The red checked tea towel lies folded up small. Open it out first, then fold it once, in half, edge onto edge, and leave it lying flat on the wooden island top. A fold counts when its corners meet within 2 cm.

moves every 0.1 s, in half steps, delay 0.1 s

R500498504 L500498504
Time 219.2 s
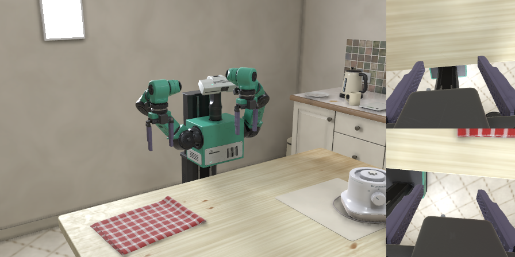C516 R467632631500600500414500448080e449601697 L554626659500600500414500448080e575601721

R500494502 L500496504
R500486502e500488498 L500488504e500490498
R502476504e500476500 L502476502e502476500
R502464504e498464500 L502464504e500464500
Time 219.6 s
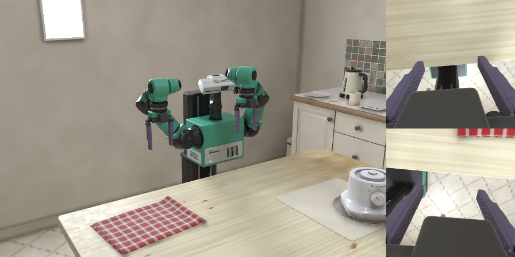C516 R467629631500600501414500448080e449598697 L554623659500600500414500448080e575599721

R500454504e502458498 L500456504e496460498
R500446504e504456496 L500446504e482458498
R500446502e504456496 L500446502e472456501
R500452502e502456498 L500452504e490458500
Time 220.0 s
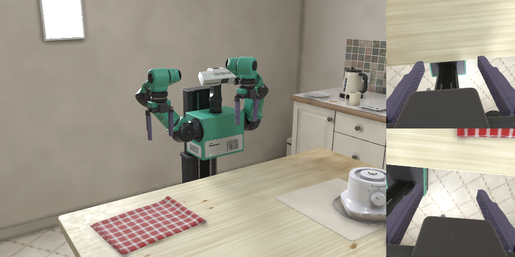C516 R467619631500600501414500448080e449589697 L554612659500600500414500448080e571589721

R500456504e500458500 L500458504e504460498
R502458504e500458500 L504458504e502460498
R502456504e500458498 L502458504e498460498
R500456504e500458498 L500456504e496460498
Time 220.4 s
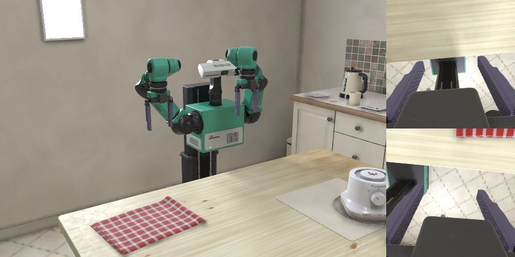C516 R467609631500600501414500448080e449579697 L555603659500600500414500448080e572579722

R500456502e500458498 L500456504e498460498
R500454502e502458498 L500454504e494458500
R502456504e500458498 L502456504e498460498
R502456504e500458500 L502458504e500460498
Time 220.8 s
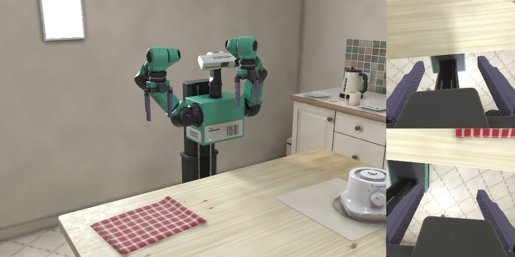C516 R466600631500600501414500448080e449570697 L554593659500600500414500448080e571570722

R502456504e500458500 L502458504e500460498
R500456504e500458500 L500458504e500460498
R500458504e500460498 L500458504e502460498
R500460504e498460500 L500462504e512462496
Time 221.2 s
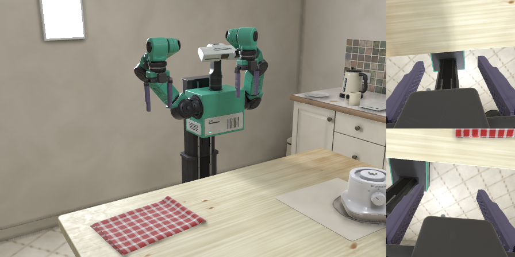C516 R467590631500600501414500448080e449561697 L554584659500600500414500448080e572561722

R500468502e496462500 L500468504e522462497
R502480502e496472500 L502480504e514472500
R502490504 L502492502e504488500
Le498500498
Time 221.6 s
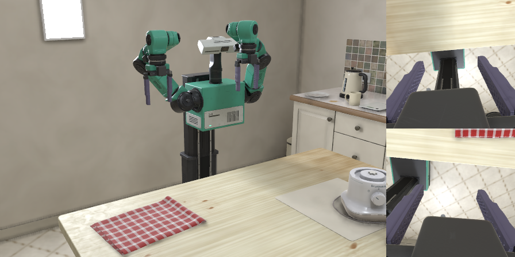C516 R467586631500600501414500448080e449555697 L554580659500600500414500448080e575555722

hold
hold
hold
L502496506
R498498502
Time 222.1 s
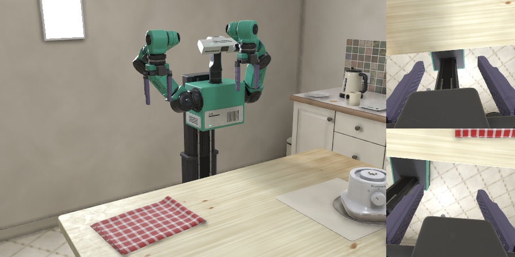C516 R466586631500600501414500448080e449555697 L554580659500600500414500448080e575555721

R486504500498504496500
R472510497498508492500
R458518495498512488500
R446528493500516484500
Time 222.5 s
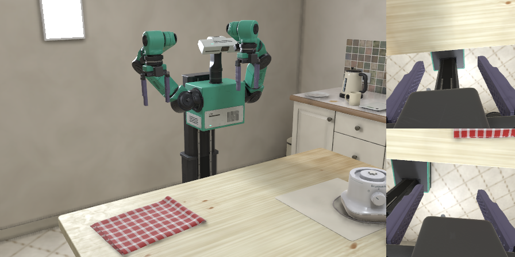C516 R462588630504600499412503452080e445558698 L555580659500600500414500448080e575555721

R438542492499518480500
R434556488499518478500
R436572486501518478500e458560493
R446588483503518478500e458570487
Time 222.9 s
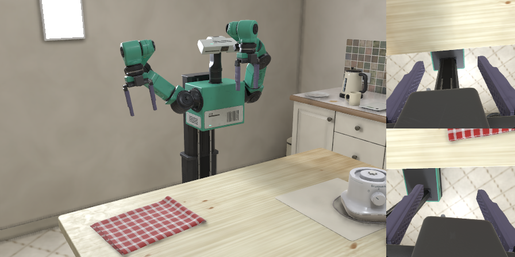C516 R448599627520598498409518464080e436569698 L554580659500600500414500448080e575555721

R459604479507516478500e463574481
R475616477509510480500e471578473
R497624472510506482500e479580465
R519624469510500486500e489580456 L502500504
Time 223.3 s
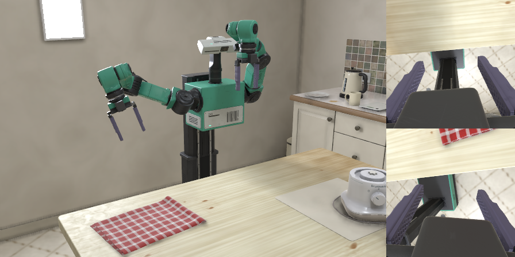C516 R441623622537593501410536475080e429586692 L554580659500600500414500448080e575555721

R539620465510494492500e503570450
R557610462508490496500e512560442
R569596460506486502500e522550437
R573578458502482508500e530538435
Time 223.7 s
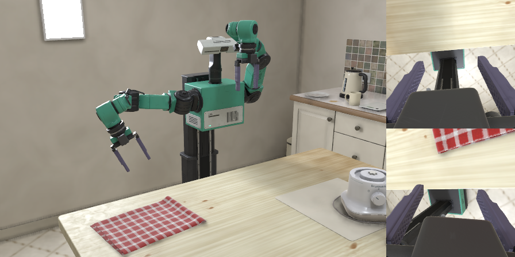C516 R450649613543590510415544473080e432599680 L554580659500600500414500448080e575555722

R573560458498478514500e538526437
R567542456494478518500e540518443
R559526454491478520500e545500447 Le502498498
R549510455489480522500e547490453
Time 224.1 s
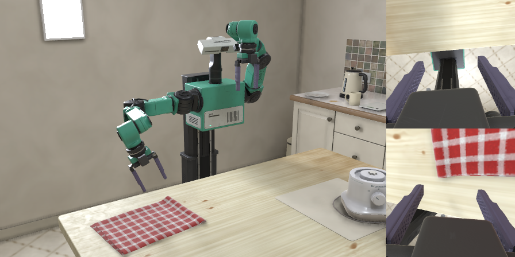C516 R465661603532593516416536459080e440603668 L554580659500600500414500448080e575554722

R541492447483480526500e547476455 Le496504496
R529482453483482526500e541472465
R517478460485486522500e533478477
R509476466485490520500e528478481
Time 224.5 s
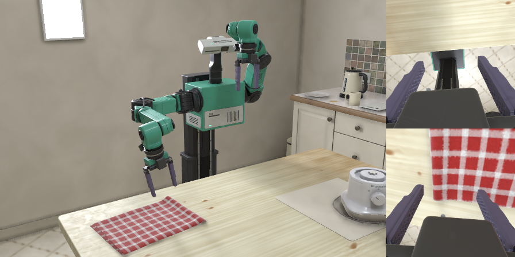C516 R473660593513599509418516445080e449598660 L555580659500600500414500448080e575555722

R503476472486492516500e522478487
R501476480490494512500e518482492
R502484490494496508500
R502492496496498504500
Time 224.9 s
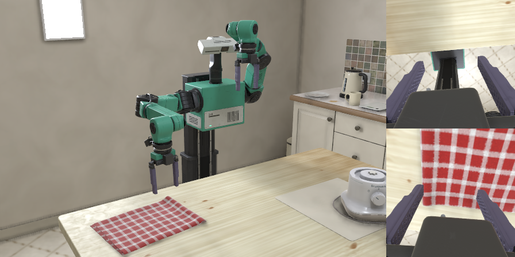C516 R474655587501600501421502439080e452595658 L554580659500600500414500448080e575555722

hold
hold
hold
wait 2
R502494506
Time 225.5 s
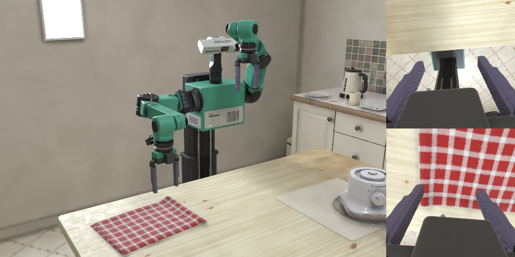C516 R474655586500600500421500439080e452595658 L554580659500600500414500448080e575555722

R502494508
hold
hold
R500514504500500502490 L534508517500514500497
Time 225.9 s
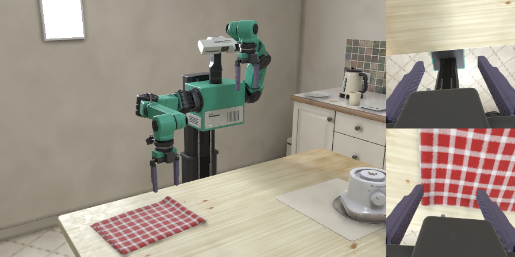C516 R474655586500600500421500439080e452595658 L554580659500600500414500448080e575555722

R500530502 L569518530500528500492
R502532502 L595528541500536500500e603496547
R502530504 L609534549500542500496e603506553
R500530504 L613540553500548500500e602520555
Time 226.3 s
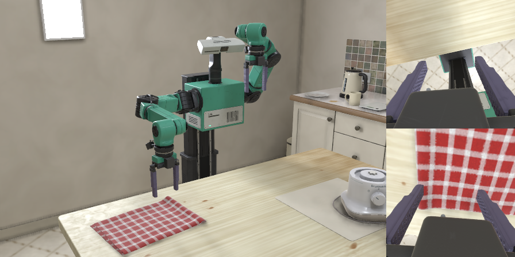C516 R474661586499600500421500439080e452596658 L570585665500600499405500468068e597554732

R498528504 L612546555502550500495e596534555
R498526502 L610550555502550500500e588542556
R498526502 L608554557502550500494e580550558
R500524502 L608558559502550498500e570556562
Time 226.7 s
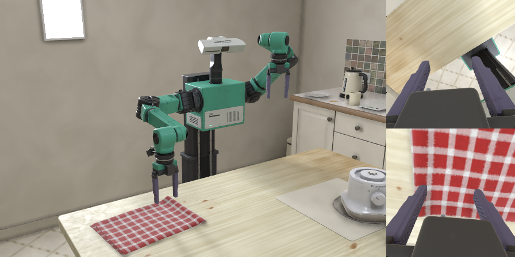C516 R473668586499600500421500439070e453598657 L594595676499600499400499505057e617563746

R500520502 L606560561500550498495e560560564
R500518504 L602564563500550498500e550562565
R498518504 L600568563502548498495e540564565
R498516502 L596572559502546498500e530564561
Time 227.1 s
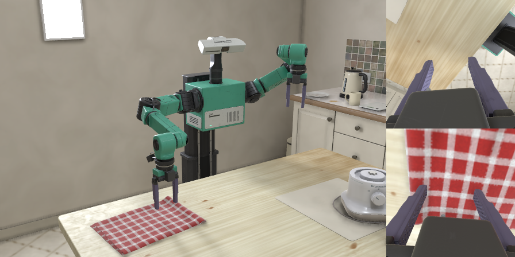C516 R473673586499600500421500439070e453599657 L617610689499600499409500542047e628577761

R500514500 L592574556502546498496e522564557
R500512502 L583572550502542498500e513556550
R500508502 L573566546500536498497e505544544
R498506502 L559558538500532498500
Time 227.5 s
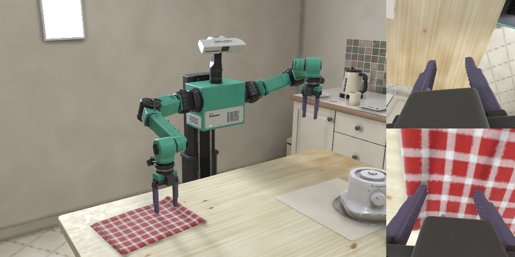C516 R473676586499600500421500439070e454600657 L635626701499600500427500569040e631589774

R498504502 L547546531500526498500
L529526519502514498500
hold
L500498500500500498500
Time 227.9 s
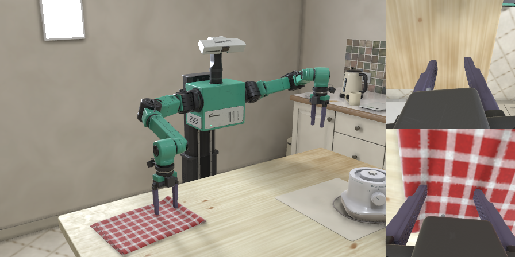C516 R473677586499600500421500439070e454600657 L644634706499600500439500579040e631593777

hold
L500498502
hold
L500498504
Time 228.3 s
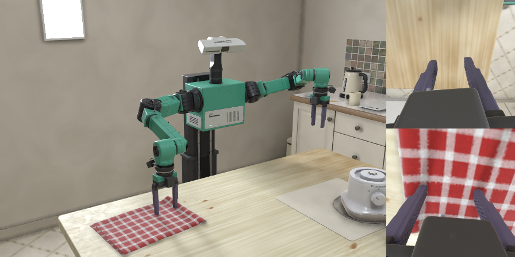C516 R473677586499600500421500439070e454600657 L644634706500600500439500579040e631593777

R498498502 L500498506
L500498504
hold
hold
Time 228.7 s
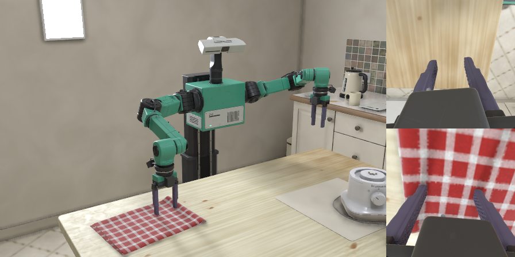C516 R473677586499600500421500439070e454600657 L644634706500600500439500579040e631593778

R500498502
R500500502
R500502502500500498500
hold
R500502504
R508502514
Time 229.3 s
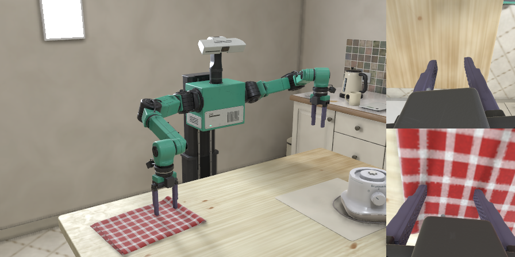C516 R473678586500600500421500439070e454600656 L644634706500600500439500579040e631593778

R519500524
R527500535
R537500545
R545500555
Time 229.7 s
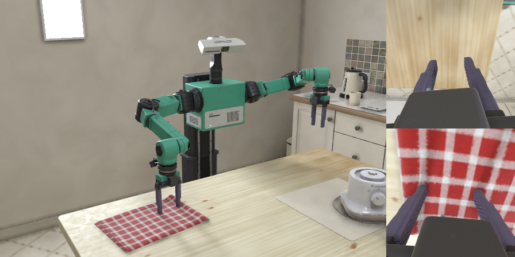C516 R478678591500600500421500439070e449601660 L644634706500600500439500579040e631593778

R550502559 L500498502
R552502561
R554502561
R556502559
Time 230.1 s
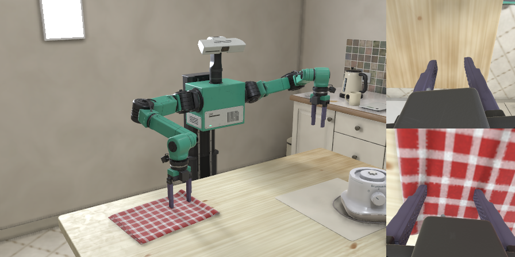C516 R488678603500600499421499439070e445602663 L644634706500600500439500579040e631593777

R556502559
R558502558
R558502556
R556502557
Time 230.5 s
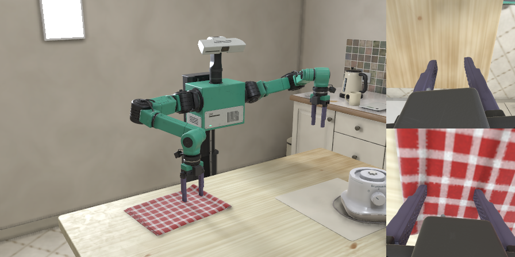C516 R501678615500600499421499439070e445602663 L644634706500600500439500579040e631593777

R558502556
R557502554
R557502552
R559504552
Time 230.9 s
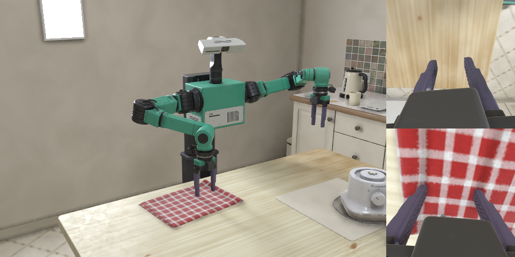C516 R513678627500600499421499439070e449601660 L644634706500600500439500579040e631593777

R559504550
R559502550
R561502550
R561504548
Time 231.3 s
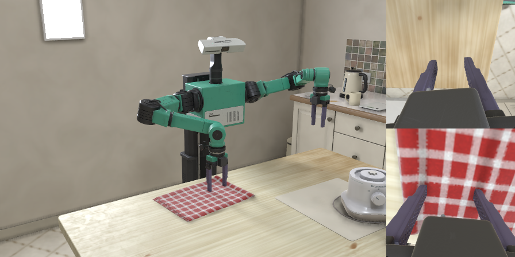C516 R526678637500600499421499439070e457601655 L644634706500600500439500579040e631593777

R561504546
R561502548
R563502546
R563502544
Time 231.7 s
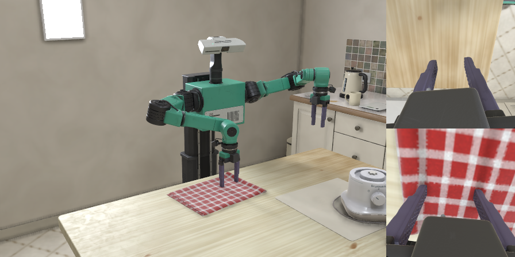C516 R539678647500600499421499439070e468600650 L644634706500600500439500579040e631593777

R563502544
R563502542
R565502542
R565502542
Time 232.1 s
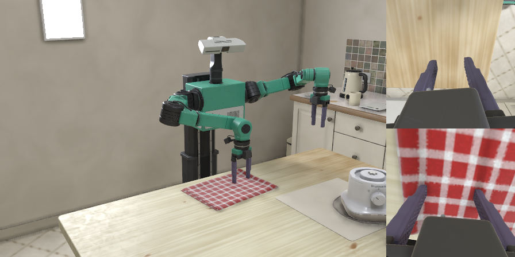C516 R553678656500600499421499439070e483601647 L644634706500600500439500579040e631593777

R565502542
R565502540
R565502540
R565502540
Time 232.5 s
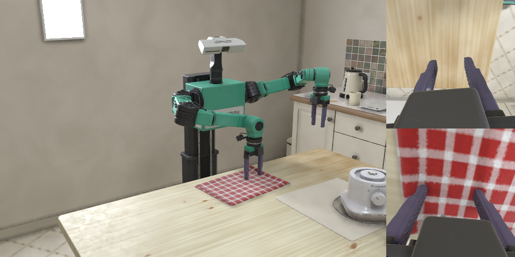C516 R567678664500600499421499439070e498602648 L644634706500600500439500579040e631593777

R565502542
R565502542
R563502540
R559502536
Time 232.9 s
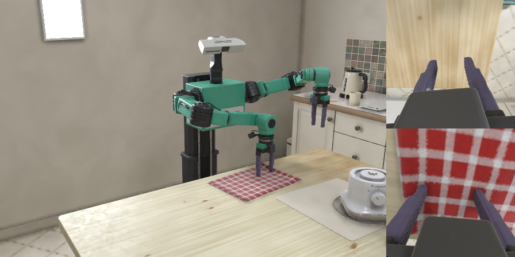C516 R581678673500600500421499439070e513604653 L644634706500600500439500579040e631593777

R553502533
R545502529
R535502523
R524502517
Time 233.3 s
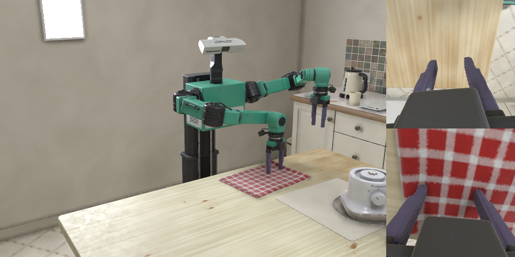C516 R592678680500600500421499439070e522606658 L644634706500600500439500579040e631593777

R518502512
R510502508
R502502504
hold
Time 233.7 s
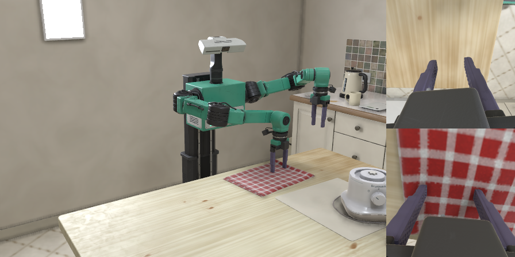C516 R595678682500600499421500439070e524606660 L644634706500600500439500579040e631593777

hold
R492474498 L482502492
R482448490502500500494 L463508481
R461442477502500500496 L437514468
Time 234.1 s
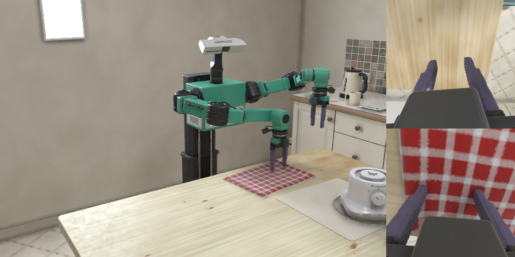C516 R594673681500600500421500439070e522604658 L641635704500600500439500579040e632593776

R441448462500500500492 L415520458
R423456448e425472464 L405524455
R410464440500500500492 L403526455
R404472437 L405526459
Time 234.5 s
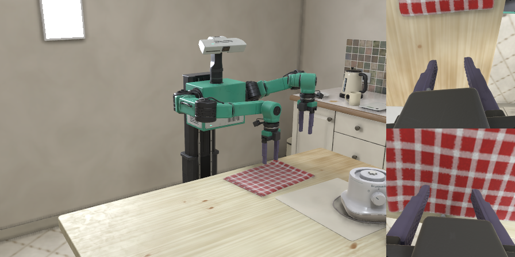C516 R579663670501600500421501439058e506599650 L622640694500600500439500579040e632589768

R404478435500500502497 L409524462e497480444
R402482433 L411522464e492476440
R402484433500500502496 L411524464e488478434
R402488433 L411526464
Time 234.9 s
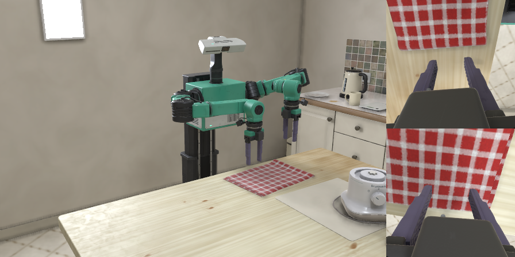C516 R558659655502600500421501439051e483598647 L603646686500600500439500579040e631584755

R400490435500500502497 L409526464
R400490435 L407528462
R400490435e419502528 L405532465
R400492435e427500532 L405534465
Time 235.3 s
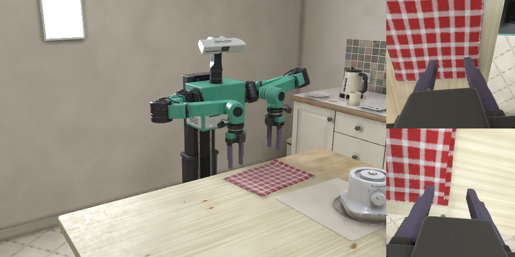C516 R537657641501600500421501439048e462599652 L583653678500600500439500579040e626583737

R400492437500500502495 L405534467
R402492437 L403536469e446504421
R402494439 L405536471498500500500e440508426
R408496442 L413534474e442512436
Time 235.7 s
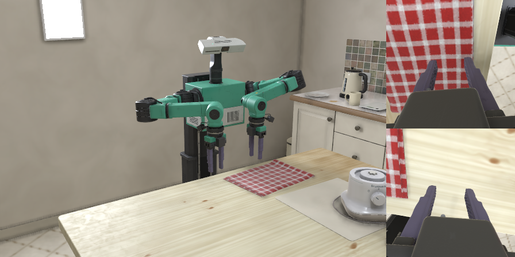C516 R516656626501600501421501439043e448600660 L562661670501600501439500579040e614584720

R419496448500500502497 L421532476
R431498458 L435528482
R447498467 L450522487
R470498483 L472510493
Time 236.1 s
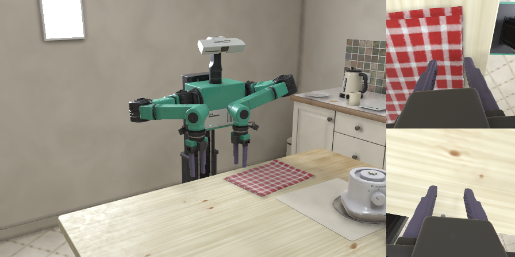C516 R500655616501600501421502439040e443601665 L547667666501600500439500579040e604587710

hold
hold
hold
hold
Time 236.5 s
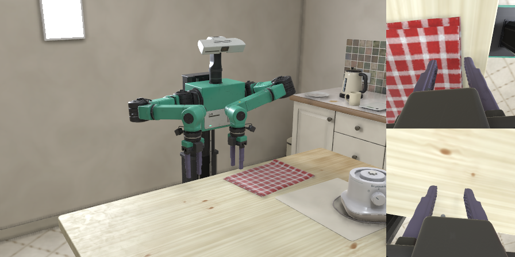C516 R499655616501600501421501439040e443601665 L546667665500600500439500579040e603587709

R500498502
R500498500
L500500502
hold
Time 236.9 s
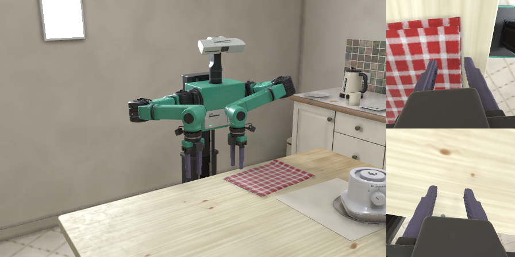C516 R499655615501600501421501439040e443601665 L546667665500600500439500579040e603587709

hold
hold
hold
L498516504502502502500
L496532504506504504500
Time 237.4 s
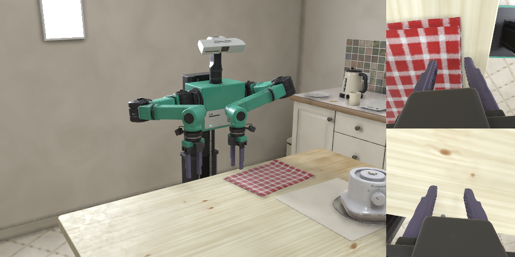C516 R499655615501600501421501439040e443601665 L546669665500600501439499580040e603588709

L498534504504504504500
L498530502502502502500
L500524504
L500518504
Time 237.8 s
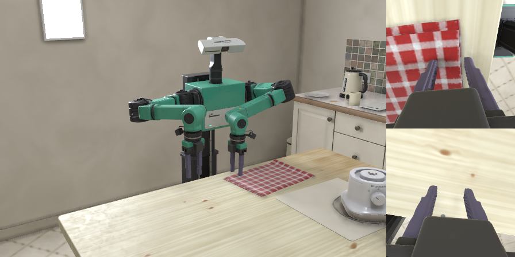C516 R499655615500600501421501439040e443601665 L545676665498600504441496581040e602593707

L500510504
hold
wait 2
L502500502
hold
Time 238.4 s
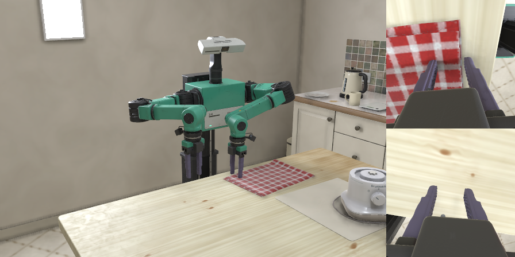C516 R499655615501600501421501439040e443601665 L545678665498600503441496581040e602593707

L500502502
L500502502
L502502504500500502492
hold
L504502504500500500484
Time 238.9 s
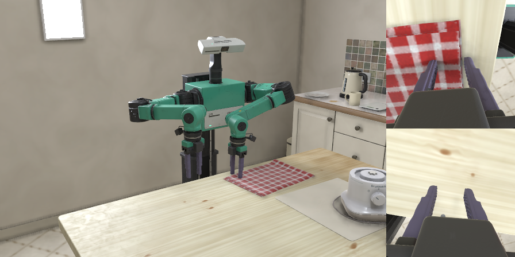C516 R499655615501600501421501439040e443601665 L545678665497600503441496581032e602594707

hold
L502502506500500500490
L504502506502500500490
L506502506502500500492
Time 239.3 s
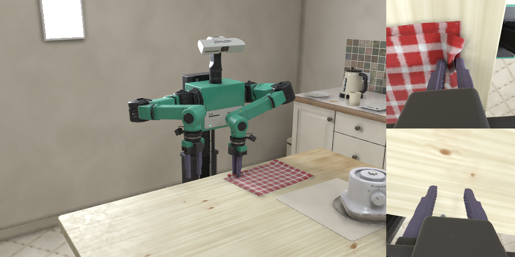C516 R499655615501600501421501439040e443601665 L546678666498600503441496581015e603594708

L504502506500500500492
L504506504
L504502504500500500495
hold
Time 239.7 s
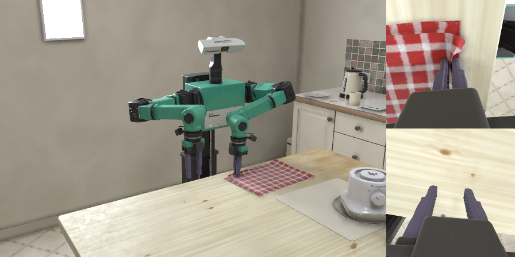C516 R499655615501600501421501439040e443601665 L546678666497600503441496581003e603594708

hold
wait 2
L510478496500500498500
L522456489498500496500
L534444487496498496500
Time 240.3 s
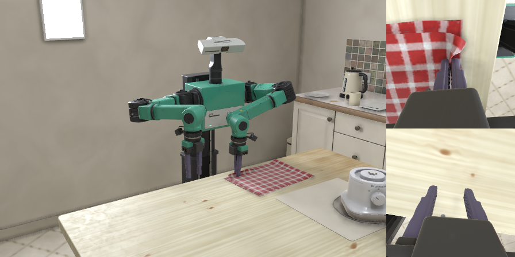C516 R499655615501600501421501439040e443601665 L547675665498600503441497581003e604592709

L544442487496494496500
L552450491498492498500
L554462495500492498500
L550474499500492500500
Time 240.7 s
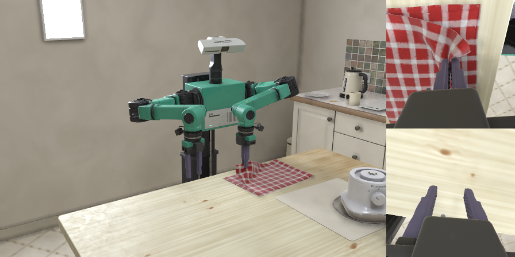C516 R499655615501600501421501439040e443601665 L557664662500600500437500578003e610587714

L540484503500492500500e516490518
L522492503
hold
hold
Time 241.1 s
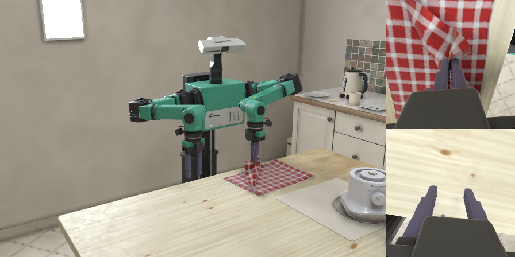C516 R499655615500600501421501439040e443601665 L564661662500600500434500575003e612586717

hold
L502500504
L504502504
L524514499500496500500
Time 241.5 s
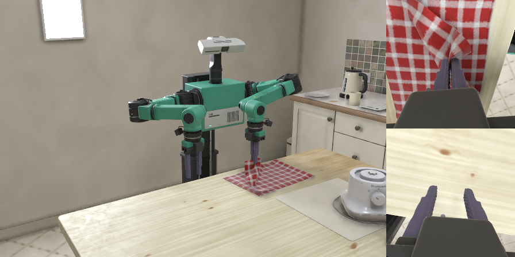C516 R499655615501600501421501439040e443601665 L564661662500600500434500575003e613586717

L546528495500494500500
L560534492500492500500
L562532492498490498500
L554524497498492498500
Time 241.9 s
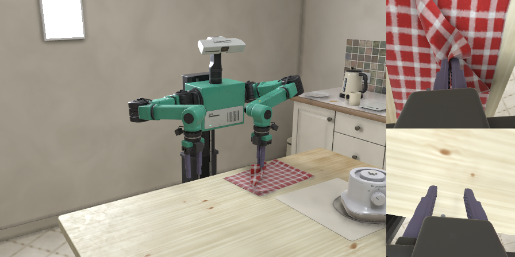C516 R499655615501600501421501439040e443601665 L574667660500600501431499572003e617590720

L542516499498494500522
L530508499
L518504500500498498539
L512498502500496498500
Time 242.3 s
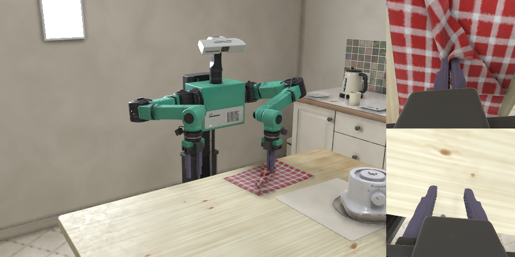C516 R499655615501600501421501439040e443601665 L583670659500600500428500569030e619592722

L506492502500492500500
L498474504500488500500e498486502
L490458504500484500503e494474502
L476454507500472500500
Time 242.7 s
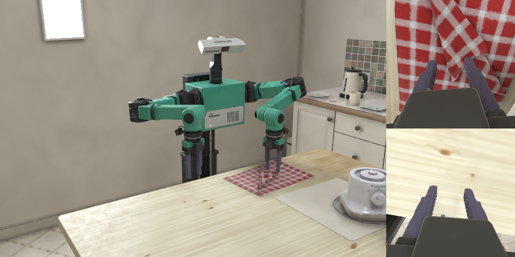C516 R499655615500600501421501439040e443601665 L583667659500600500423500564045e619588723

L464456507500460500500
L444468507500446500500
L424482508500436500497
L412490506500434500500e455480465
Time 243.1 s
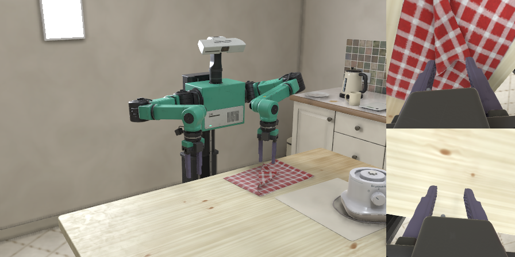C516 R499655615500600501421501439040e443601665 L573659660501600500406501534045e614584719

L406494505500434500500e447480463
L408498504500432500500
L414506502498430502500
L426524500498434502500
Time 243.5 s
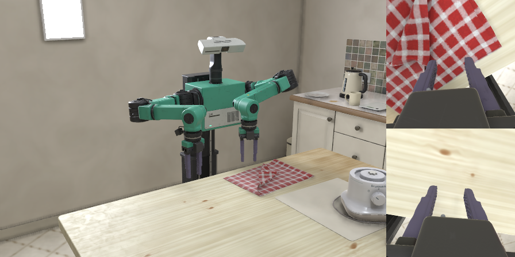C516 R499655615500600501421501439040e443601665 L553659660501600501401501484042e602581711

L440542498498440502500
L454546497498452500500
L468540499498464500500e465512481
L484524500498480502500e482506490
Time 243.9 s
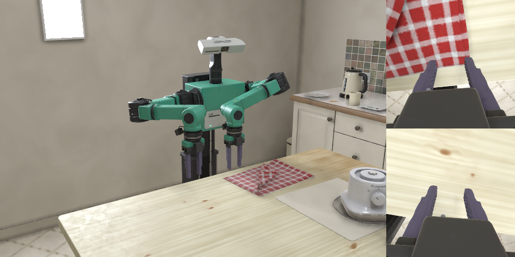C516 R499655615500600501421501439040e443601665 L540667659501600501416501446042e592584705

hold
R502498504
L502498502
L500502502
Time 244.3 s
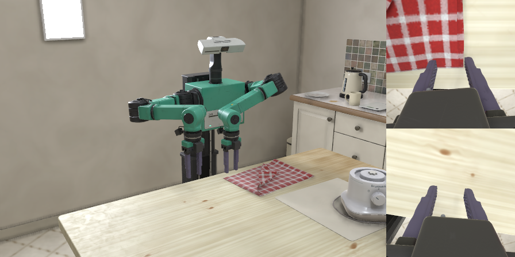C516 R499655615500600501421501439040e443601665 L539669659500600500419500441042e592584705

L502518502500504500500
L504534504500510502500
L504538504
L502532504
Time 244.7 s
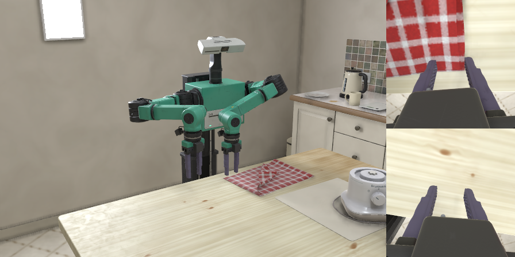C516 R499655615501600501421501439040e443601665 L539675659500600500417500445042e592587704

L500516502
L500504502
hold
L500500504500500500497
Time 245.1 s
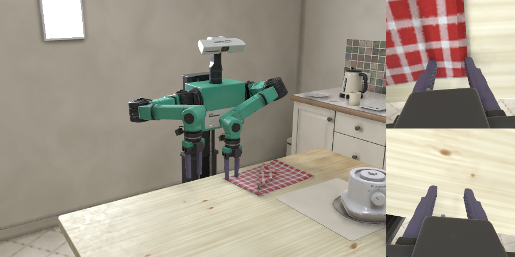C516 R499655615501600501421501439040e443601665 L539678659500600500417500445042e592588704

L502500502500500500508
hold
L500502504
hold
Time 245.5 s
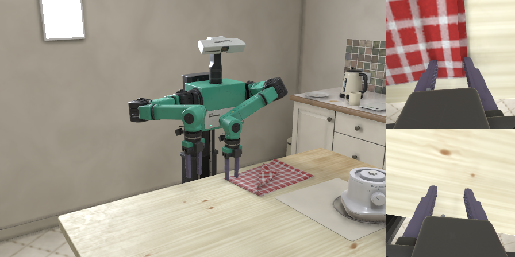C516 R499655615501600501421501439040e443601665 L540678659500600500417500445039e592588704

L500500502500500500490
L500502502
L498502504500500500490
L498502506
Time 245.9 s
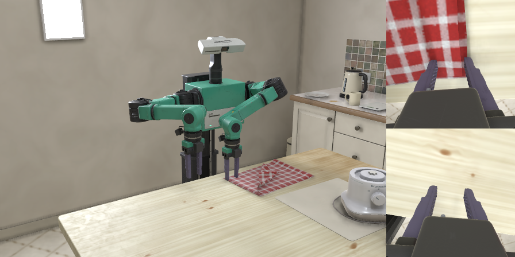C516 R499655615501600501421501439040e443601665 L540678659500600501417500445029e592588704

L498502506498500500490
L498502506498500502490
L498502506500500502490
L498504506
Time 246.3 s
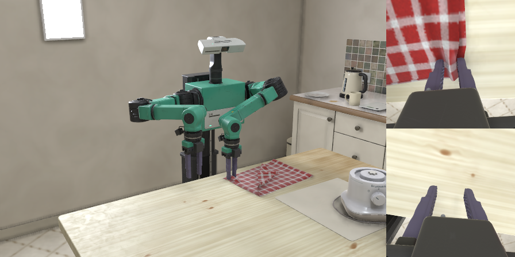C516 R499655615501600501421501439040e443601665 L539678660500600500417500445009e592588704

L496504506500500500495
hold
L498502506
L498502506
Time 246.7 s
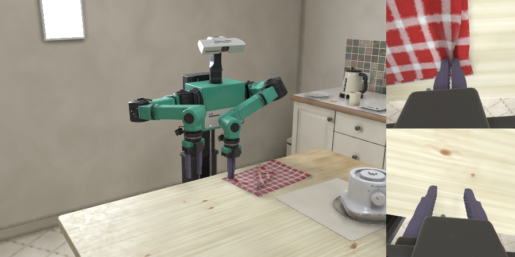C516 R499655615501600501421501439040e443601665 L539678660500600500417500445003e592588704

hold
L498502506500500500490
hold
L500502504
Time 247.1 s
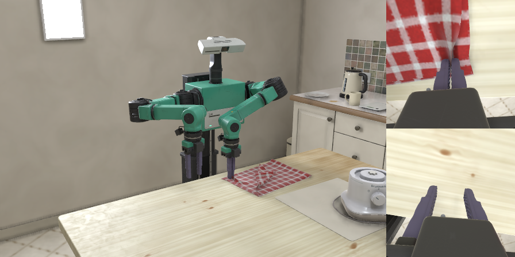C516 R499655615501600501421501439040e443601665 L539678660500600500417500445003e592588704

hold
L500500506
L506476510
L512446518
L523420525
L531406531
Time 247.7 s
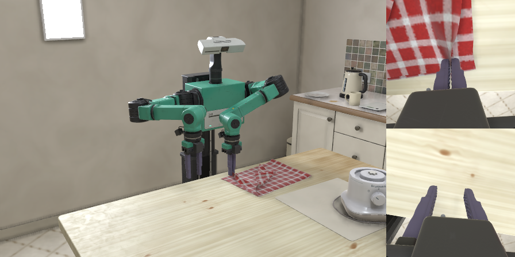C516 R499656615501600501421501439040e443601665 L540671663500600500417500445003e597583708

R506498508500502500500 L541402537e543450547
R512500514500504500500 L547404541500500500500e545452555
R527504527498504502500 L551406545e550460561
R541508539498504502500 L555408549500500500500e550468567
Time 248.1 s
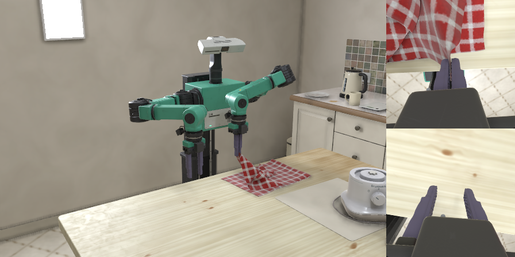C516 R501656617500600501420501441040e444601664 L549650670499600498417498445003e607572720

R553510551500506500500 L561414552498500500500
R560512558500506500500 L565420554
R564514562500504500500 L572426556498500498500
R564516564500504500500 L578434556
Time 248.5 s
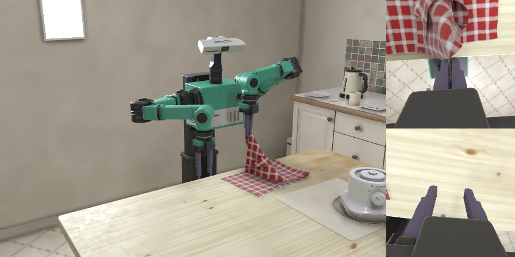C516 R513659628499600500417499444040e447602661 L563632681499600495417496445003e619569738

R562516566 L582442558500500498500
R558518568 L586450562500500496500e532514589
R554520569 L588458564500500494500
R550518569 L588462562
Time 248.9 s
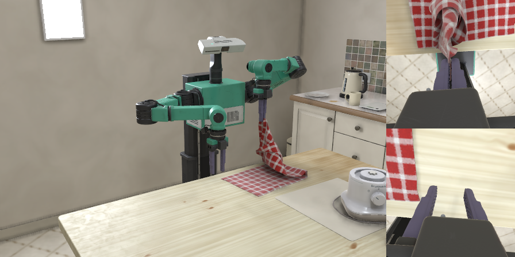C516 R526663642499600500417499445040e454602656 L581620693500600493417497445003e626573758

R544518565e538498481 L582470556500500496500
R540518557 L573480550500500496500
R531514545 L561486540
R521510535 L545490531502500496500
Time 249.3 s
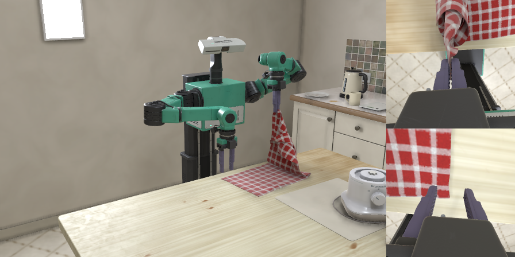C516 R535667655499600499417499445040e462603652 L598615705502600492417497445003e629581772

R511506520 L524494517
R502502508
L498498502
hold
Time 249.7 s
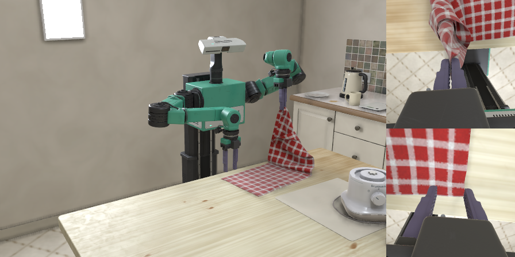C516 R538668659499600500417499445040e464603651 L603614708504600493416499445003e630583774

hold
hold
hold
hold
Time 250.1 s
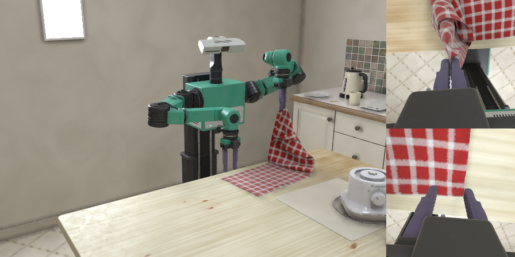C516 R538668659500600500417500445040e464603651 L603614708504600493416499445003e630583774

hold
hold
hold
hold
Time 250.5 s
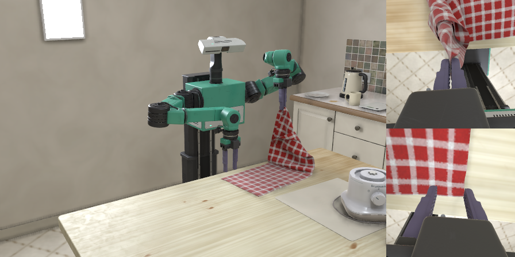C516 R538668659500600500417500445040e464603651 L603614708504600493416499445003e630583774

hold
hold
hold
hold
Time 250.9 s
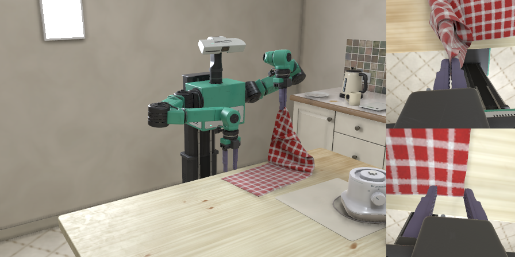C516 R538668659500600500417500445040e464603651 L603614708504600493416499445003e630583774

hold
hold
hold
hold
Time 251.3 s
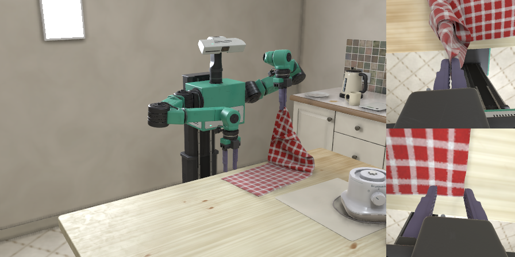C516 R538668659500600500417500445040e464603651 L603614708504600493416499445003e630583774

hold
R490514498500494498500
R484530496502488496500
R486534496502488498500
R492530498500490498500
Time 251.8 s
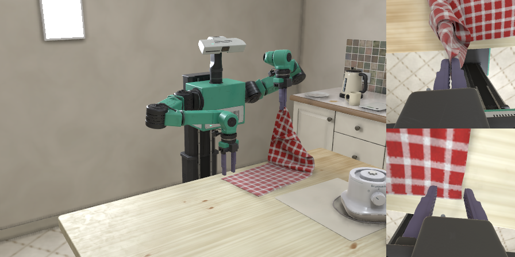C516 R536674658501600501420501439040e461605653 L603614708504600493416499445003e630583774

R498526500
R500520502
R500510502
R498502502
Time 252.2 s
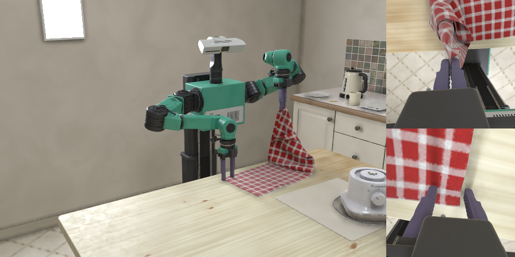C516 R536678658501600501422502438040e461607653 L603614708504600493416499445003e630583774

R498500502
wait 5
R498500502
hold
R498502502500500500492
hold
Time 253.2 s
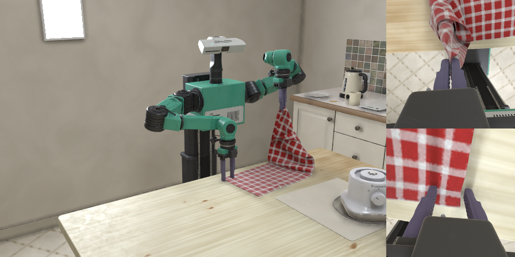C516 R535678658502600501422502438040e461607653 L603614708504600493416499445003e630583774

R498500502500500500484
R496500504
R496502504500500500490
R496502504500500500490
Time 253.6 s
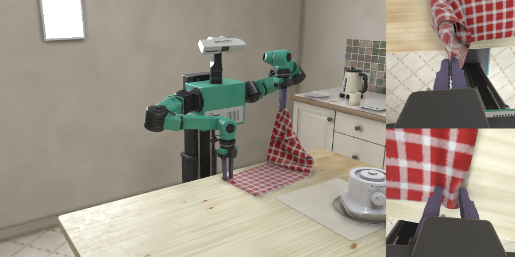C516 R535678658502600501422502438015e460607653 L603614708504600493416499445003e630583774

R496500504500500502493
hold
R496502502500500500495
R494502504
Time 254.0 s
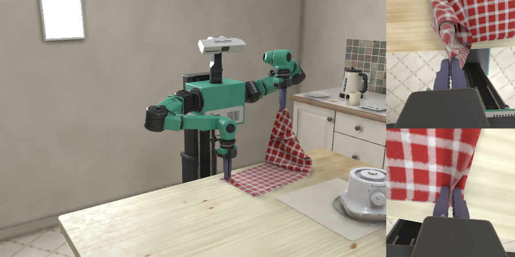C516 R535678659501600501422502438003e460607653 L603614708504600493416499445003e630583774

hold
hold
hold
hold
R502474488498502500500 L500490490498500498500
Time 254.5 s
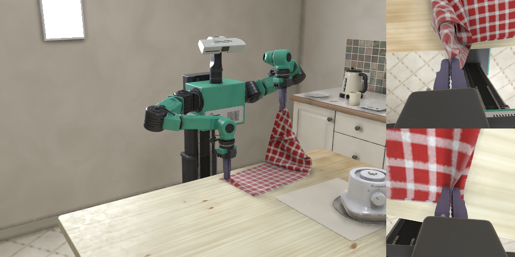C516 R535678659502600501422502438003e460607653 L603614708504600493416499445003e630583774

R503444472496504500500 L499480478496500498500
R497422458494504500500 L495472470494502496500
R487408448492504498500 L493470464492502494500
R468404441492504496500 L489468462492502494500e489470474
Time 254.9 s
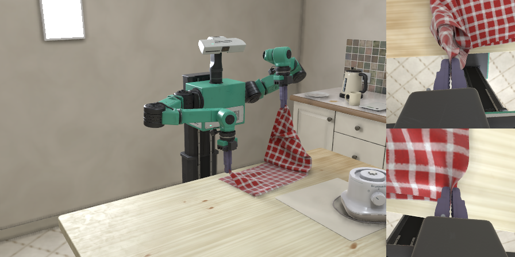C516 R534663650503600496420500440003e458602654 L603609701507599489416500446003e629579768

R452406435490504494500 L487468464490502494500
R440412434490504494500 L487468464490502494500
R436416434490504494500 L487470464490502494500
R434418434490504494500 L487472462490502492500
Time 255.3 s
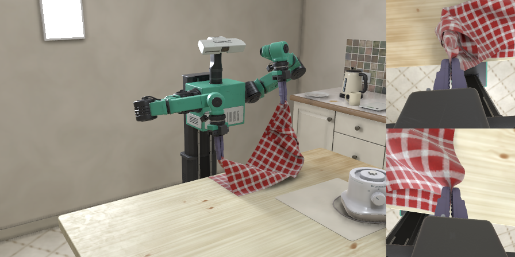C516 R522643636508599489418501442003e447599661 L600602693510598483415500447003e626573763

R432418434488504494500 L485472462488502492500
R428418434484504492500 L481470460486502492500
R426420436482502490500 L477470461484502490500
R422422438482502490500 L475470461482500490500
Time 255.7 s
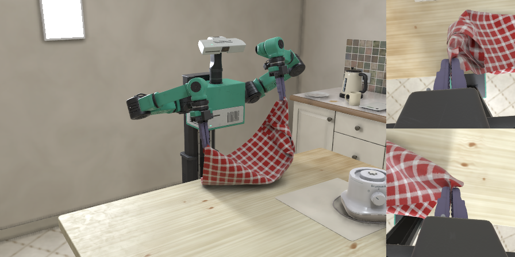C516 R507625621515597479417501444003e440599668 L596596683517595474415501448003e623568757

R420424440482504490500 L473470461482500490500
R420426440480504491500 L471472461484500490500
R418428438480502491500 L471472459484500490500
R418428438480502491500 L471472457482500490500e475476477
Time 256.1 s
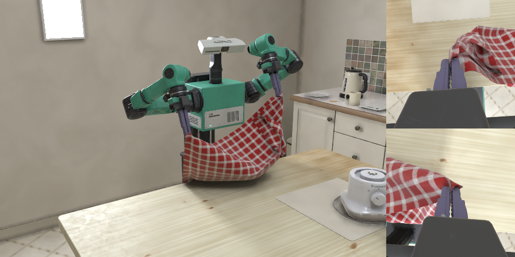C516 R490609607522591466416500445003e437599672 L590590674524590463415501448003e619563751

R418426438480504491500 L471472457482500490500e473476479
R420426438480504489500 L471470455482502490500e473480475
R422424436480504489500 L475466453482502490500e471482471
R426422432478504489500 L479464449482500490500e469482471
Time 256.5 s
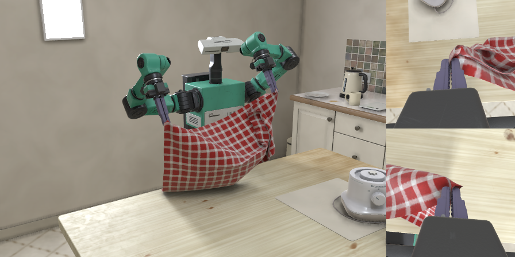C516 R472594593530584454416501446003e438597670 L583583663530582452415501448003e612558745

R432422428474504489500 L482460442480500489500
R444420425466508487500e522474483 L490454436474500485500
R458418419458510483500e516476490 L498450432468500483500
R474418409451512481500 L508444424463502479500
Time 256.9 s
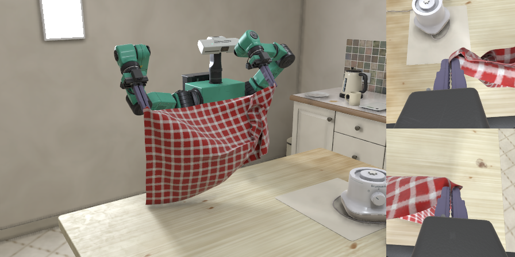C516 R459577576537567436414499449003e444590666 L581574648538569438415500447003e605555739

R489422396447514479500 L516440416459502477500
R507432388445516479500 L528446407459500477500
R521446385445516479500 L537458401459500477500e487510470
R537468391447518479500 L549478403457500475500e499520470
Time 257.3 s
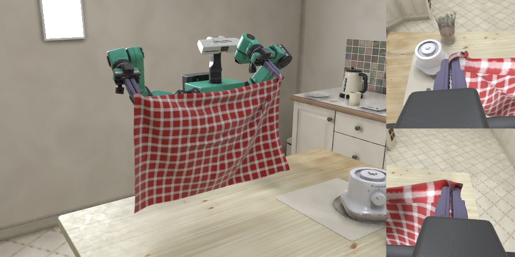C516 R459564552538533413409496459003e449590662 L586563628548542423415500447003e601556732

R549490405451520479500 L556494410457502475500e511530468
R552506423459518481500 L552508425463502479500e513536466
R548512437466514483500 L546516437470502483500e509538464
R539514451474512487500 L537518451476500487500e505534468
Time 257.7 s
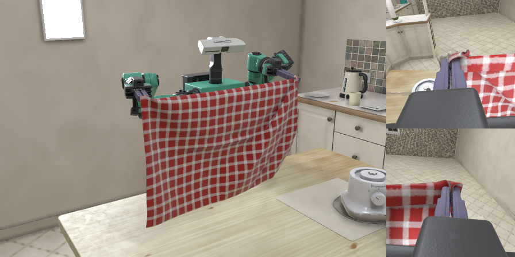C516 R469564533528502404404499472003e452596658 L596564610552513415415500448003e603563725

R529516465482508490500 L527516465482500490500
R518508484488504494500 L516510486490500494500
R508500498
hold
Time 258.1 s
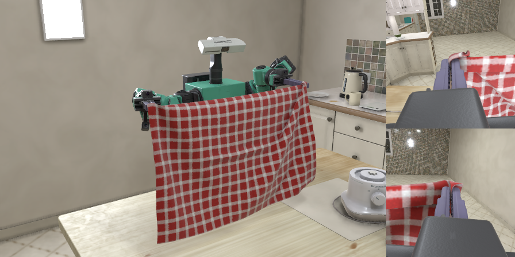C516 R472567527524492403403501476003e456599655 L599567604552503415414500448003e604567721

hold
hold
hold
L502500502
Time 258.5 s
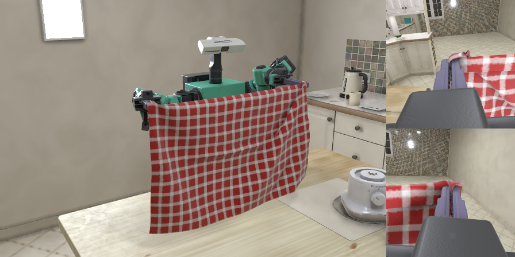C516 R472567527524491403403501475003e456599655 L600566604552503415415500448003e604567721

R502498504
hold
hold
hold
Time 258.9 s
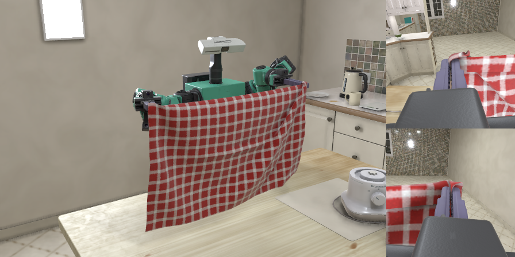C516 R473567527524492403403501476003e456599655 L600566604552503415415500448003e604567721

hold
hold
hold
hold
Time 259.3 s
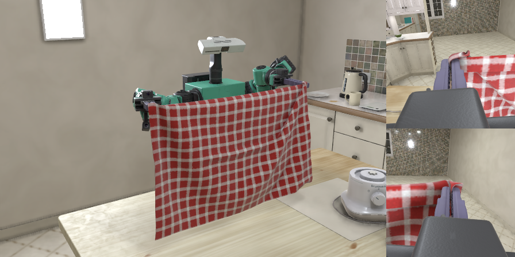C516 R473567527524492403403501476003e456599655 L600566604552503415415500448003e604567721

hold
hold
hold
hold
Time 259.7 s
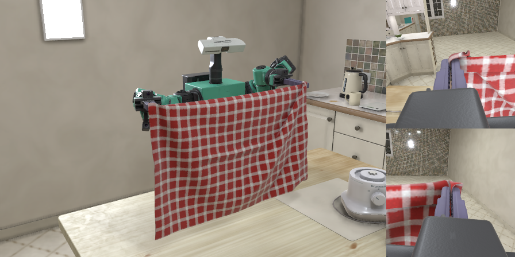C516 R473567527524492403403501476003e456599655 L600566604552503415415500448003e604567721

hold
hold
hold
hold
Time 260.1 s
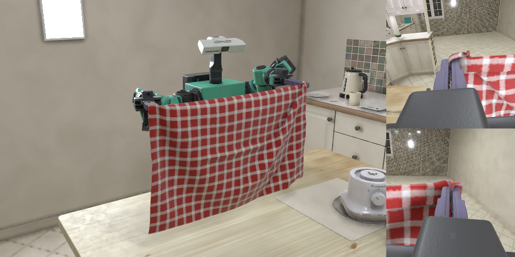C516 R473567527524492403403501476003e456599655 L600566604552503415415500448003e604567721

hold
hold
hold
hold
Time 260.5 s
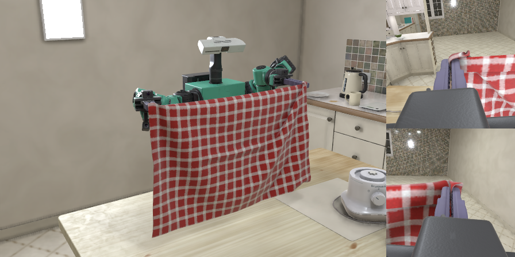C516 R473567527524492403403501476003e456599655 L600566604552503415415500448003e604567721

hold
hold
hold
hold
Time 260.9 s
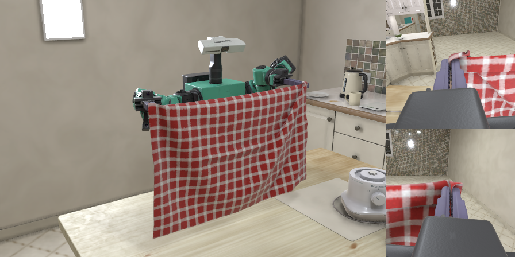C516 R473567527524492403403501476003e456599655 L600566604552503415415500448003e604567721

hold
hold
hold
hold
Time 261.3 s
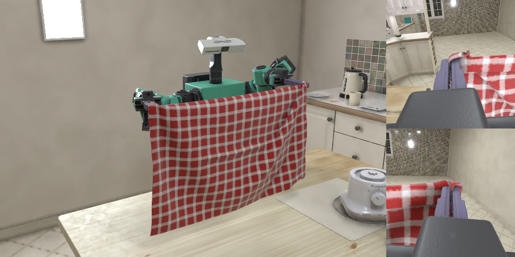C516 R473567527524492403403501476003e456599655 L600566604552503415415500448003e604567721

hold
hold
hold
hold
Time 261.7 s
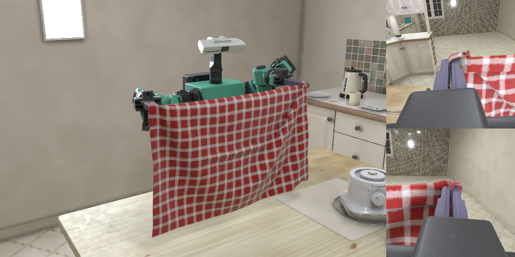C516 R473567527524492403403501476003e456599655 L600566604552503415415500448003e604567721

hold
hold
hold
hold
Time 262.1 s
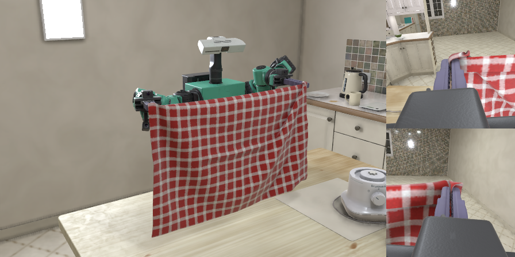C516 R473567527524492403403501476003e456599655 L600566604552503415415500448003e604567721

hold
hold
hold
hold
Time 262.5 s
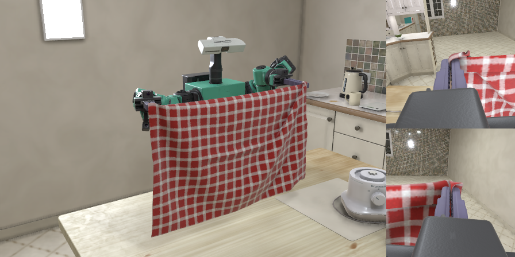C516 R473567527524492403403501476003e456599655 L600566604552503415415500448003e604567721

hold
hold
hold
hold
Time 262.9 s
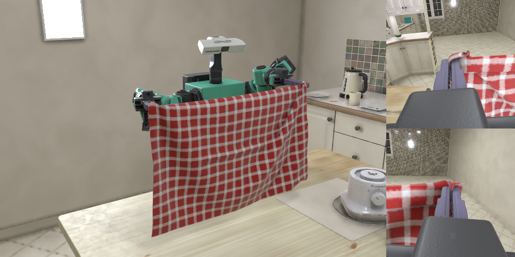C516 R473567527524492403403501476003e456599655 L600566604552503415415500448003e604567721

hold
R502528504506498504500 L506530504504500504500
R502562504514496508500 L508566506512500508500
R492580514526490513500 L500584518522500513500e510508500
R481586533539484519500 L487586534533500519500e506496508
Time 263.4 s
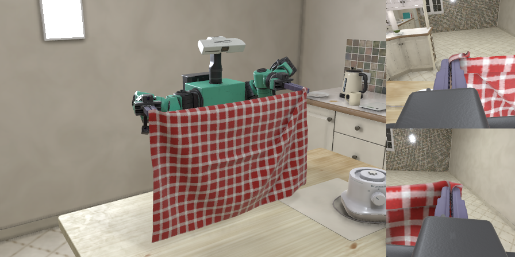C516 R473576527527500404404499473003e453599657 L600576605551511415414500448003e606569722

R468584561547480521500 L470584559539498523500e506492514
R458580581551480523500 L458582579541498525500e506490516
R450578593553480523500 L452578589541498525500e508490518
R451578595553482521500 L450580593541498525500e508494514
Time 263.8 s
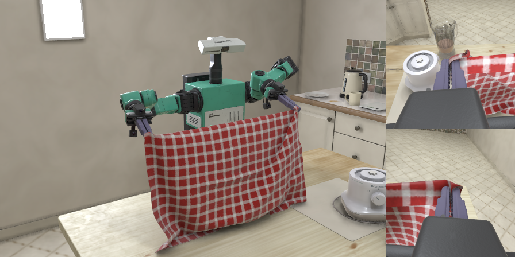C516 R465595540537536414409496459003e446598663 L593595617547542422414499448003e608567726

R450584591549488521500 L452586591541498523500e508500510
R450588589547492521500 L452590587541500523500e506504504
R452592587545494521500 L452592583539500521500e506510498
R452594585541496521500 L452594583537498521500e508514494
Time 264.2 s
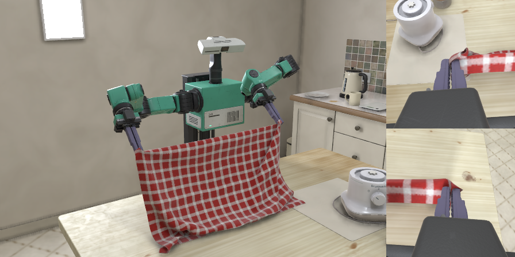C516 R454614559536568436413499450003e440599668 L582614636537569438414500449003e611568728

R450596585539498521500 L452596583537500521500e508518490
R452596585539498521500 L454596583537500521500e508522488
R454594583539498521500 L454596581535500521500e508526484
R454594581537498519500 L454596581535500521500e508530482
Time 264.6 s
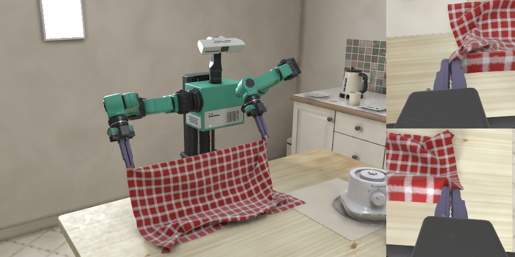C516 R444635576524588458414499449003e435601674 L571635653525588459414500448003e613572726

R452594581535500519500 L454594581535500521500e505534480
R452594583533500519500 L454594579533500519500e503538478
R454592583531500519500 L454592579531500519500e501542476
R454586581528500517500 L454590579528500517500e501544476
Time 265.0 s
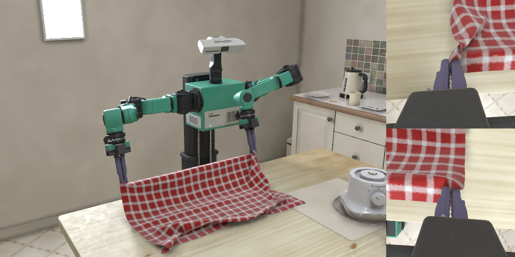C516 R433656593511598482414500448003e432603680 L561656670511598482414500448003e614580722

R458576573524500513500 L458578573522500515500e499538480
R464564563516500510500 L464566563516500512500
R471550551512500508500 L471552551512500508500
R477536541508500506500 L477538541508500506500
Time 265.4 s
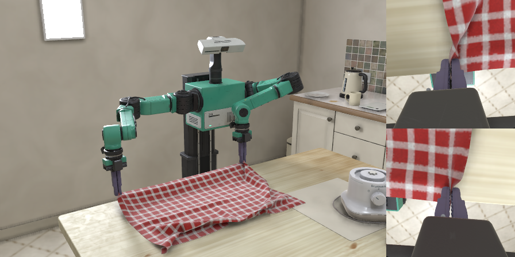C516 R424672607502600497414500449003e430603684 L552672684502600497414500448003e614587718

R489518524504500504500 L489522524504500504500
hold
hold
hold
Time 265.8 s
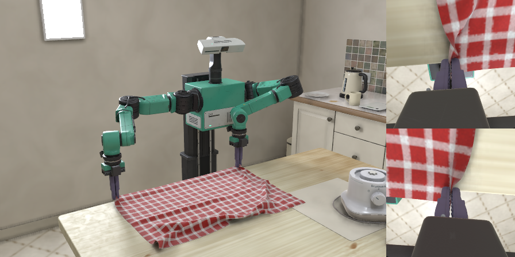C516 R422676611500600500414500449003e429603685 L550676688499600500415499448003e614589717

L500498502
hold
hold
L500498502
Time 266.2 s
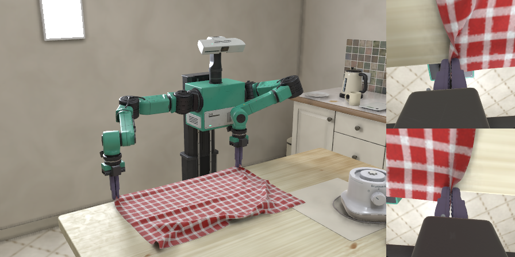C516 R422676611500600500414500449003e429603685 L550676688499600500415499448003e614589717

hold
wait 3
R488498518500498500500 L493500520504500502500
R477498533 L483500536508500504500
R473496541e487502532 L479498545508500504500
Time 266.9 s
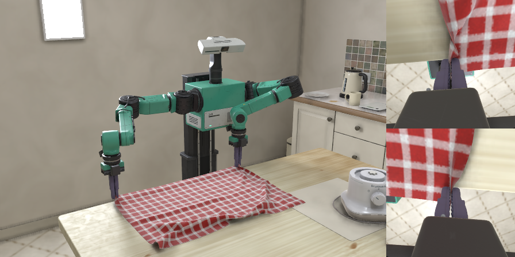C516 R420676614500600500415500448003e428602688 L548676691498600503415500448003e613589717

R471496543e489502532 L479498547508500504500
R473498539e491500528 L481500545508500504500
R477498531e495498526 L485500538508500504500
R486498518 L493500522
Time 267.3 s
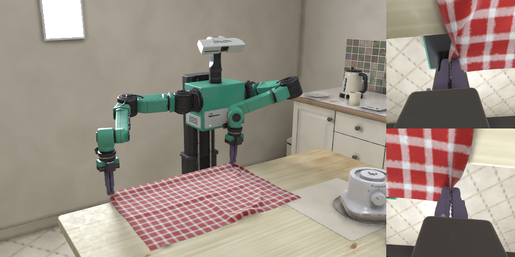C516 R414676622500600500414500448003e426602695 L543676700495600508415500448003e613590716

R494498506
hold
hold
hold
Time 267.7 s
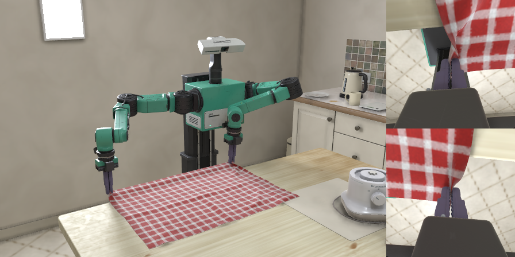C516 R414676622500600501415501448003e426602695 L543676700494599509415500448003e613590716

R502468494 L508470496500500498500
R508436486 L512438488496500496500
R513412480 L518416482494500494500
R517398476498498502500 L519402477494502492500e501450522
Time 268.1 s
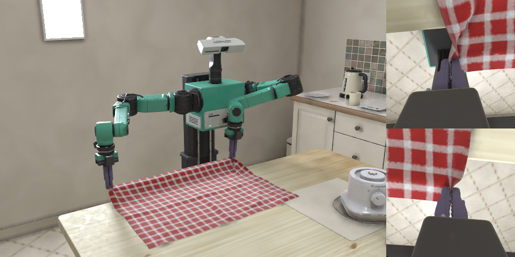C516 R416665620500600500415500448003e426601694 L545665697496600505415499448003e615585719

R517390476 L517392478494502492500e497448524
R513388478498500500500 L515388480494500492500e497454524
R511386480492502496500 L514388482494500494500e495460522
R512386482484500492500 L512386484494500494500e490460518
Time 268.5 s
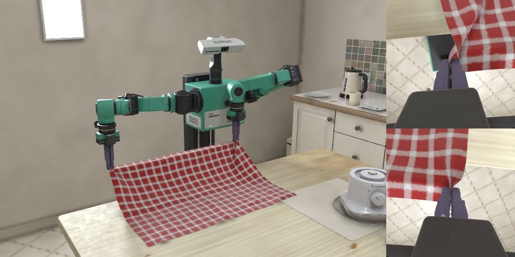C516 R419641614501600497415500448003e428601688 L548641692500600499414500448003e614575725

R512384486480500491500 L512386486494500492500e486460516
R510386488480500489500 L512388488494500492500e482462514
R508400490484500488500e513478476 L510402490494500494500e482468512
R506416492486500492500e510460490 L508418492494500496500
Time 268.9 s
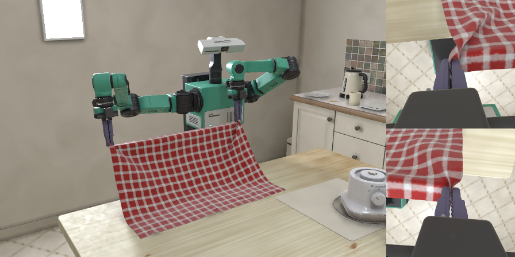C516 R421617611510598483415500448003e430598683 L550618689504600494414500448003e611567729

R508424492486500494500e508456496 L508426494494500496500
R508420492484500492500e510456498 L508422494496500496500
R506416494482500490500e512448500 L506418494494500494500
R506410492480500491500e516432512 L506412494494500494500e468466511
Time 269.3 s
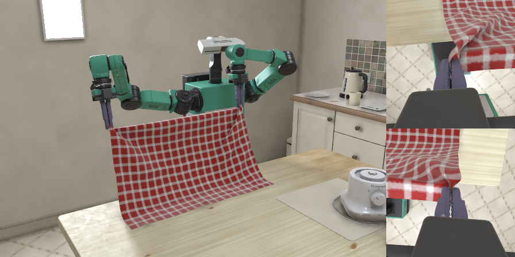C516 R422601609515595473414499448003e432588683 L551600686507599490414500448003e607562731

R508396494476502495500e521420519 L506400494494500496500e461456521
R508384494472504497500e524428517 L506390496494500496500e449448529
R510382494468506495500e524444513 L508388496492500494500e443454526
R514406488468504493500 L512412488488500492500e450466519
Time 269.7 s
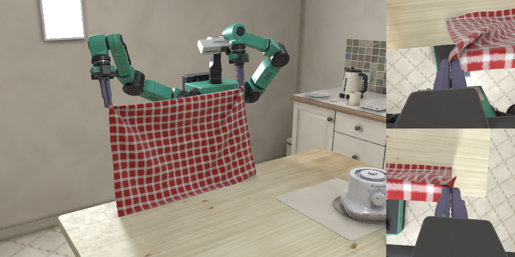C516 R424578607518588455413493451003e437573687 L552577684510598485414501448003e597552736

R521472469480498489500 L519478469478500487500e488486516
R529532449490494484500 L531534449465500479500
R538560431494494484500 L542560431459500475500
R546562421494494488500 L550566421459500477500
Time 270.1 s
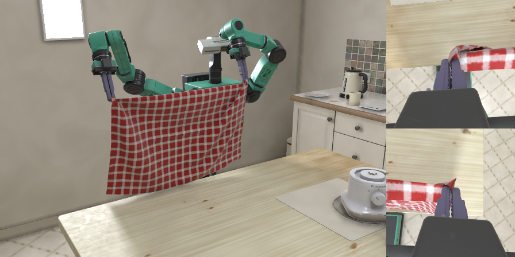C516 R430580597528580447414497450003e436577684 L558580674523591464415501448003e599551739

R552560421492496490500 L552564421463502479500
R552560423492498492500 L552564425470502483500e528522493
R546566429492500494500 L548572429480500491500e522524483
R540574433492500496500 L544578433488500494500
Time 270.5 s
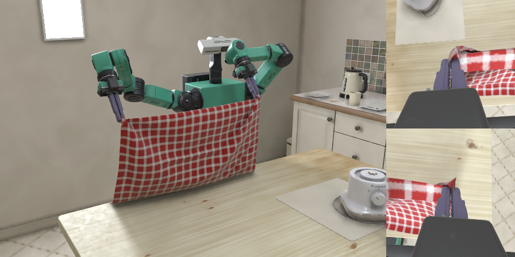C516 R441595580533576445415500448003e437583677 L569594657533578447415501448003e605556737

R538578433 L540582435490502494500
R538580433494500498500 L540586437492502496500
R538580435492502498500 L540588439494500498500
R538580437492504498500 L540586439494500498500e507536464
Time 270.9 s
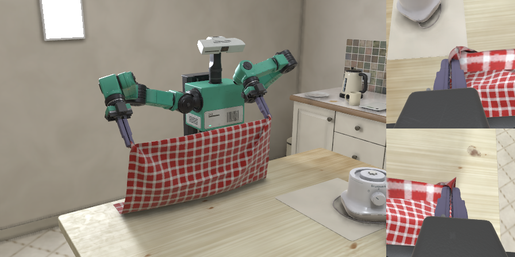C516 R450613565535574442415499448003e440586672 L578612642536574443415501448003e609564730

R538578439490504500500 L540584439494502498500e505536466
R538570437488504500500 L540578441494502498500e505546462
R538552437482506498500 L540558439492502496500e505548464
R538532439478508497500 L538538439488502492500
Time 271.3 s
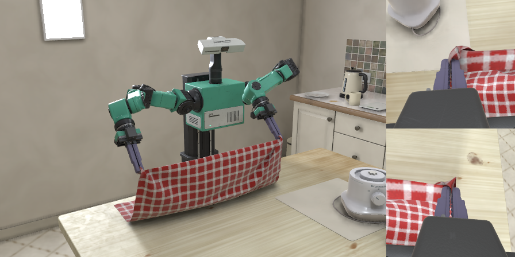C516 R458628550533568435413496451003e447587664 L586628628537571440415501448003e610572722

R533514447478508495500 L535520449486502492500
R523504463482506496500 L525510465488502494500
R512498484488504498500 L514504486
hold
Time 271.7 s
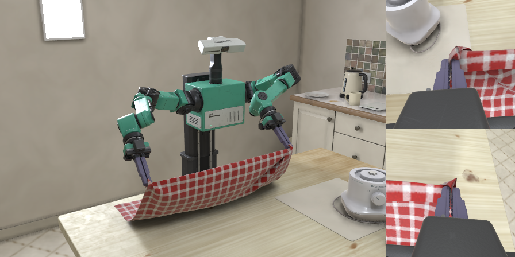C516 R464631541533559426411493455003e451589660 L592630618540565435414501449003e609577719

hold
hold
hold
hold
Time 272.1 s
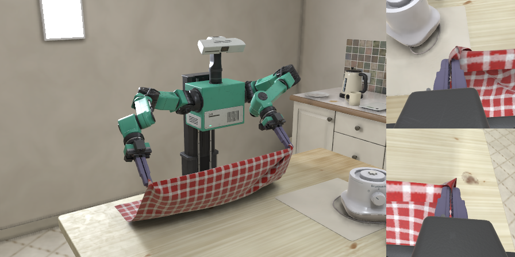C516 R464631541533558426411493455003e451589660 L592630619540564435414501449003e609577719

hold
hold
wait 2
R483500530512500506500 L491506520508500506500
R468506557524500509500 L481512539518502512500
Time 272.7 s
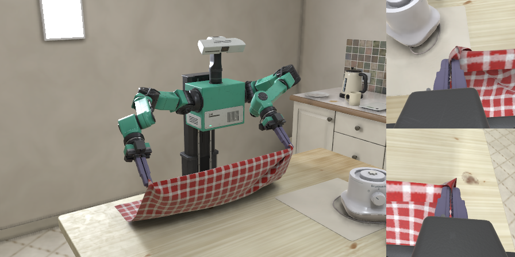C516 R464631542532560426411493455003e450588661 L592631619539565435414501449003e610577719

R458512575534500513500 L473518553526504515500
R454520585540500515500 L470528563531504519500e504494508
R452530585544500517500 L470536565535504521500
R454540581546500517500 L468544565535504521500
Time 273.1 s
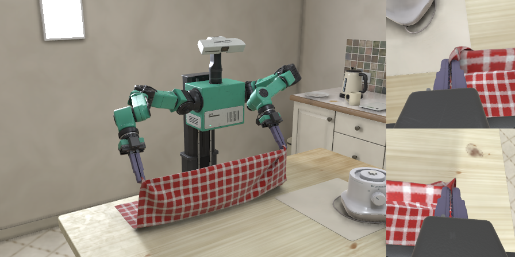C516 R454635557527579444412497453003e447586665 L586635630529580448413500451003e611576722

R460550575540500517500 L468556565535502519500
R464558571534500517500e500500502 L468564567532500517500
R464564567530502517500e500500502 L468568567530500515500
R466566567528502517500 L470570567528500515500
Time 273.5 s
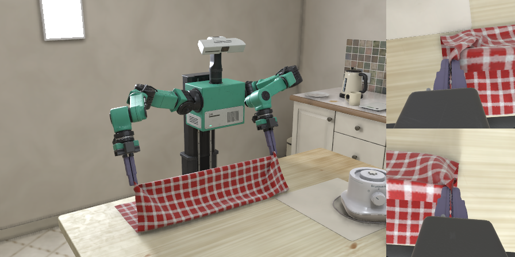C516 R446647571517594469412500453003e447586665 L579647642516593468412499453003e613579721

R468566567530500517500 L468572567530500515500
R468566565530500517500 L468572565532500517500e498528484
R468562561530500517500 L470566561530500517500
R470554557528500517500 L474558557528500515500
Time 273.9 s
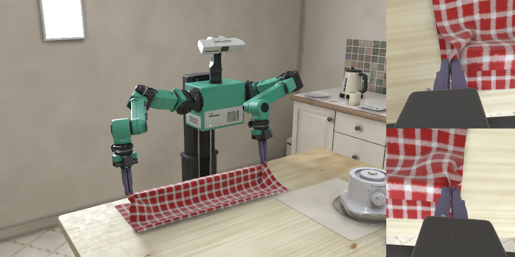C516 R439662585505599490412500453003e448589663 L572662655505599490412499452003e614585718

R475542547522500513500 L477550549524500511500
R481532539516500510500 L483538538518500510500
R489516524510500506500 L491522526
hold
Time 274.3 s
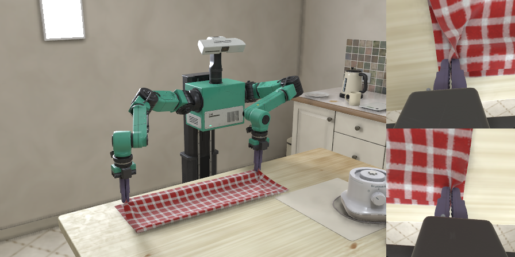C516 R435671593497600505411500453003e450591661 L567672663497600505412499452003e614590717

R498496506 L498502508502500500500
hold
L500500504
hold
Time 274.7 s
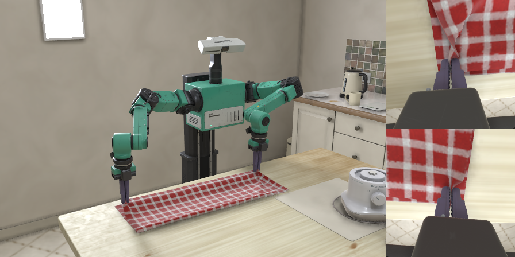C516 R435672593497600506411500454003e450591660 L567672664496600506412500452003e614590717

R496500508498500502500 L498506508
R490508514496500502500 L494514516498502498500
R487514522496500500500 L491518522496502498500
R485516524494500498500e473502523 L491520524496502498500
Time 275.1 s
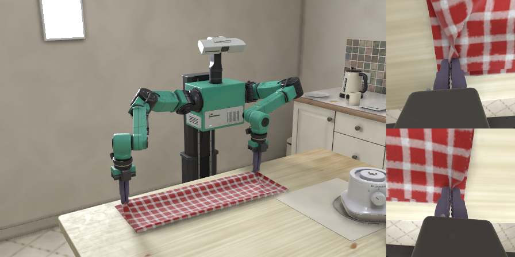C516 R433673595497600505411499454003e446591663 L566674665497600505412500453003e614590717

R485512522494498498522 L493518522496502496522
R486508516492498498500 L494512518494502496500
R488502510494500500532 L500506514494500498532
R492498506 L504500510
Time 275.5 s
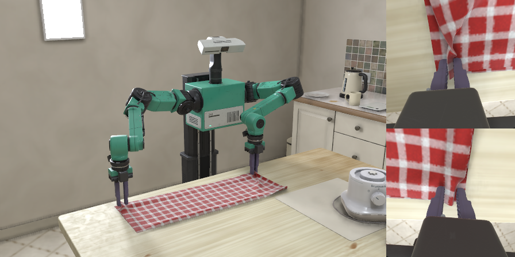C516 R431677598499600500412499453035e441591668 L565677668500600501411500454035e615590718

R492488502500500500512 L508492510500500500512
R492480500 L510484508
R492470500500500500504 L508474508500500500504
R494462500 L506464508e502478510
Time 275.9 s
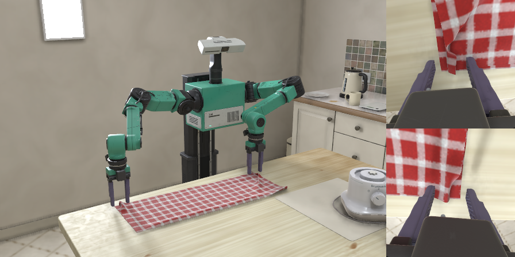C516 R429674597499600500412499453051e441591668 L567674670500600500412500453051e617589720

R498466504 L504468506
R500482506 L502482504
hold
hold
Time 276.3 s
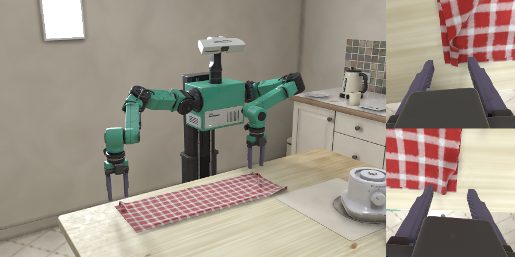C516 R428669597499600500412499453051e442590668 L567669670500600500411500454051e617586721

hold
hold
hold
R502496508
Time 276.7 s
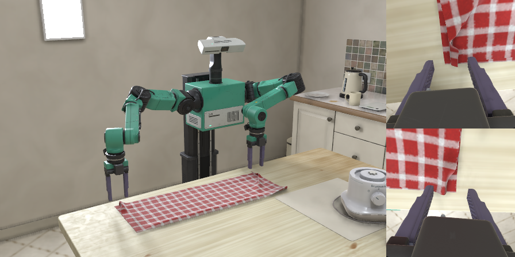C516 R428669597499600500412499453051e442590668 L567669670500600500411500453051e617586721

L502500504
hold
hold
hold
R502502506498500500474 L476502495500500500474
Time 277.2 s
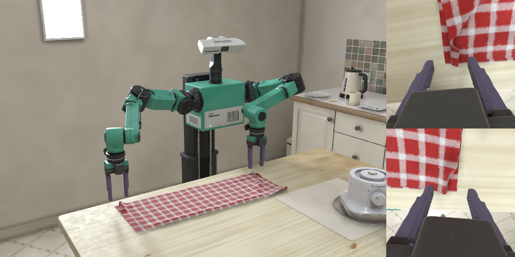C516 R428669597499600500412499453051e441589669 L567670670500600500411500453051e617586721

R502508510498500500460 L458508487500500500460
R500518508500500500460 L464516489500502498460
R502526506500500498473 L480522493498500500460
R512524510 L494522498498500500483
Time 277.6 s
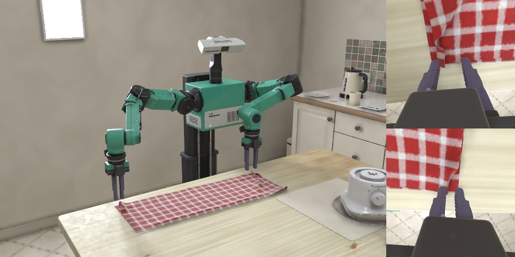C516 R428672598499600500412499453011e441591669 L560672668501600501411501454011e612588715

R518516514 L502518504
R514514512 L502520504
R504518508 L500522504
R498514504
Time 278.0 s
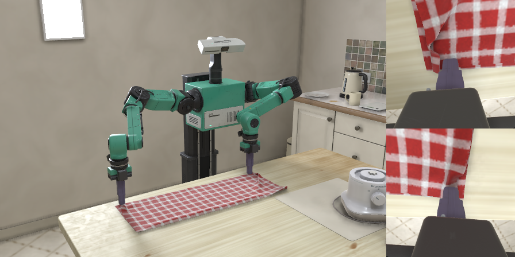C516 R431677599500600499412500453000e440591669 L560677668500600500411501454000e611591714

L500502500
hold
hold
R502498504
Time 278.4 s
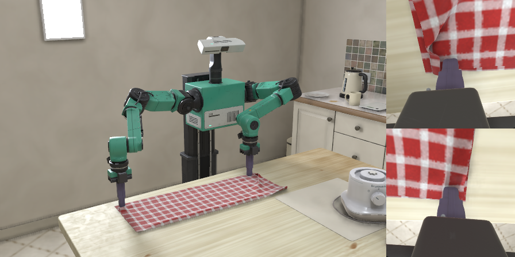C516 R430678599500600499412500453000e440592669 L560678667500600500411500454000e611591714

hold
R502500504 L500502504
R498502504 L506502506
R494502502 L518502512
R492502498 L526502515
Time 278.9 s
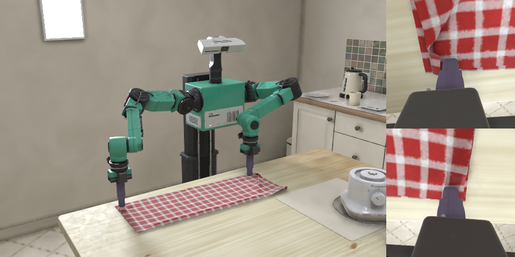C516 R430678599500600499412500453000e440593669 L561678668500600500411500454000e613591715

R490502498 L528504517
R488502498 L530504517
R486502496 L530504517
R486502496 L530504517
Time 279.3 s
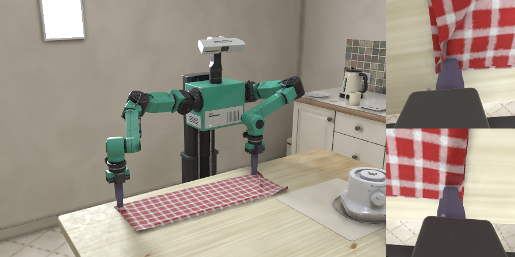C516 R428678598501600500412500453000e440596668 L567678671500600499411500454000e617591720

R488504496 L530504517
R490504498 L524504515
hold
L504504504
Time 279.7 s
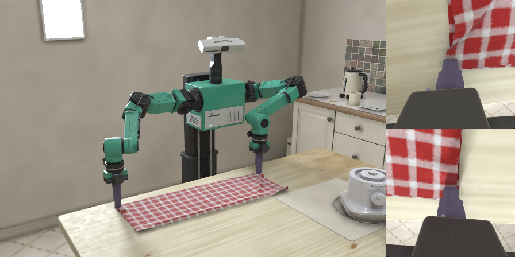C516 R427678597501600499412500453000e441596667 L571678673500600499411499454000e620591723

hold
hold
R496474502500500502524 L502476504502500500524
R496444502500500502538 L500444504502500500538
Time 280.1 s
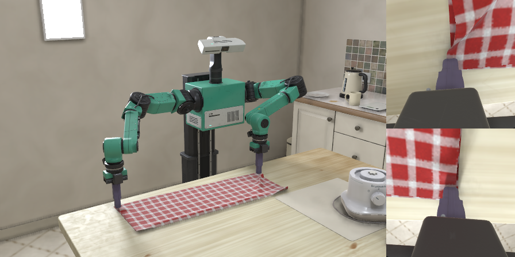C516 R426677597500600500412500453000e440596668 L571677673500600500411500454000e620590724

R496420506e496462514 L494420504
R494410514500502502540 L488414508500498498538
R490414518500502502526 L484422510
R490432518502500502500 L484436508502500500500e488470500
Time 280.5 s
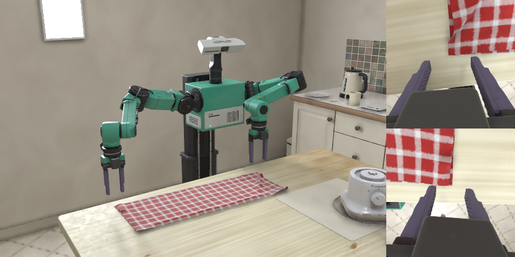C516 R425659598499600499411499454060e440587671 L569659674501600499412500453060e620583727

R494464510 L488464504e490480498
R498490504
hold
hold
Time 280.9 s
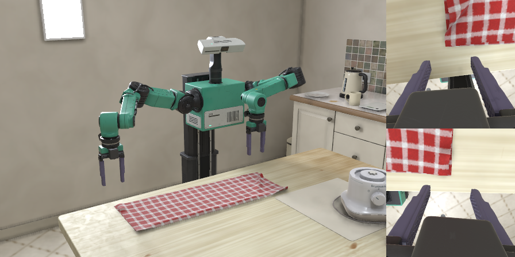C516 R424655599499600500411499454060e440586672 L567655674501600501412501453060e618580727

R502496506 L502498506
hold
hold
hold
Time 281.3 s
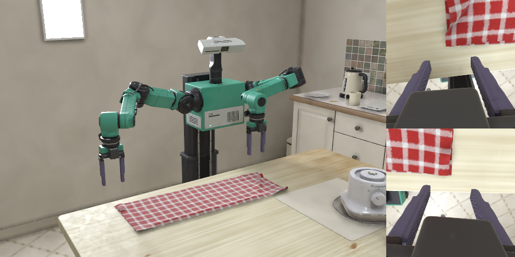C516 R424655599499600500411499454060e440585672 L568655675500600501412501453060e619580727

hold
hold
hold
hold
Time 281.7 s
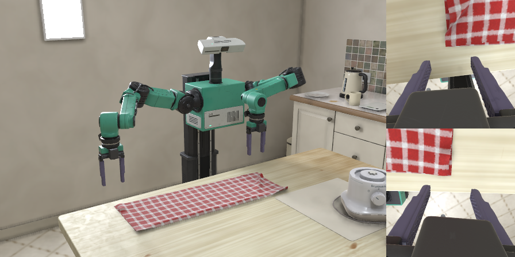C516 R424655599499600500411499454060e440585672 L567655675500600501412501453060e619580727

hold
hold
hold
hold
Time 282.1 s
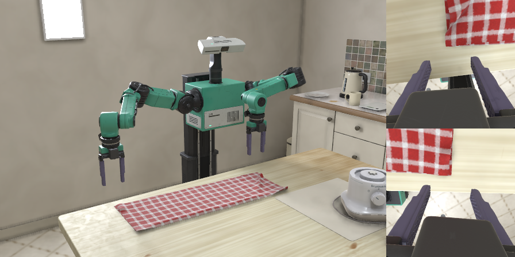C516 R424655599499600500411499454060e440585672 L567655675500600501412501453060e619580727

hold
hold
hold
hold
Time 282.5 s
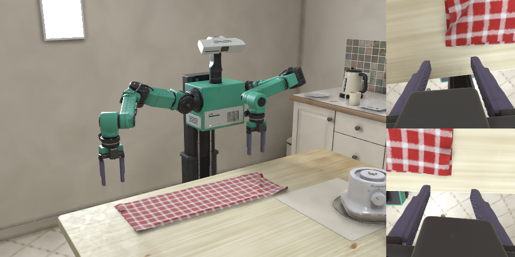C516 R424655599499600500411499454060e440585672 L567655675500600501412501453060e619580727

done
